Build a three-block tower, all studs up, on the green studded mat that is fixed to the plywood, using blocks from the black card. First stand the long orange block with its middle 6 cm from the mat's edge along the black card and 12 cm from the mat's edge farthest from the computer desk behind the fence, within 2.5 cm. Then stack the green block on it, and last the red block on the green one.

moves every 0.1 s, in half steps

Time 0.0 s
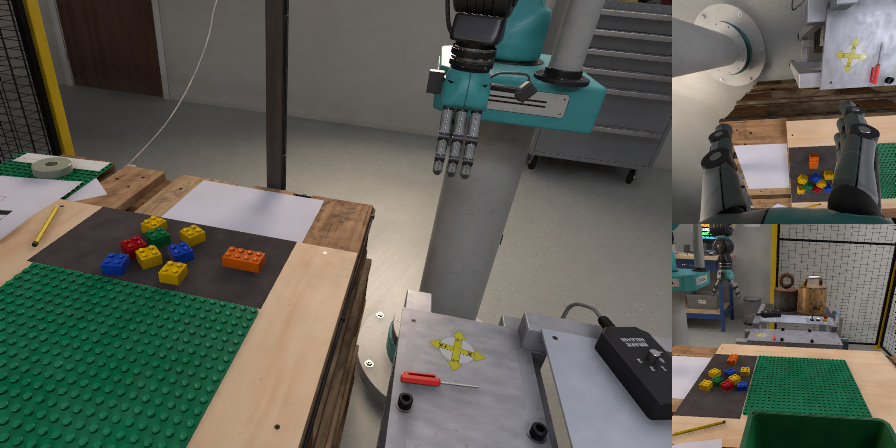C531 R547561410499600500479500402106t500436622i519562623m500562623r481562623

hold
Ri500502499r500502499
Ri500509496r500509496
Ri500512494r500512494
Ri500519488r500519488
Ri500515490r500515490
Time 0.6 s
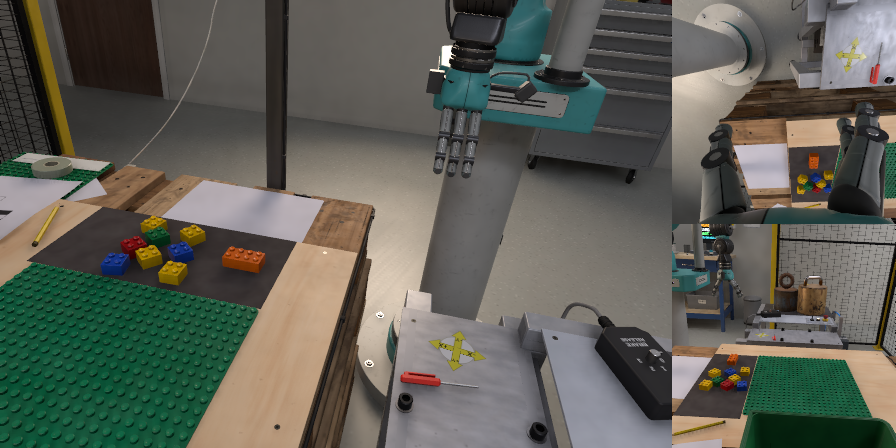C531 R547561410499600500479500402106t500436622i519578615m500562623r481578615

Ri500511492r500511492
Ri500506495r500506495
hold
hold
R499500499500512503500t500504500m500496500
R497502500501534507500t500507500m500493500
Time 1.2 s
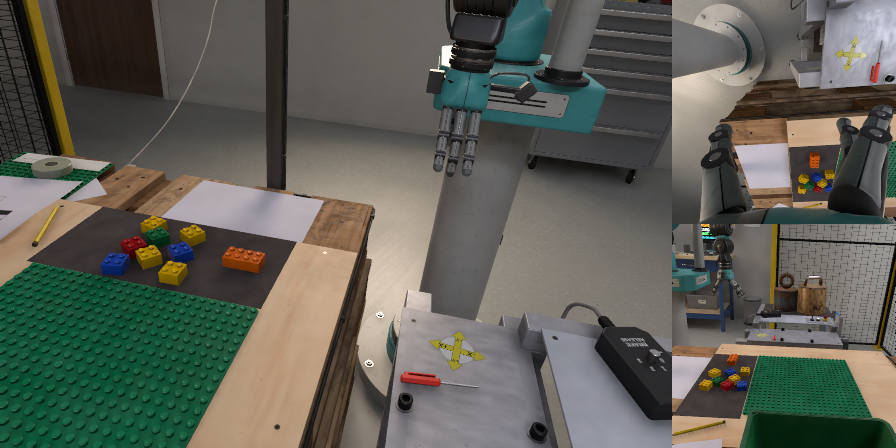C531 R547561410499600500477500403106t500436622i519585610m500562623r481585610

R489506500500554511500t500510500m500490500
R476510498498570515500t500511499m500490499
R458516495495582521500t500509499m500490499
R438524492492596524500t500508500m500490500
R421532491488600525500t500506500m500489500
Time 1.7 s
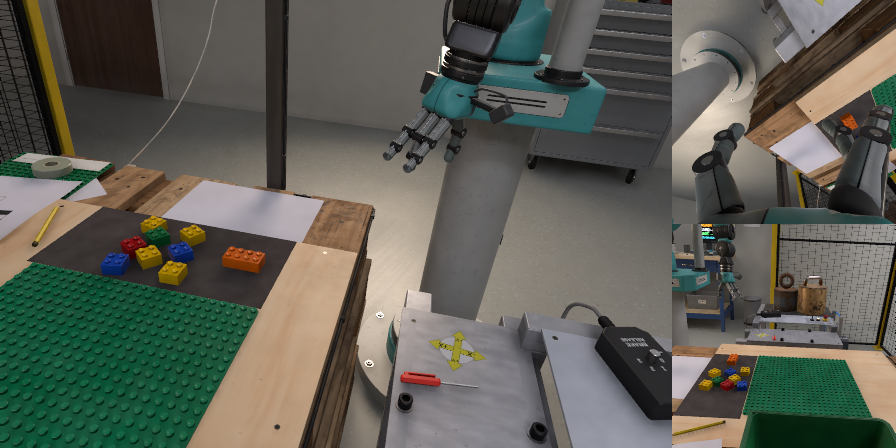C531 R538565409484599502420488441080t500451622i519585610m500546623r481585610

R410538490483598526500t500506500m500489500
R406540489482592525500t500507500m500488500
R404542487479588525500t500508500m500488500
R403544489478584526500t500508500m500494500
R406544489478580526500t500509500m500495500
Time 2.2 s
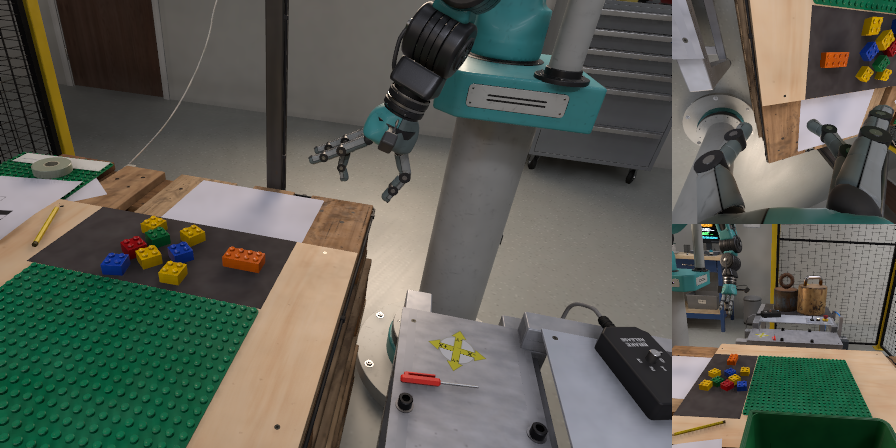C531 R515575407467594507407467516058t500458622i519585610m500531623r481585610

R406544489475578526500t500508500m500496500
R406546489472578526500t500508500
R406550489469580528500t500507500
R408552489465582532500t500504500
R415550491460582534500t500505500
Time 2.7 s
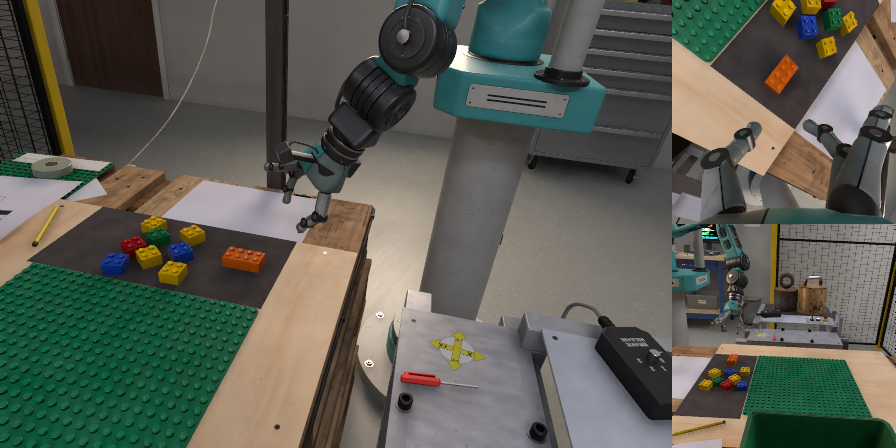C531 R486589404451586515463464585043t500469622i519585610m500526623r481585610

R424550491459582535500t500503499i500501499m500495499r500501499
R441546492460574534500t500507498i500499501m500488497r500499501
R458538493465562530500t500502500i500501499m500499500r500501499
R475528496475542520500i500502498m500504501r500502498
R485526498487520509500
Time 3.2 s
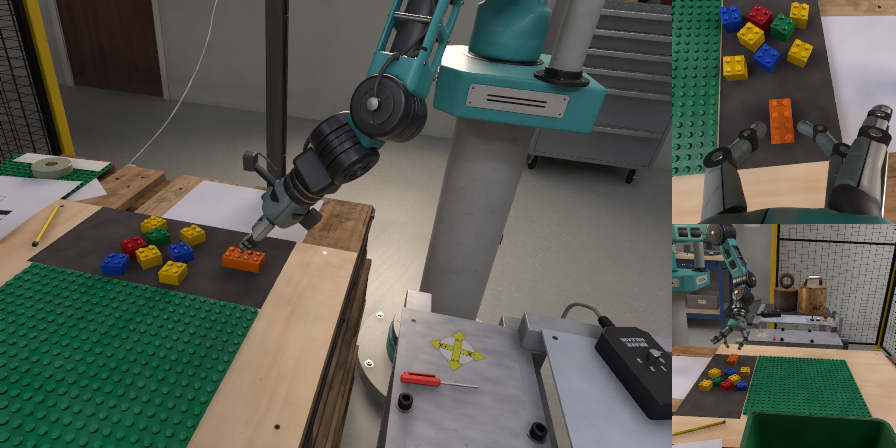C531 R471600403440577522527493596034t500473622i519584610m500522623r481584610

R490520498496506504500
R496512498i500503497r500503497
R499506499
R500502500
hold
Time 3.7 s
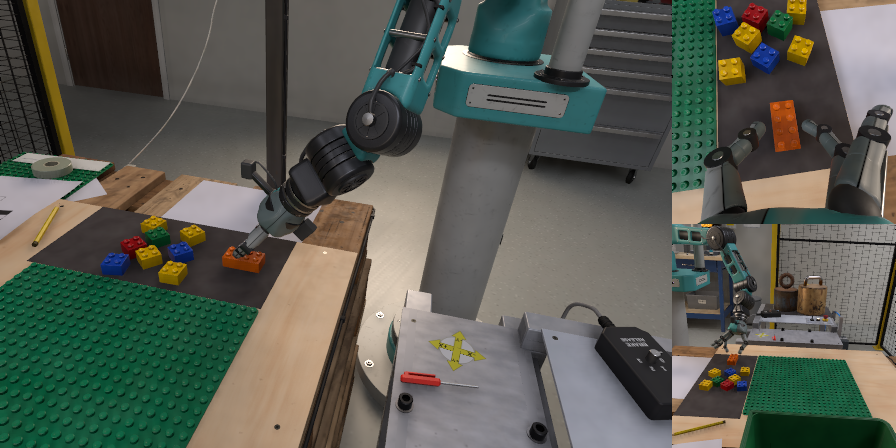C531 R470603403439576522530496595038t500473622i519584610m500525623r481584610

hold
hold
R497512503500498500500
R496524504
R498530504500498500500
R501528501
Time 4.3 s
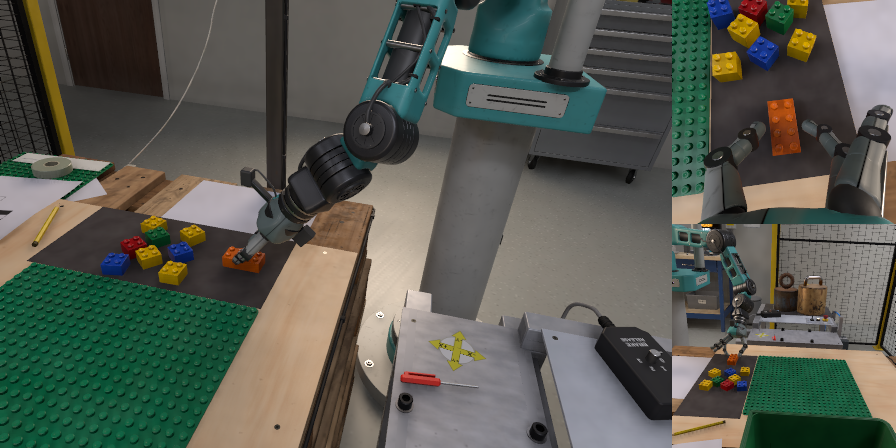C531 R470606403439576522529496596038t500473622i519584610m500525623r481584610

R500522500
R500516500
R500508500
hold
hold
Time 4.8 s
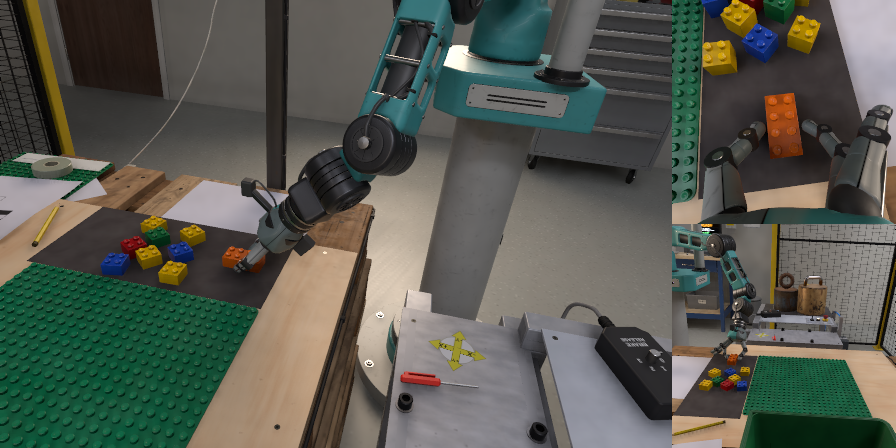C531 R470610403439576522529496596038t500473622i519584610m500525623r481584610

hold
Rt500504500i500502498m500496500r500502498
Rt500506500m500495500
Rm500495500
Rt500506500m500495500
Rt500501500m500499500
Rt500507498i500501499m500489497r500501499
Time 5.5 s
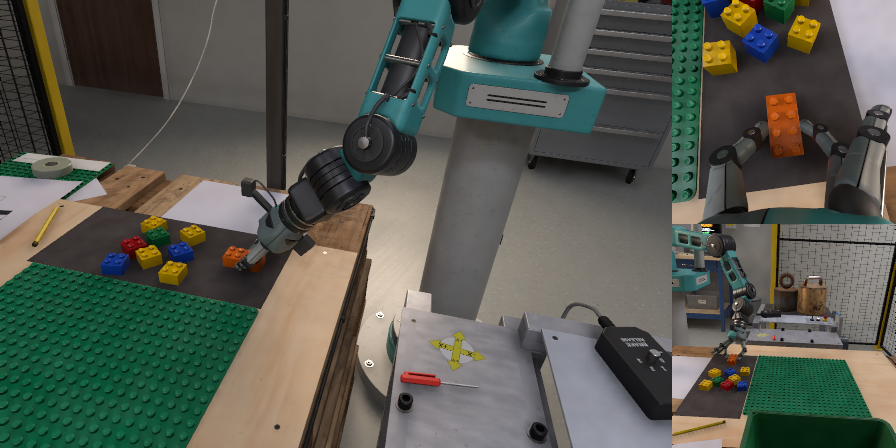C531 R470610403439576522528496596029t500478622i519584611m500522624r481584611

Rt500514495i500499501m500478492r500499501
Rt500519493i500496503m500472488r500496503
Rt500518493i500495504m500474488r500495504
Rt500519493i500494504m500473488r500494504
Ri500494504r500494504
Ri500495503r500495503
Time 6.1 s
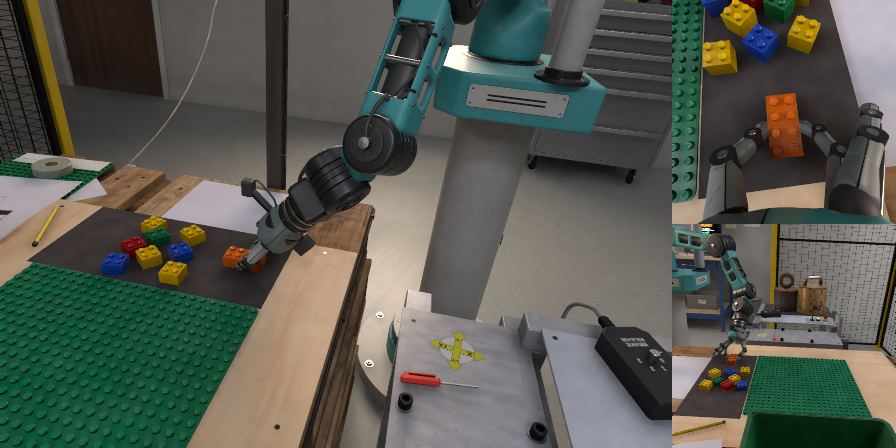C531 R470610403439576522528496596026t500479622i519576617m500519623r481576617

Ri500494503r500494503
Ri500509493r500509493
Ri500510493r500510493
hold
Ri500507495r500507494
Ri500505495r500505495
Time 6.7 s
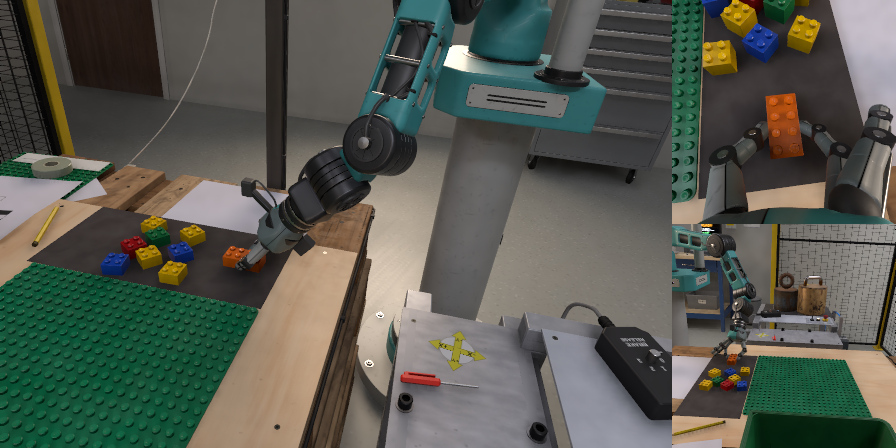C531 R470610403439576522528496596026t500479622i519583611m500519623r481583611

hold
Ri500502498r500502498
hold
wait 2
R500486500
R500472500
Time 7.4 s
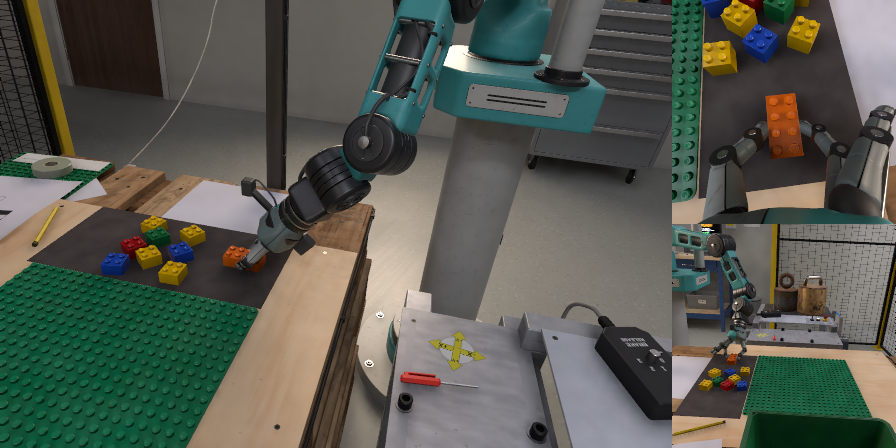C531 R470609403439576522528496596026t500479622i519586609m500519623r481587607

R499464499500492500500
R496464496500482500500
R489470485500468500500
R483480475500454500500
R477486466499446499500
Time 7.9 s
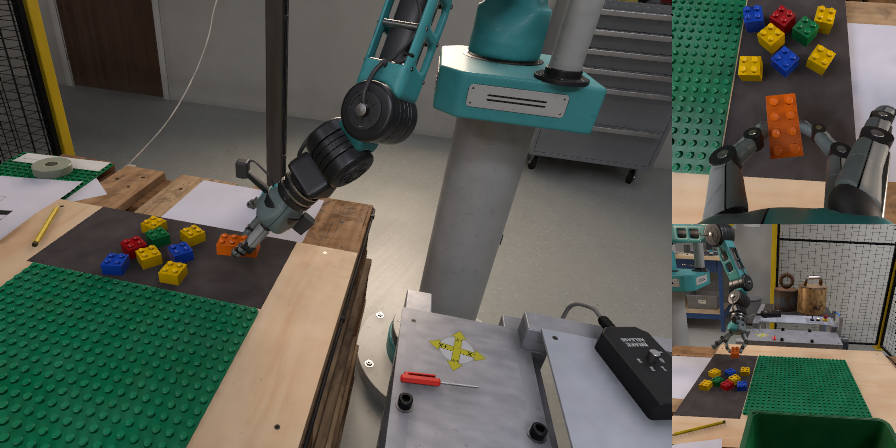C531 R468602401436576510511495599026t500479622i519586609m500519623r481587607

R475490461499442499500
R469494458499440499500
R469498455499440499500
R468500453499440499500
R468504453499440499500
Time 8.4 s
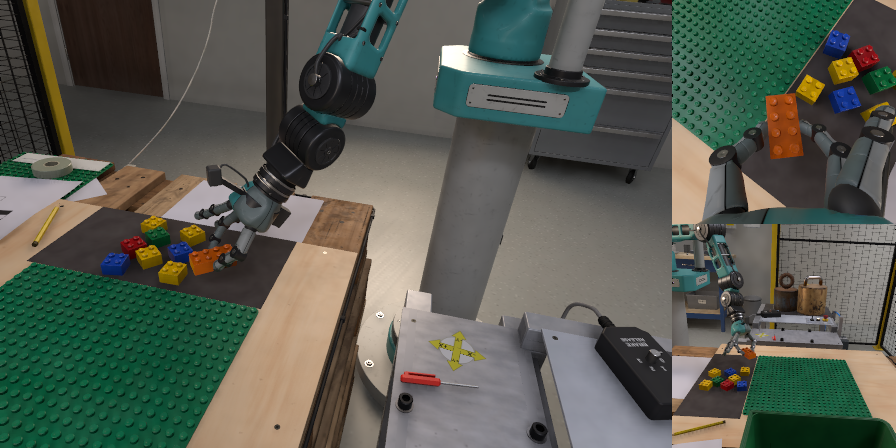C531 R460600388442577473453496588026t500479622i519586609m500519623r481587607

R467506455497440500500
R467510455497438500500
R468512456499440499500
R472514461497444497500
R477516469497450497500
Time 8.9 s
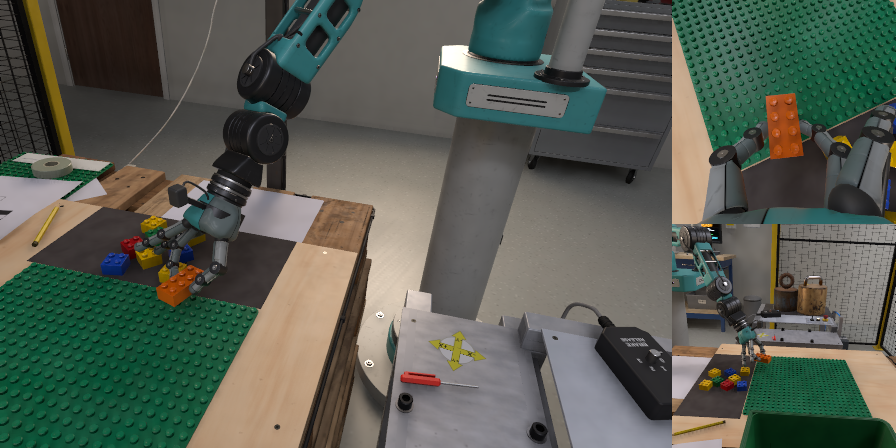C531 R452603376465577447414496552026t500479622i519586609m500519623r481587607

R483518478499458499500
R491516487500470500500
R496512496500482500500
R499508499499488499500
R499506499
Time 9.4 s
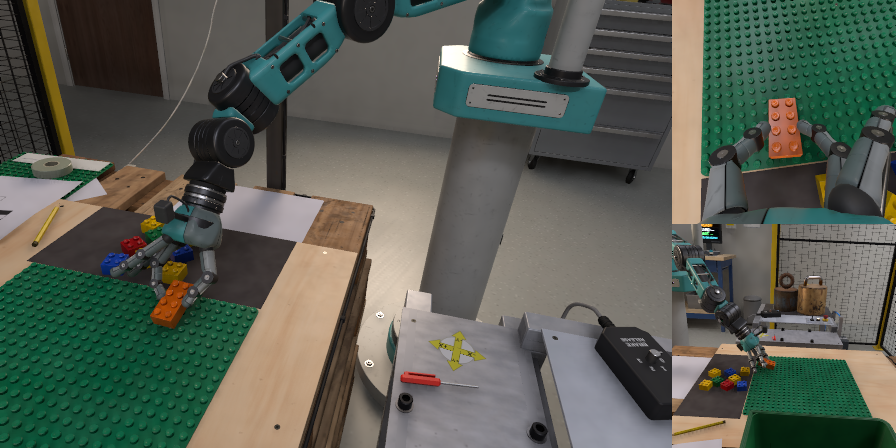C531 R449606372479577440404497529026t500479622i519586609m500519623r481587607

R500504500500498500500
hold
hold
hold
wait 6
R500500500496498501500
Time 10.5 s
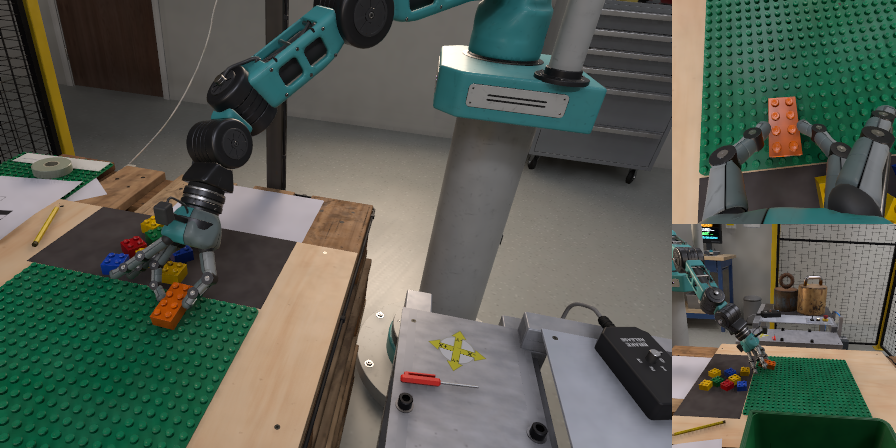C531 R449606372480577439404497527026t500479622i519586609m500519623r481587607

R498502504479496506500
R497506508463494507500
R498506507470494506500
R500506503
R501506499
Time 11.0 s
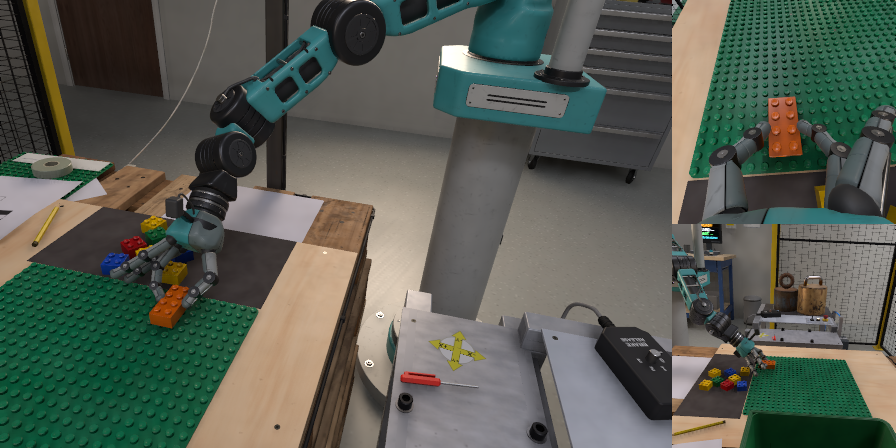C531 R449608373480563425403498524026t500479622i519586609m500519623r481587607

R501508501
R500508500
R500508500
R500508500
R500506500
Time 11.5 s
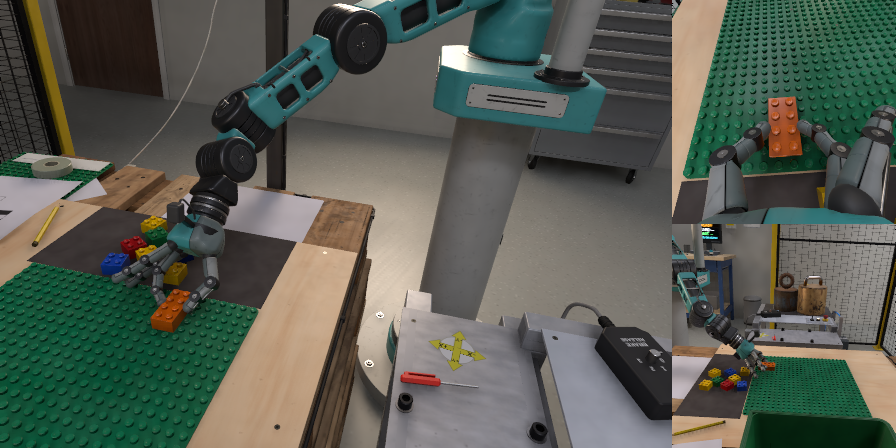C531 R449609373480563425403498524026t500479622i519586609m500519623r481587607

R500504500
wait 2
Rt500510497i500501499m500486495
Rt500499500i500501500m500499500
Rm500501500
Rt500499500
Ri500499501
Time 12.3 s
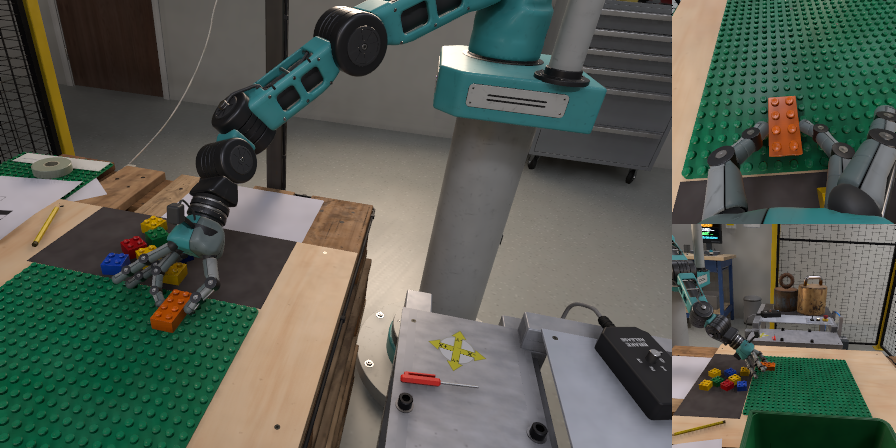C531 R449610373480563425403498524030t500477622i519586608m500522623r481587607

Rt500499500i500498502m500501500
Rt500496500m500503500
Ri500500501
Ri500501499
Rt500499500r500499501
R500496500i500501499
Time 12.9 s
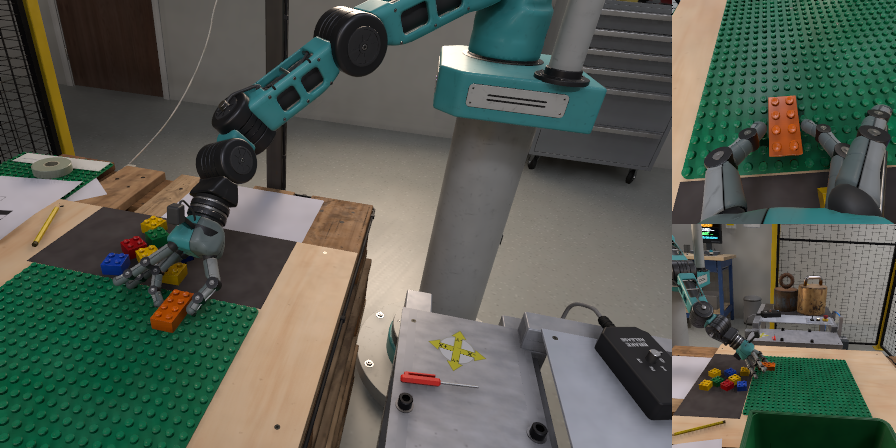C531 R449610373480563425403498524036t500474622i519584610m500525623r481587607

R500486500
R500476500i500503497
R500470500
R500474500
Ri500502498
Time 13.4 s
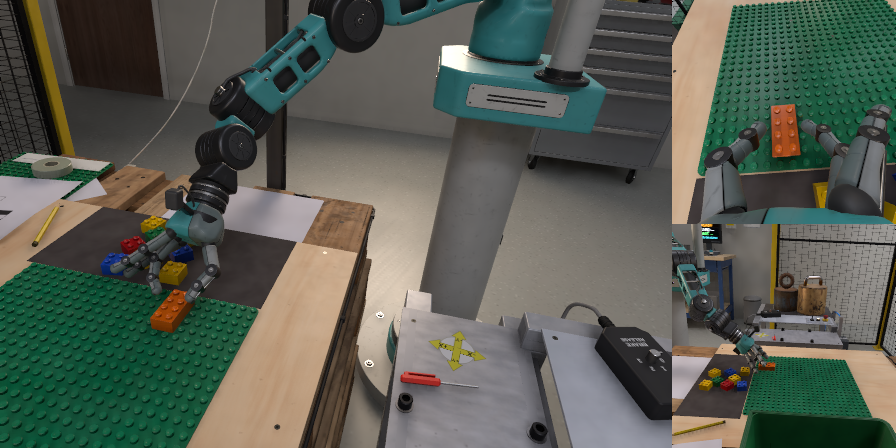C531 R449604373480563425403498524036t500474622i519584611m500525623r481586608

R500496500
Ri500502498
hold
R495496510501506499500t500504500i500503497m500496500
R488488525506516497500t500505500m500495500
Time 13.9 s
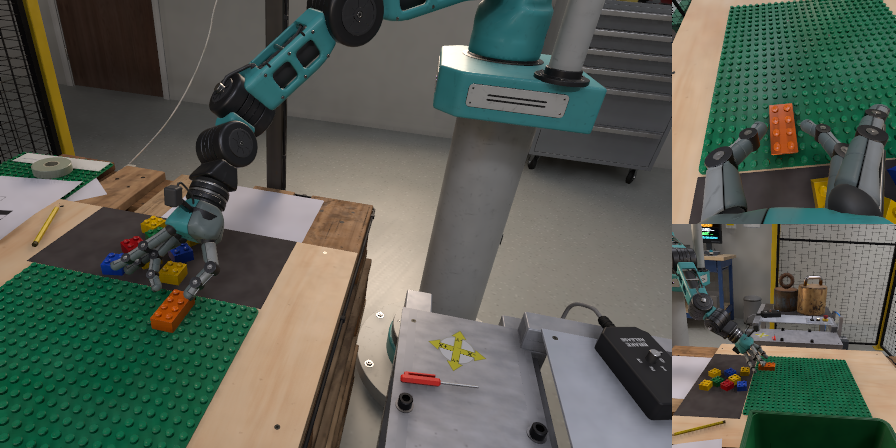C531 R448603375478564426404498527033t500475622i519583611m500523623r481586608

R478484544510524496500t500505500m500495500
R470484565513528493500t500503499i500503497m500496499r500500501
R461488582513530493500t500508498i500502499m500488496r500498502
R455488593513532493500t500501500i500503497m500498500r500500501
R452492596514532495500t500506499i500502498m500492498r500498502
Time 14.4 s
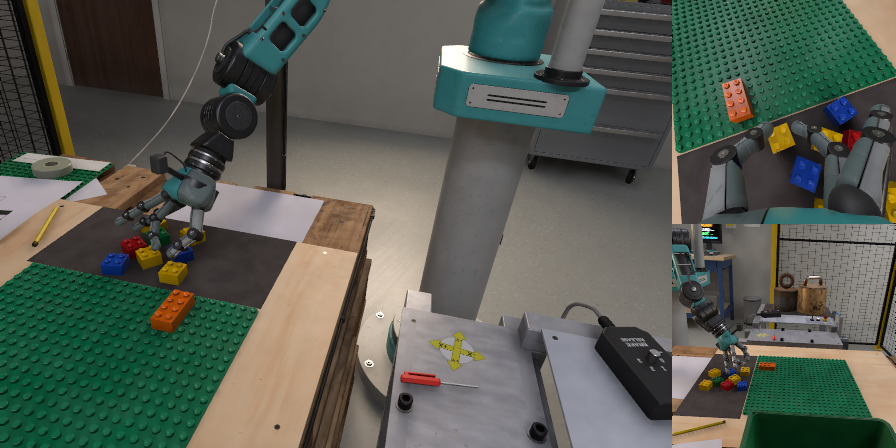C531 R439600395463573442415499552019t500481621i519584610m500515622r481586608

R452496596516532494500t500499501i500503498m500505502r500500499
R458500587513530493500
R463504575512528495500r500502498
R472508555512524495500
R481510536510518496500
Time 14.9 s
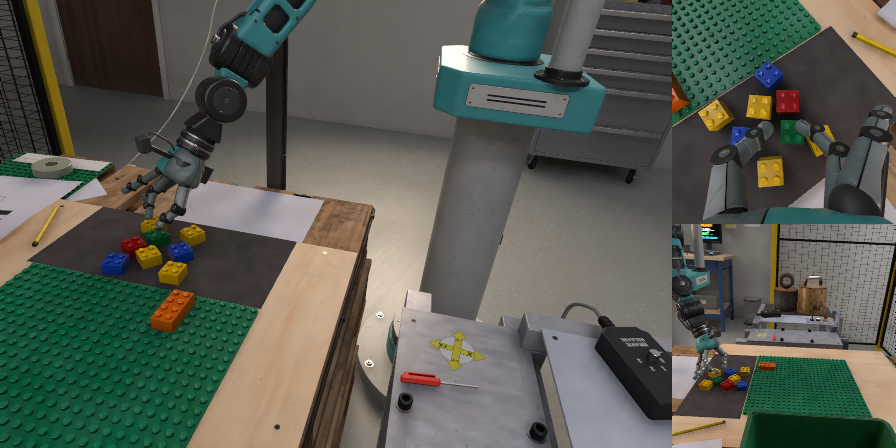C531 R429601416455580461430496572023t500481622i519585610m500518623r481584611

R489508521506512497500
R495506510503508500500i500502498r500503497
R498504504
Rr500502498
R500500500501500499500
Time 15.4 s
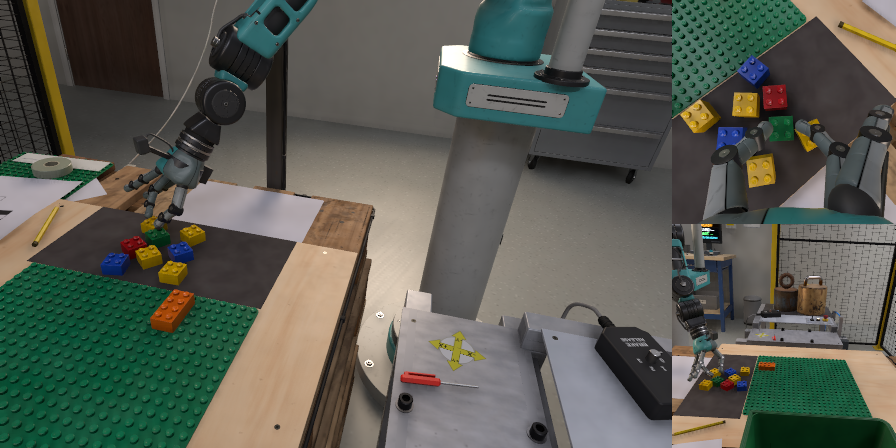C531 R428602418453581465434495575023t500481622i519585610m500519623r481584611

hold
hold
Rr500502498
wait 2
R501514499r500502498
R504524499500498500500
R504526499r500502498
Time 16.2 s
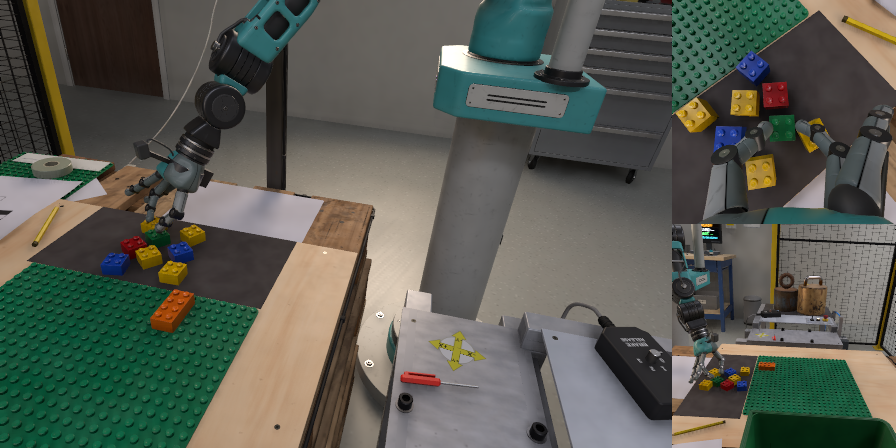C531 R428604418454582465433494574023t500481622i519585610m500519623r481582612

R500520500r500502498
R500516500r500504496
R500512500
Rt500499500
hold
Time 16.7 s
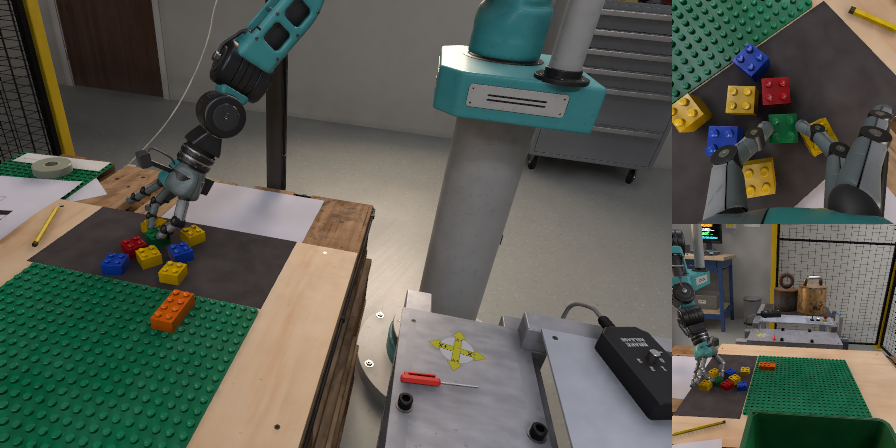C531 R428608417454581464433495574023t500481621i519585610m500519623r481582612

R501504501500500500500
hold
Rt500500501i500501499m500498500
Rt500504500m500495500
hold
Rt500504500m500495500
Rt500505500m500494500
Rm500499500
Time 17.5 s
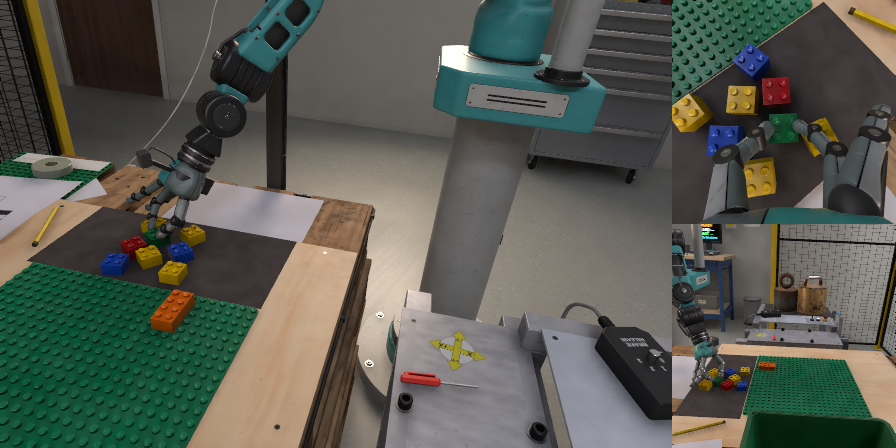C531 R428607417454581464433495574019t500482622i519584610m500516624r481582612

Rt500505500m500499499
Rt500505500
Rt500501500m500496499
R500508503t500504498i500501499m500490497r500503497
Rt500506497i500498502m500486495r500499500
Ri500495504r500497502
Ri500494505r500496503
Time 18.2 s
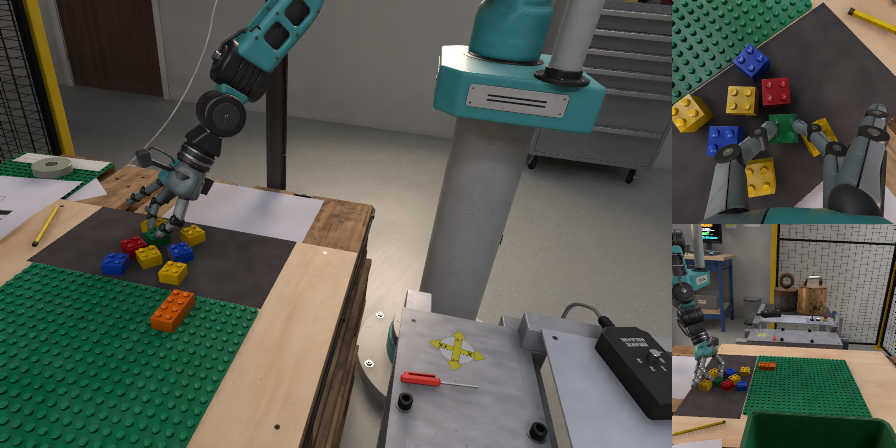C531 R428607417454581464433495574016t500485622i519582612m500515624r481579615

Ri500494504r500498502
Ri500495503r500499501
R501506501i500496503
R501496501i500494503
R503482500
R503464494500494500500t500506498i500498501m500489496
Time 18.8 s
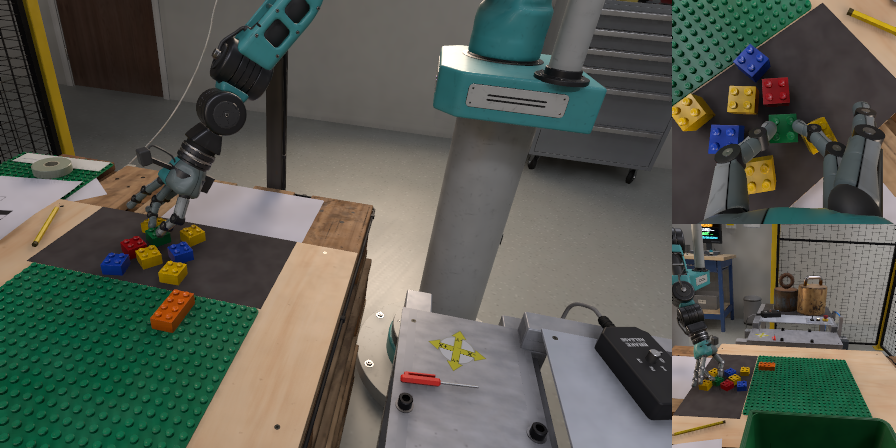C531 R428606418454581464433495574016t500485621i519571619m500515624r481575617

R506456486500488500500t500504499i500498501m500492498r500501499
R516460464500482500500i500501499r500503498
R527468437499474499500i500502499r500504497
R536478421499470499500i500504498
R540484414499468499500
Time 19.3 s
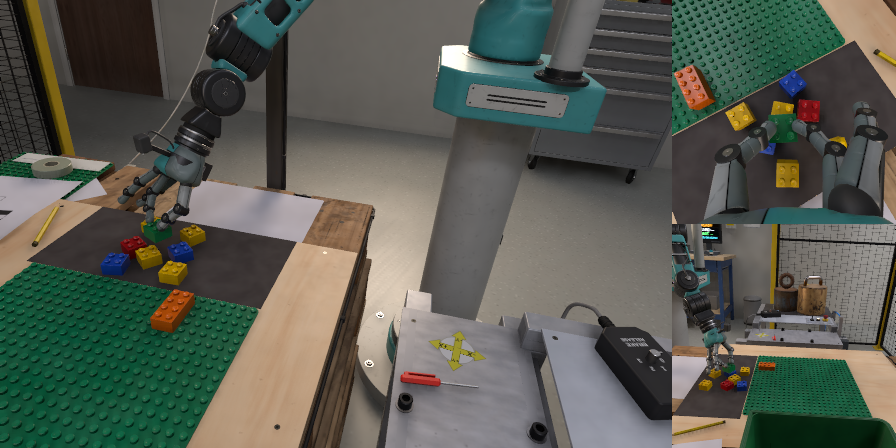C531 R434597405462581456420495560016t500484622i519573618m500515624r481577616

R542488410500468497500i500503498r500503497
R539492412500470497500
R539498412499470499500
R534504422497472500500
R530508432499476499500
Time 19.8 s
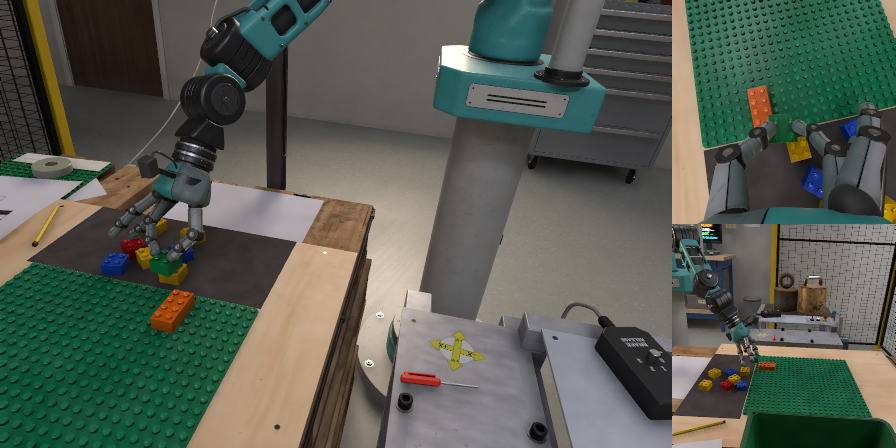C531 R444595382477582447407497535016t500484622i519576616m500515624r481576616

R525510444499478499500
R517514463500482500500
R509516481500488500500
R505512490499492499500
R500506497
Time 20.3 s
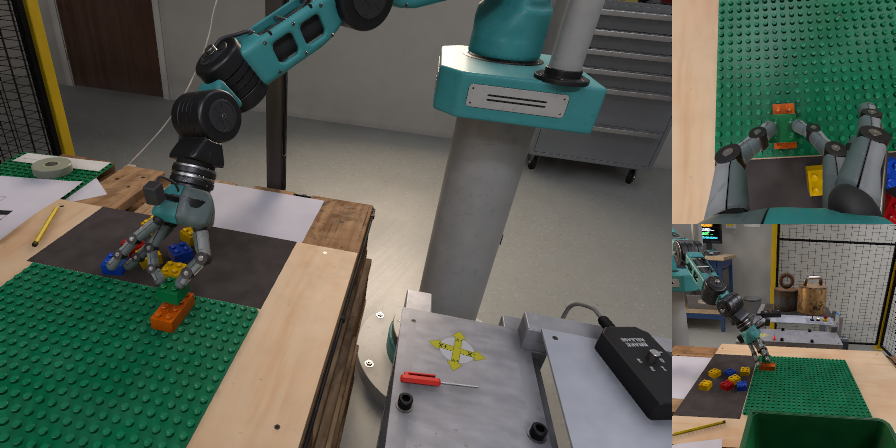C531 R449599372486582444402498521016t500484622i519576616m500515624r481576617

R499502499499498501500
hold
hold
R500500500
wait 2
R499504499501502499500
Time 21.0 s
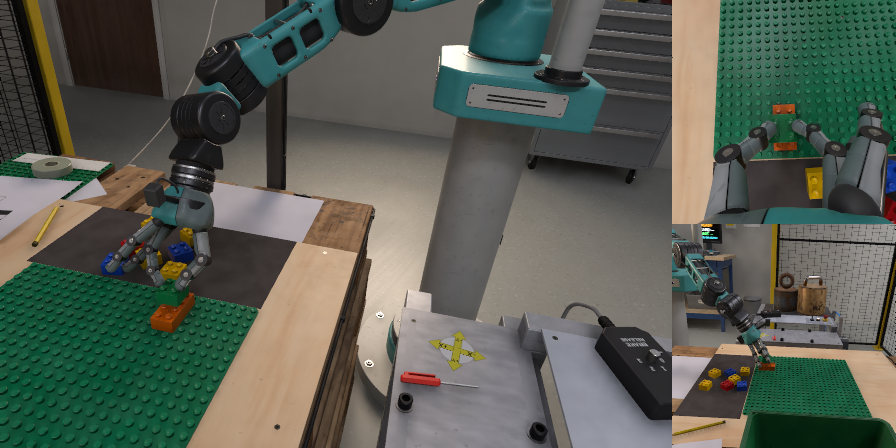C531 R449599372486581444402497521016t500484622i519576616m500515624r481576617

R497508497503502497500
R499508499
R499508501
R499508501
R499508499
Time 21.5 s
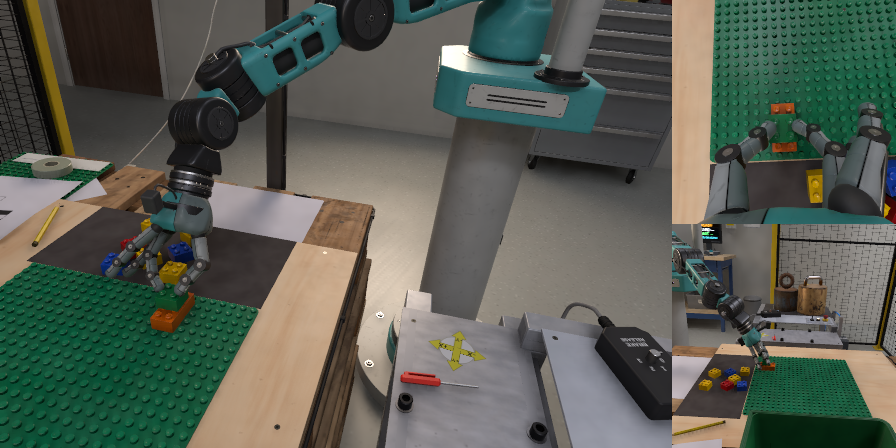C531 R448601372486582445402498521016t500484622i519576616m500515624r481576617

R500508500
R500508500
hold
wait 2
Rt500504499i500501499m500494498r500505496
Rt500501499i500505497m500498498r500506496
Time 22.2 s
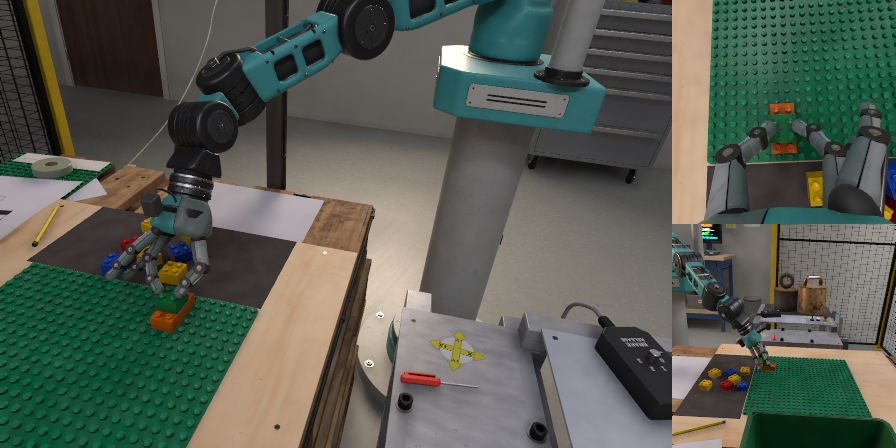C531 R448602372486582445402498521016t500484622i519576616m500515624r481576616

Rt500497500i500509494m500502499r500509493
Rt500496500i500509493m500504499r500508493
Rt500495500m500504500r500504496
Rr500503497
R499494501500502500500t500496500i500501499m500501500
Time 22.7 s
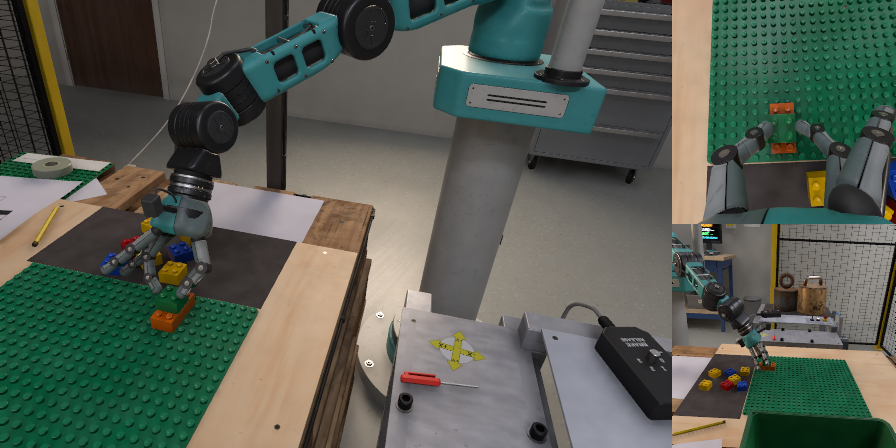C531 R448602372486582445402498521023t500481621i519586609m500519623r481582612

R498484504500506500500r500503497
R489476515501512501500t500499500r500503497
R476478533501518501500t500501500
R462484551500524500500r500505495
R452488563499528499500
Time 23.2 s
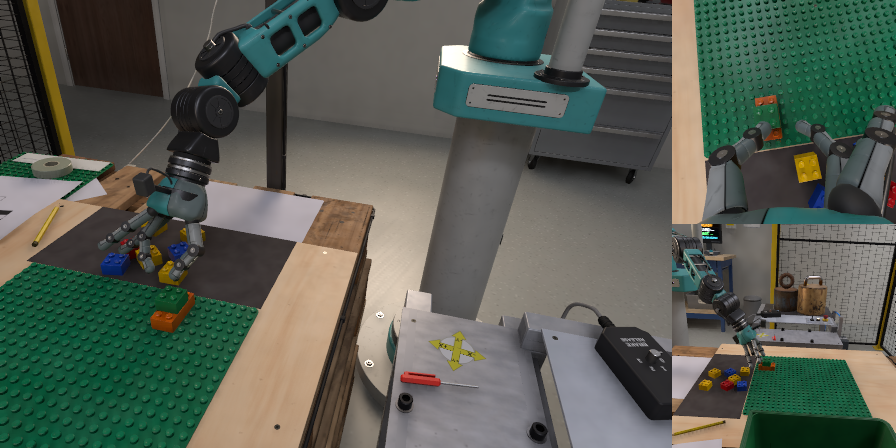C531 R443598379479582447406498534025t500479621i519586609m500519623r481582612

R446492571500528500500
R441500578500530500500r500503497
R442504575500530500500r500503497
R446508571500530500500
R452510563500526500500
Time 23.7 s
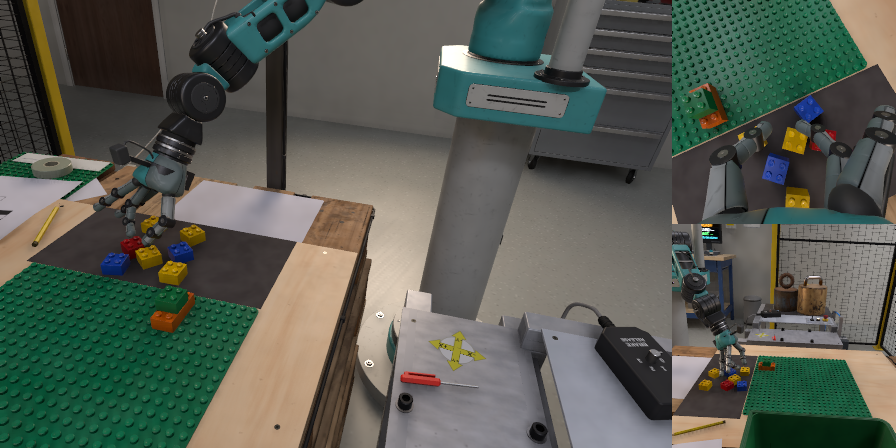C531 R428597399466582454419498558024t500480621i519586609m500519623r481583612

R459514556500524500500
R470516538500520500500
R479516525499516501500
R491514514500510500500
R495508507501506501500
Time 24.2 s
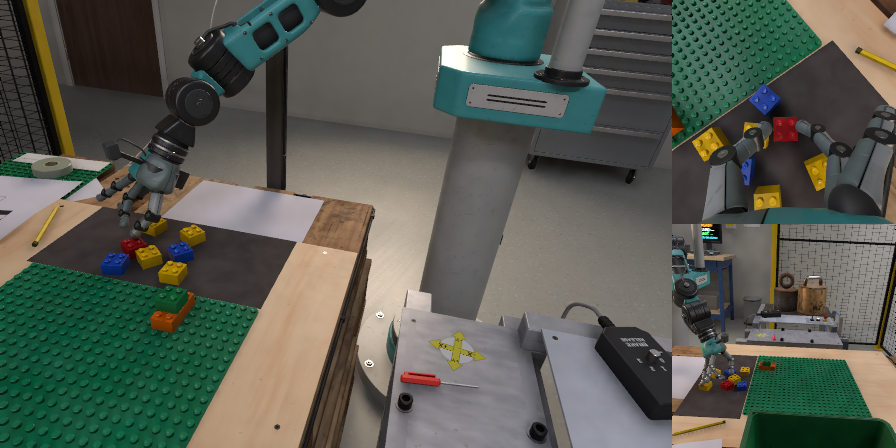C531 R421601409459582460430499571024t500480621i519586609m500519623r481583612

hold
R500502500
hold
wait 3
R501512501
R504524502
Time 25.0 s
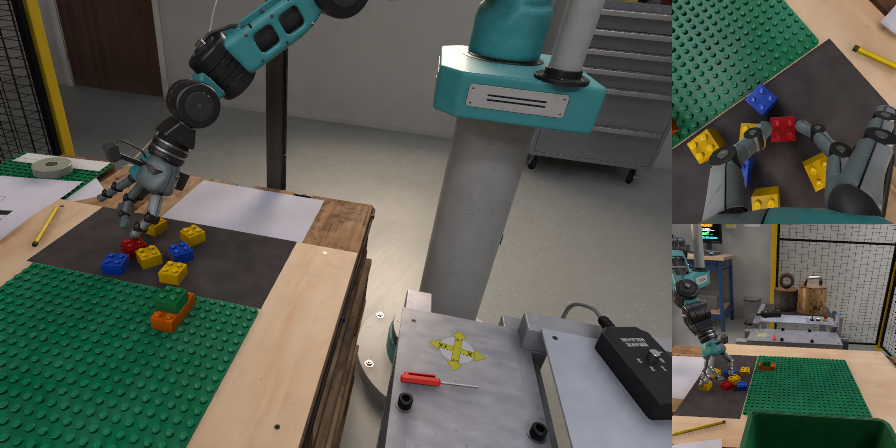C531 R421603409457582461431498572024t500480621i519586609m500519623r481583612

R504526502
R500520500
R500516500
R500512500
R500506500
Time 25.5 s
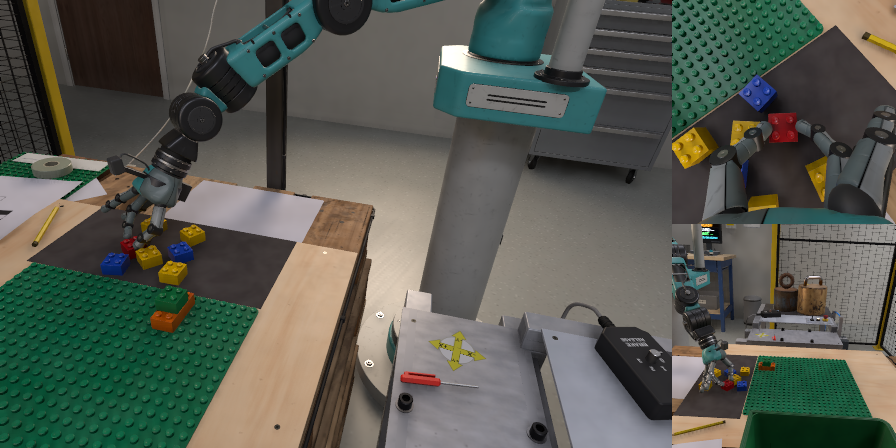C531 R421608409457582461431498572024t500480621i519586609m500519623r481583612

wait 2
Rt500503500
R500504500500498500500t500504500
hold
Rt500504500
Rt500504500
Rt500504500
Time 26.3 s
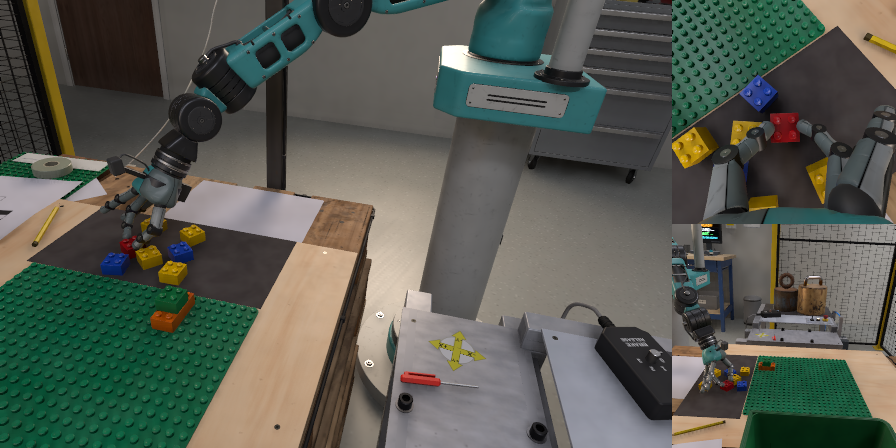C531 R421608409458581460430498571023t500482622i519586609m500520623r481583612

Rt500504500m500499500
Rt500505500m500499500
hold
Rt500505500m500499500
Rt500506500
hold
Rt500507499
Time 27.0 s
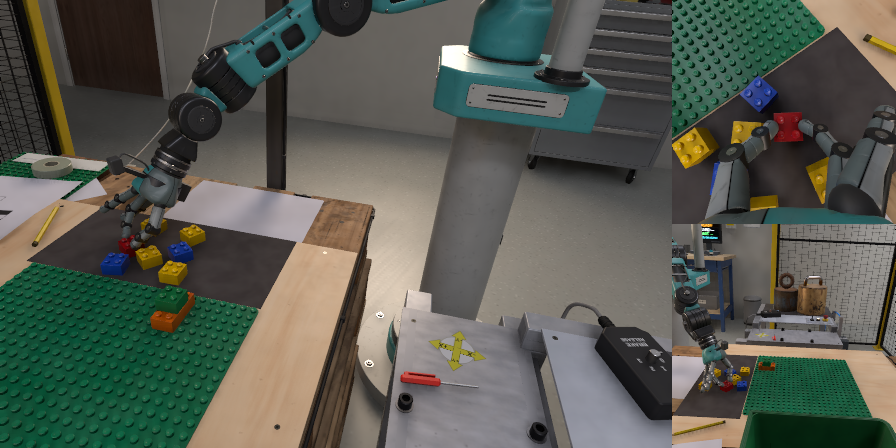C531 R421607409458581460430498571020t500487623i519586609m500522624r481583612

Rt500507499
Rt500507499
Rt500507499m500499500
Rt500503499m500498499
Rt500504498i500499501m500492498r500503498
Rt500507496i500496504m500487496r500499500
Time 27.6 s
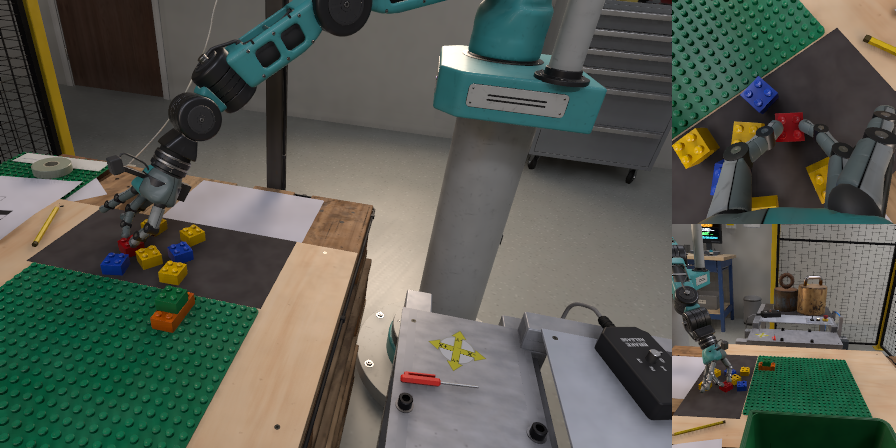C531 R421607409458581460430498571016t500491622i519586609m500522623r481583611

Rt500507497i500495504r500496503
Ri500495504r500495504
Ri500495504r500495504
Ri500495504r500494504
Ri500494504r500494504
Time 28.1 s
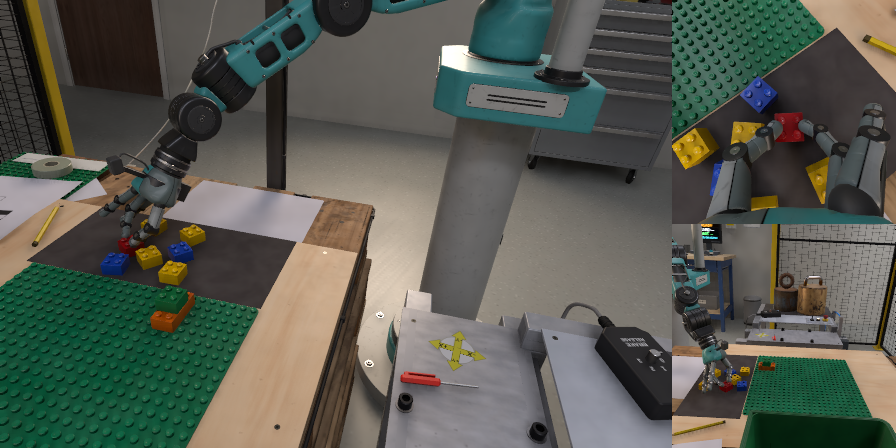C531 R421607409458581460430498571016t500491622i519579614m500522623r481577616

Rr500494504
R503500503i500497502r500495503
R503486503i500496503
R504468496500498500500
R509452486500490500500t500505498i500499500m500491498
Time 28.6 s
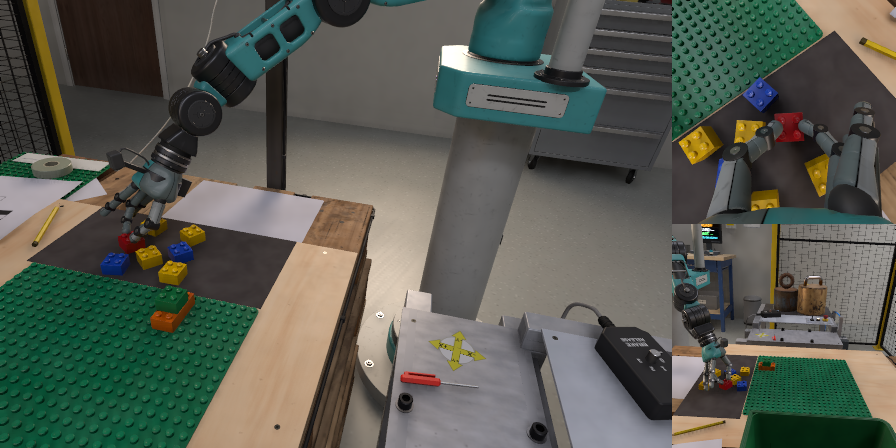C531 R421605409458582460430498571016t500491622i519574618m500522623r481571620

R525450469500480500500t500503498i500504497m500493498r500501499
R545456445500472500500i500506496r500503498
R558466427500468500500i500508495r500504497
R563474421500468500500i500507495r500504498
R567478417500466500500
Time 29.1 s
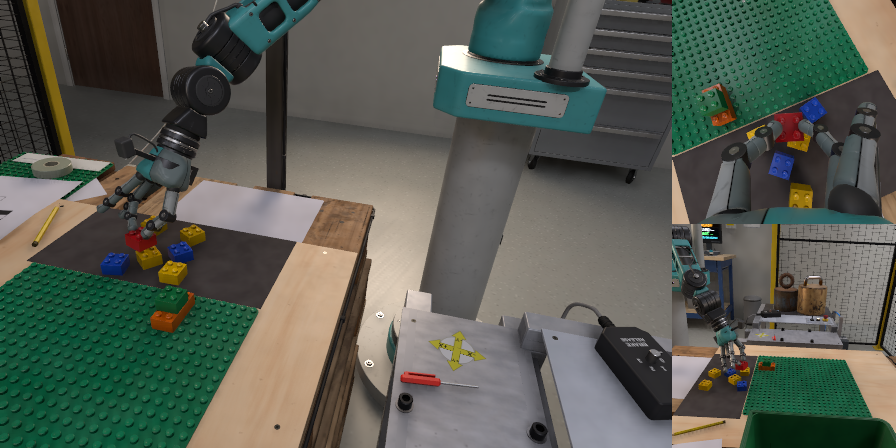C531 R434594393469581451414498552016t500491621i519577616m500522623r481574618

R566484418500466500500
R560492423500468500500t500504499r500501499
R552500436500472500500i500503498r500502498
R539506451500478500500
R523512468500482500500r500501499
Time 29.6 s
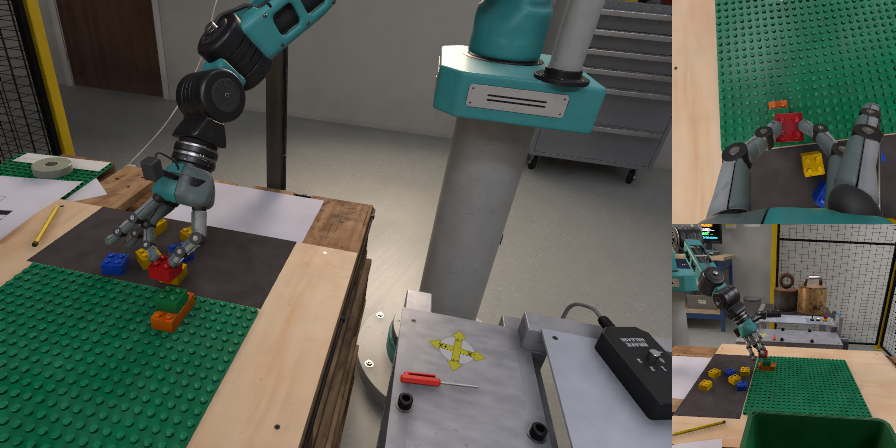C531 R448592376482581445404497528016t500491622i519578615m500522623r481576616

R514514482500488500500
R507510493499494501500
R503502497499496501500
R500502500
hold
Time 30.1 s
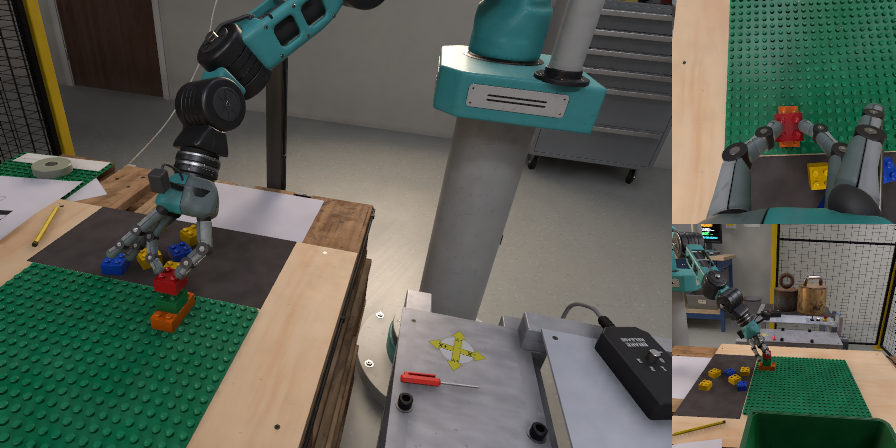C531 R451594372486581443402497520016t500491622i519580614m500522623r481576616

hold
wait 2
R497502497506502495500
R494502497510502491500
R496504498507502493500
R499506499
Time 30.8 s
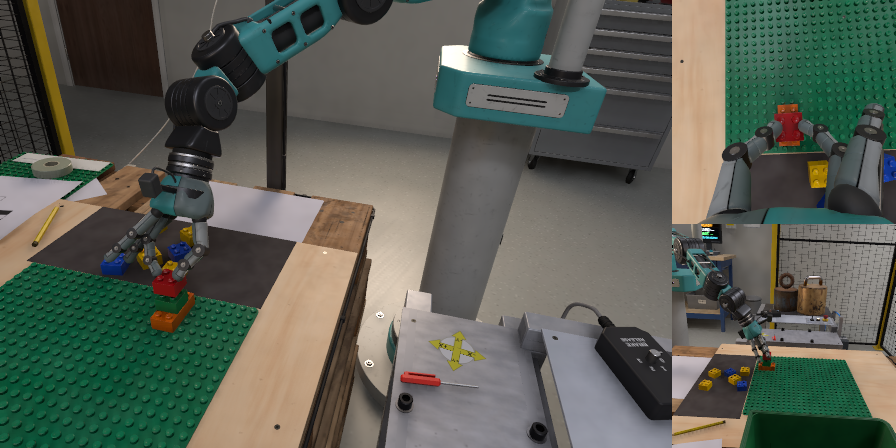C531 R450595372489584447402500521016t500491622i519580614m500522623r481576616

R501506499
R500508500
R500508500
R500508500
R500506500
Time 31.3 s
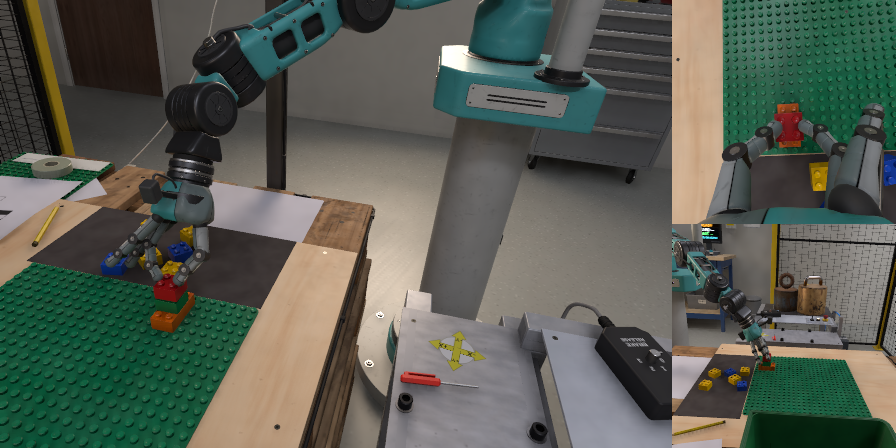C531 R450597372489584448402500522016t500491622i519580614m500522623r481576616

R500508500
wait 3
Rt500503499
Rt500494500i500503498m500498499r500504497
Rt500485500i500504497m500504500r500507495
Rt500482500m500506500r500509493
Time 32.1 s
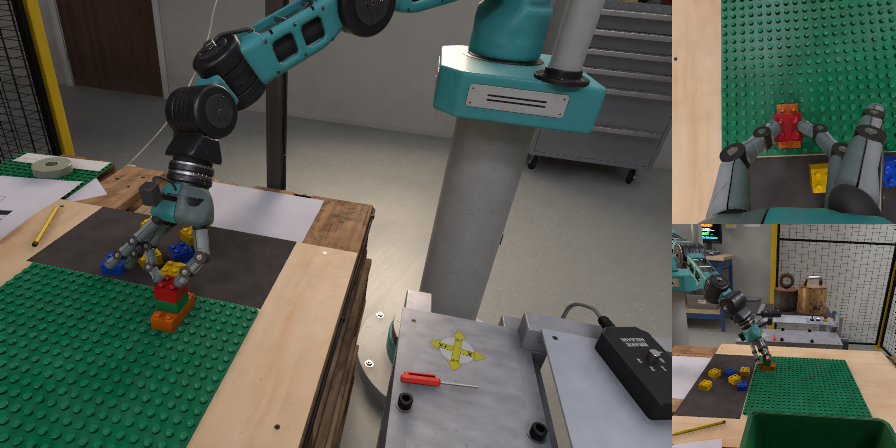C531 R450597371489584447402500522019t500487622i519581613m500521623r481580614

Rt500482500i500503497m500507501r500506496
Rt500490500i500503497m500506501r500504497
hold
Rt500499500m500503500
R500494500m500501500
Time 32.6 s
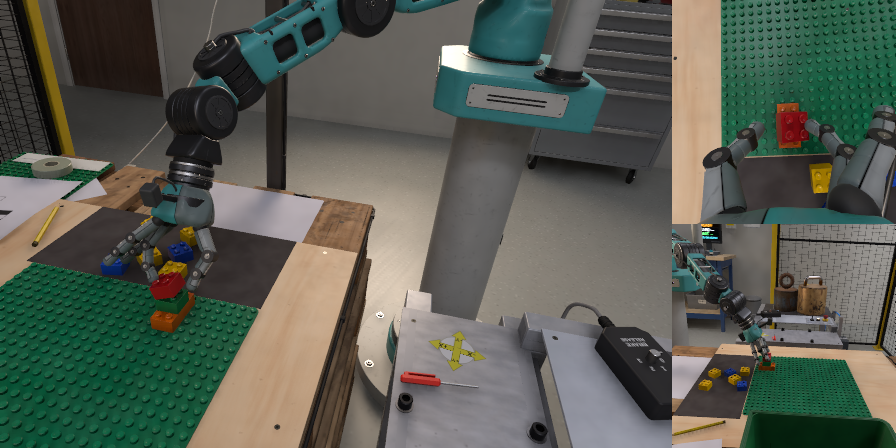C531 R450598372489584448402500522042t500472622i519585609m500528623r481586608

R500480500
R501464504m500499500
R502450511m500498500
R503440519
R505432523
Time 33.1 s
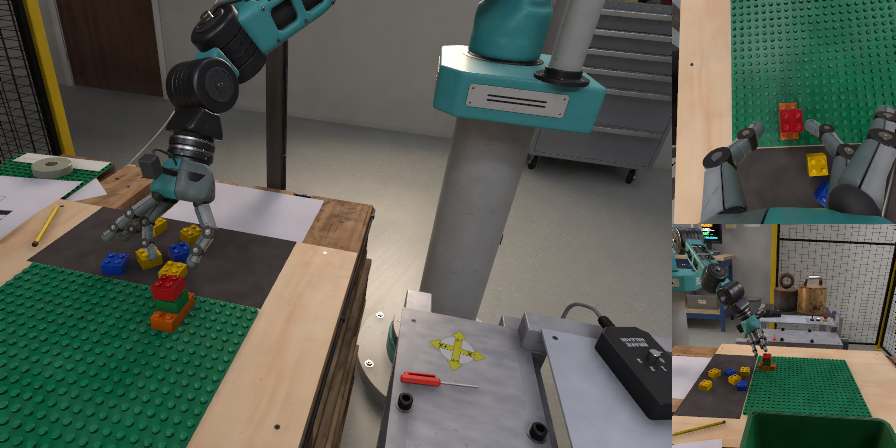C531 R450589373489584447402500522042t500471622i519586609m500528623r481586608

R505432526
R505436523
R503446519
R502456511
R501470507
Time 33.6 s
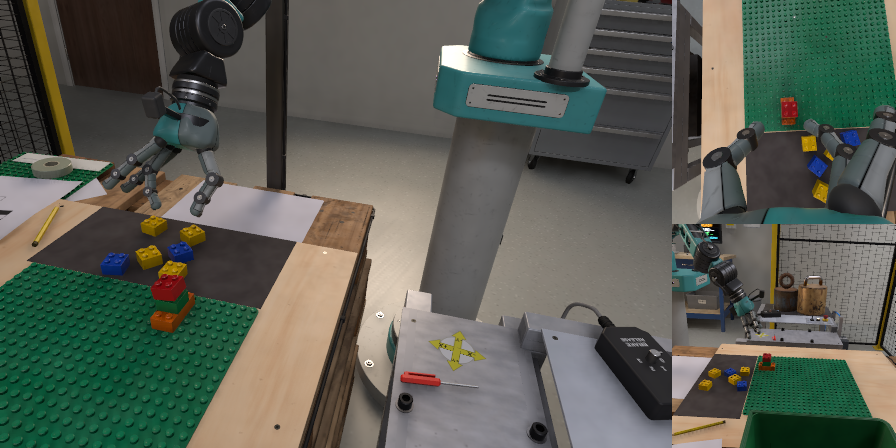C531 R451572379489584447402500522041t500471622i519586609m500528623r481586608

hold
hold
hold
hold
R498514491496500501500t500501500m500498500
R492532483491500502500
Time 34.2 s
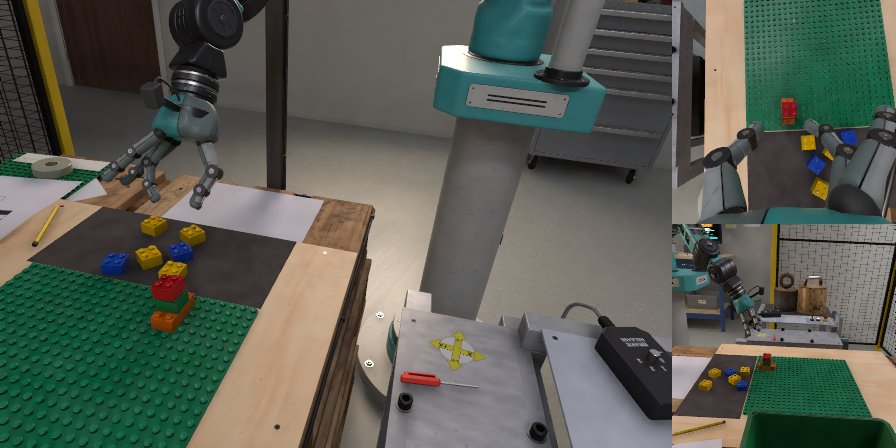C531 R451571379488584447402500522041t500472622i519586609m500527623r481586608

R490554480489500502500
R488568478489500502500
R491568481490500504500
R494560484490500504500
R496548490
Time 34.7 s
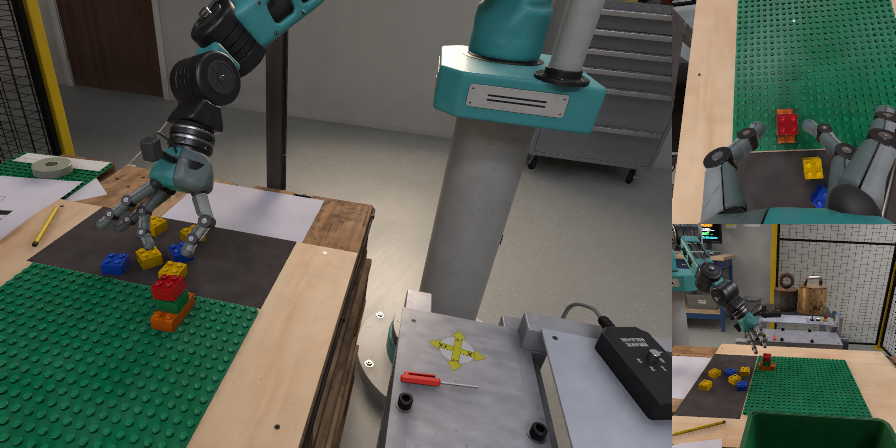C531 R449587373487578439402500521039t500472622i519586609m500526623r481586608

R497534494496500501500
R499518496
R499510499
R499502499499500501500
R500500500
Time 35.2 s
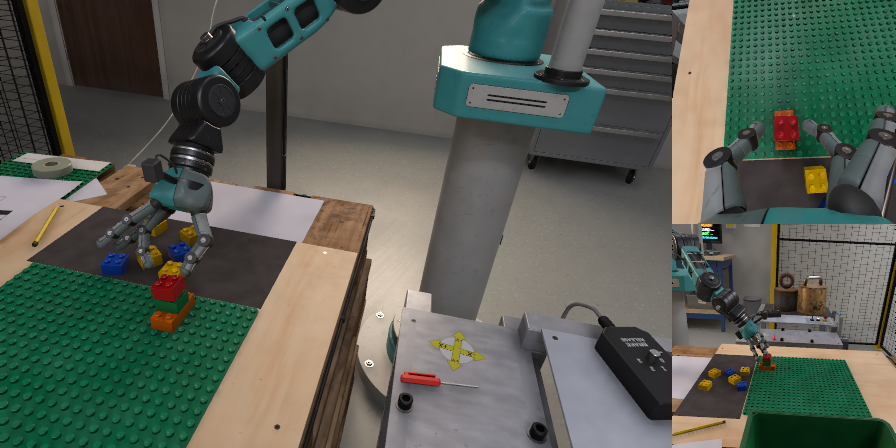C531 R448592372486577437402499521039t500472622i519586609m500526623r481586608

hold
hold
hold
R500516500
R500532500499502501500
R501536499
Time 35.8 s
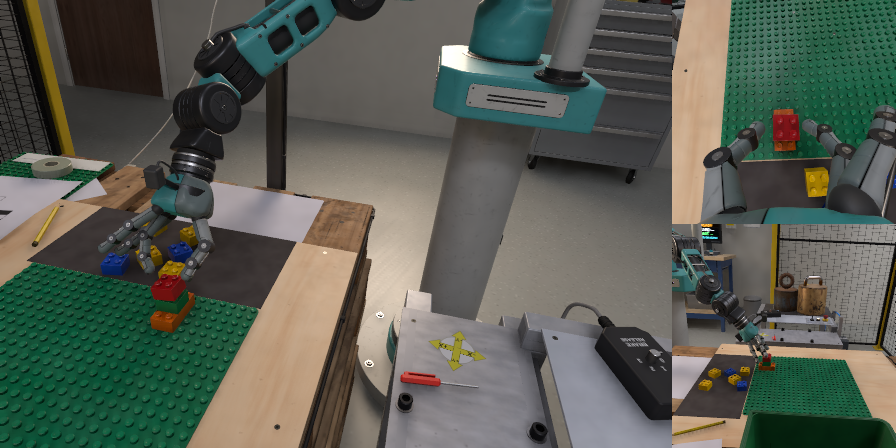C531 R448595373485576437402499522039t500472622i519586609m500526623r481586608

R501528499
R500522500
R500516500
R500508500
hold
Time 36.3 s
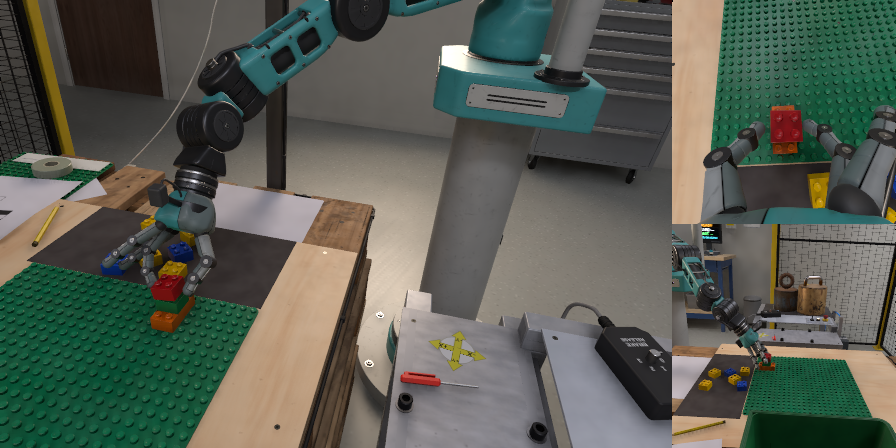C531 R449601372485576437402499522039t500472622i519586609m500526623r481586608

hold
Rt500504500m500496500
Rt500506500m500494500
hold
Rt500506500m500494500
Rt500503500m500497500
Rt500507498i500499501m500489497r500499501
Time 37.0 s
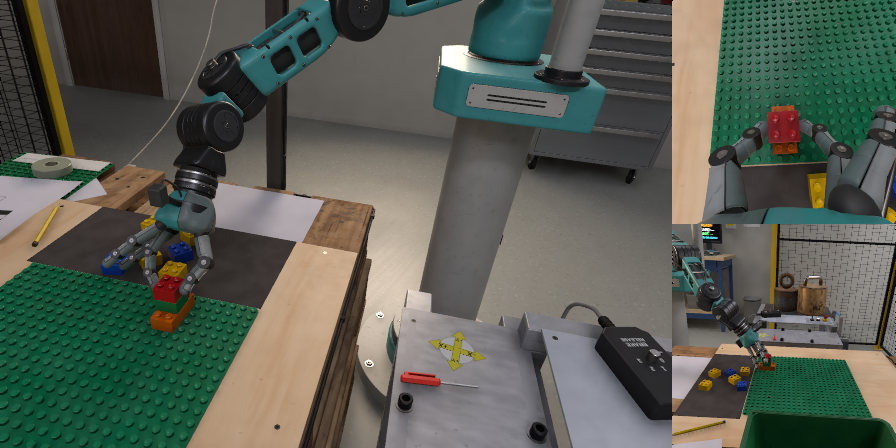C531 R448601372485576437402499522028t500477622i519586609m500521624r481586608

Rt500513495i500496503m500479491r500496503
Rt500519493i500495504m500472487r500494505
Rt500518493i500495504
Rt500519493i500495504m500473488r500495504
Ri500495504r500495504
Ri500494504r500494504
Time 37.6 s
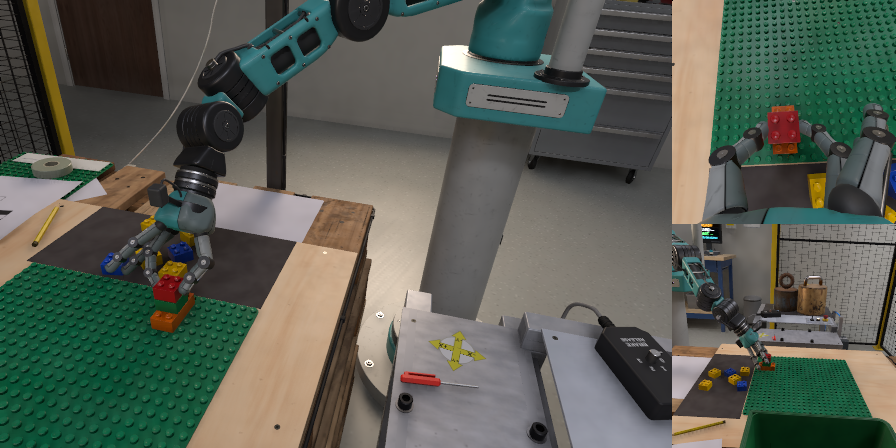C531 R448601372485576437402499522026t500479622i519579614m500519623r481580614

Ri500494504r500494504
R500502500i500494503
R500504500i500494503r500496503
R500504500i500494503
hold
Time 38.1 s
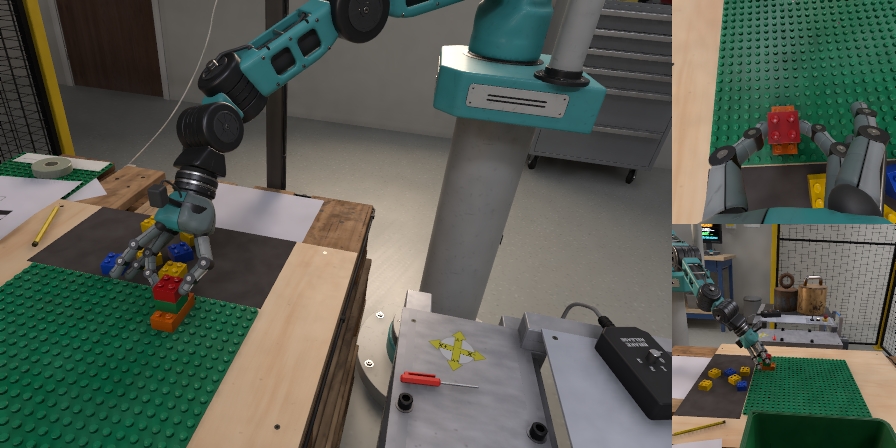C531 R448601372485576437402499522026t500479622i519571619m500519623r481573619

Ri500496502r500502499
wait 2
Rt500510497m500485495r500501500
Rt500501500i500501499m500499500r500499501
Rt500499500m500501500
hold
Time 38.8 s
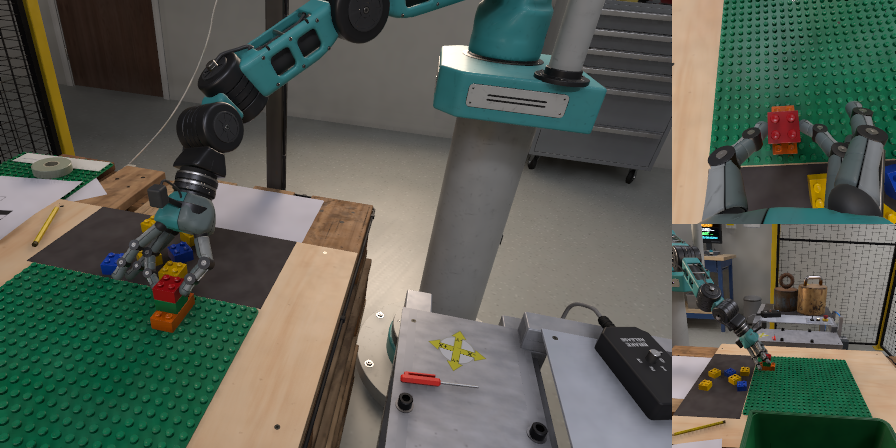C531 R448601372485576437402499522029t500477622i519567620m500521623r481572619

Rt500499500i500501500m500501500
Rt500499500
Rt500495500i500501500m500504500r500502499
Rt500492500i500509495m500507500r500505497
Rt500494500i500513492r500510493
Ri500513491m500504500r500508495
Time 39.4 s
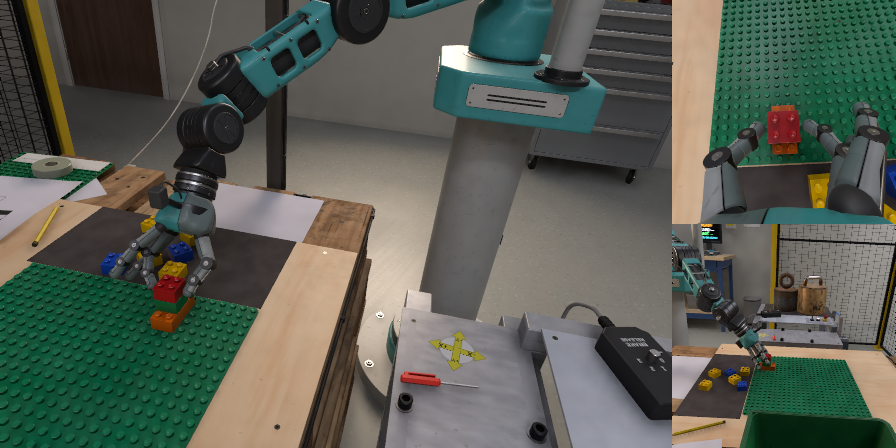C531 R448601372485576437402499522039t500472622i519572618m500526623r481574618

Rt500499500i500510493r500510492
hold
Ri500504497r500506495
hold
R500492500
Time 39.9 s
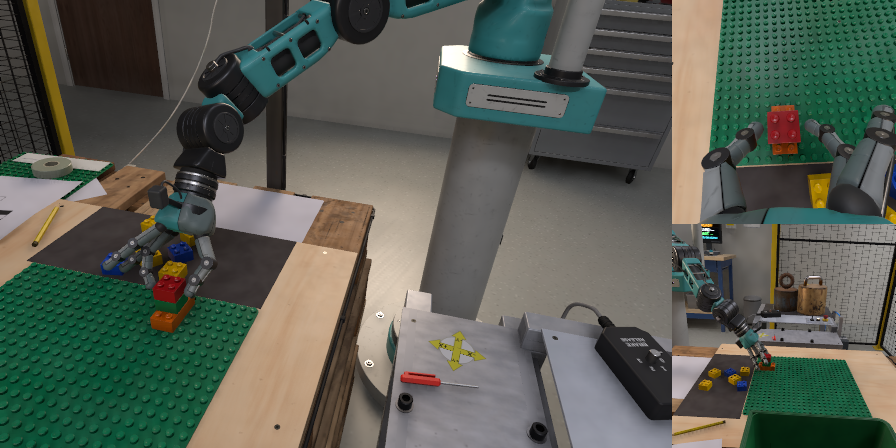C531 R448601372485576437402499522043t500470622i519585610m500528623r481585609

R500480500i500501499
R501466501
R503454506
R505442517
R507436529
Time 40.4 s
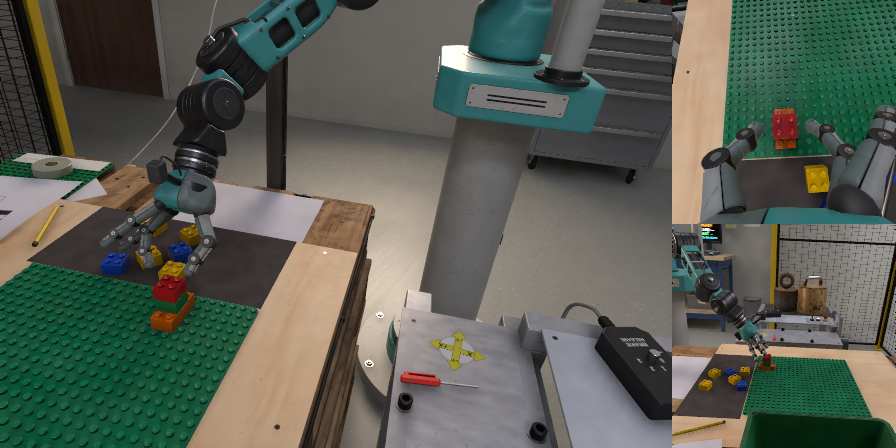C531 R449591374485576437402499522043t500470622i519586609m500528623r481586609

R507434534
R507442531
R505448526
R504458516
R502474509
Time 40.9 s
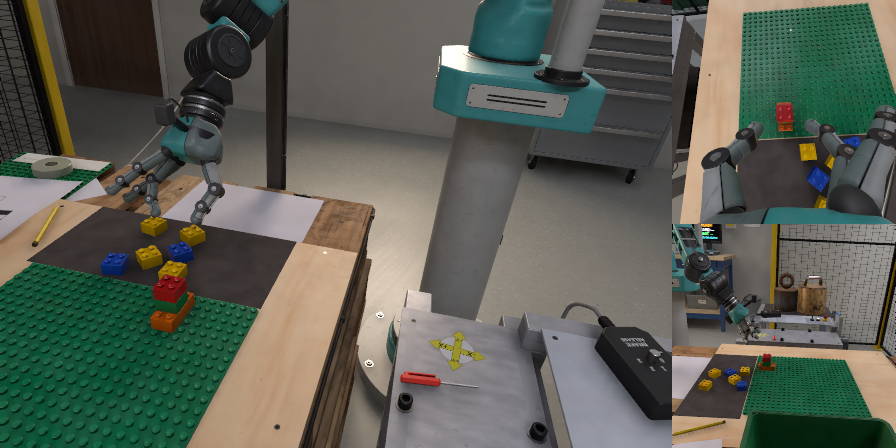C531 R451576381485576437402499522043t500470622i519586608m500528623r481586609

R501488504
hold
hold
hold
hold
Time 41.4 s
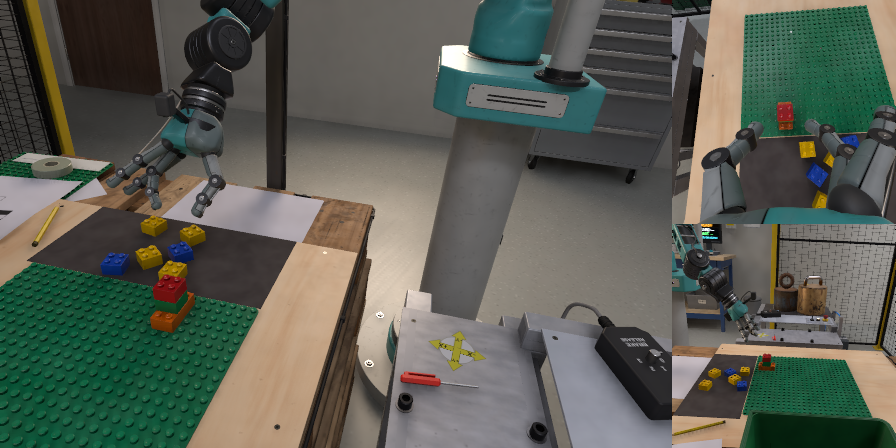C531 R451575382485576437402499522043t500470622i519586608m500528623r481586609

hold
hold
hold
hold
hold
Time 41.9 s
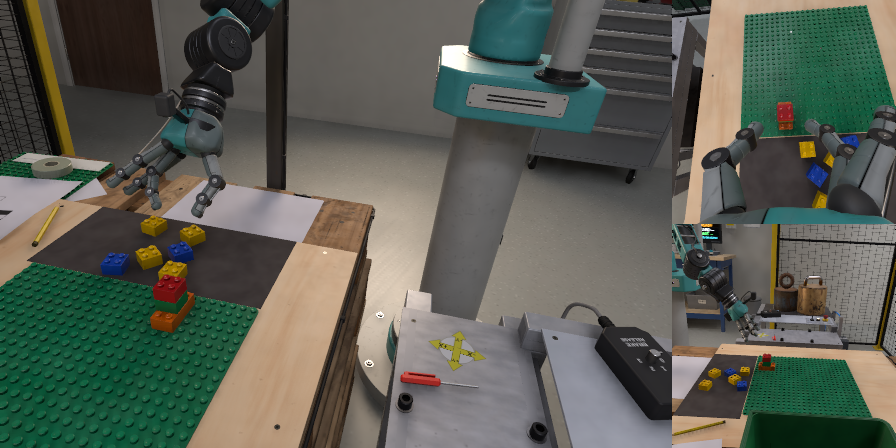C531 R451575382485576437402499522043t500470622i519586608m500528623r481586609

done
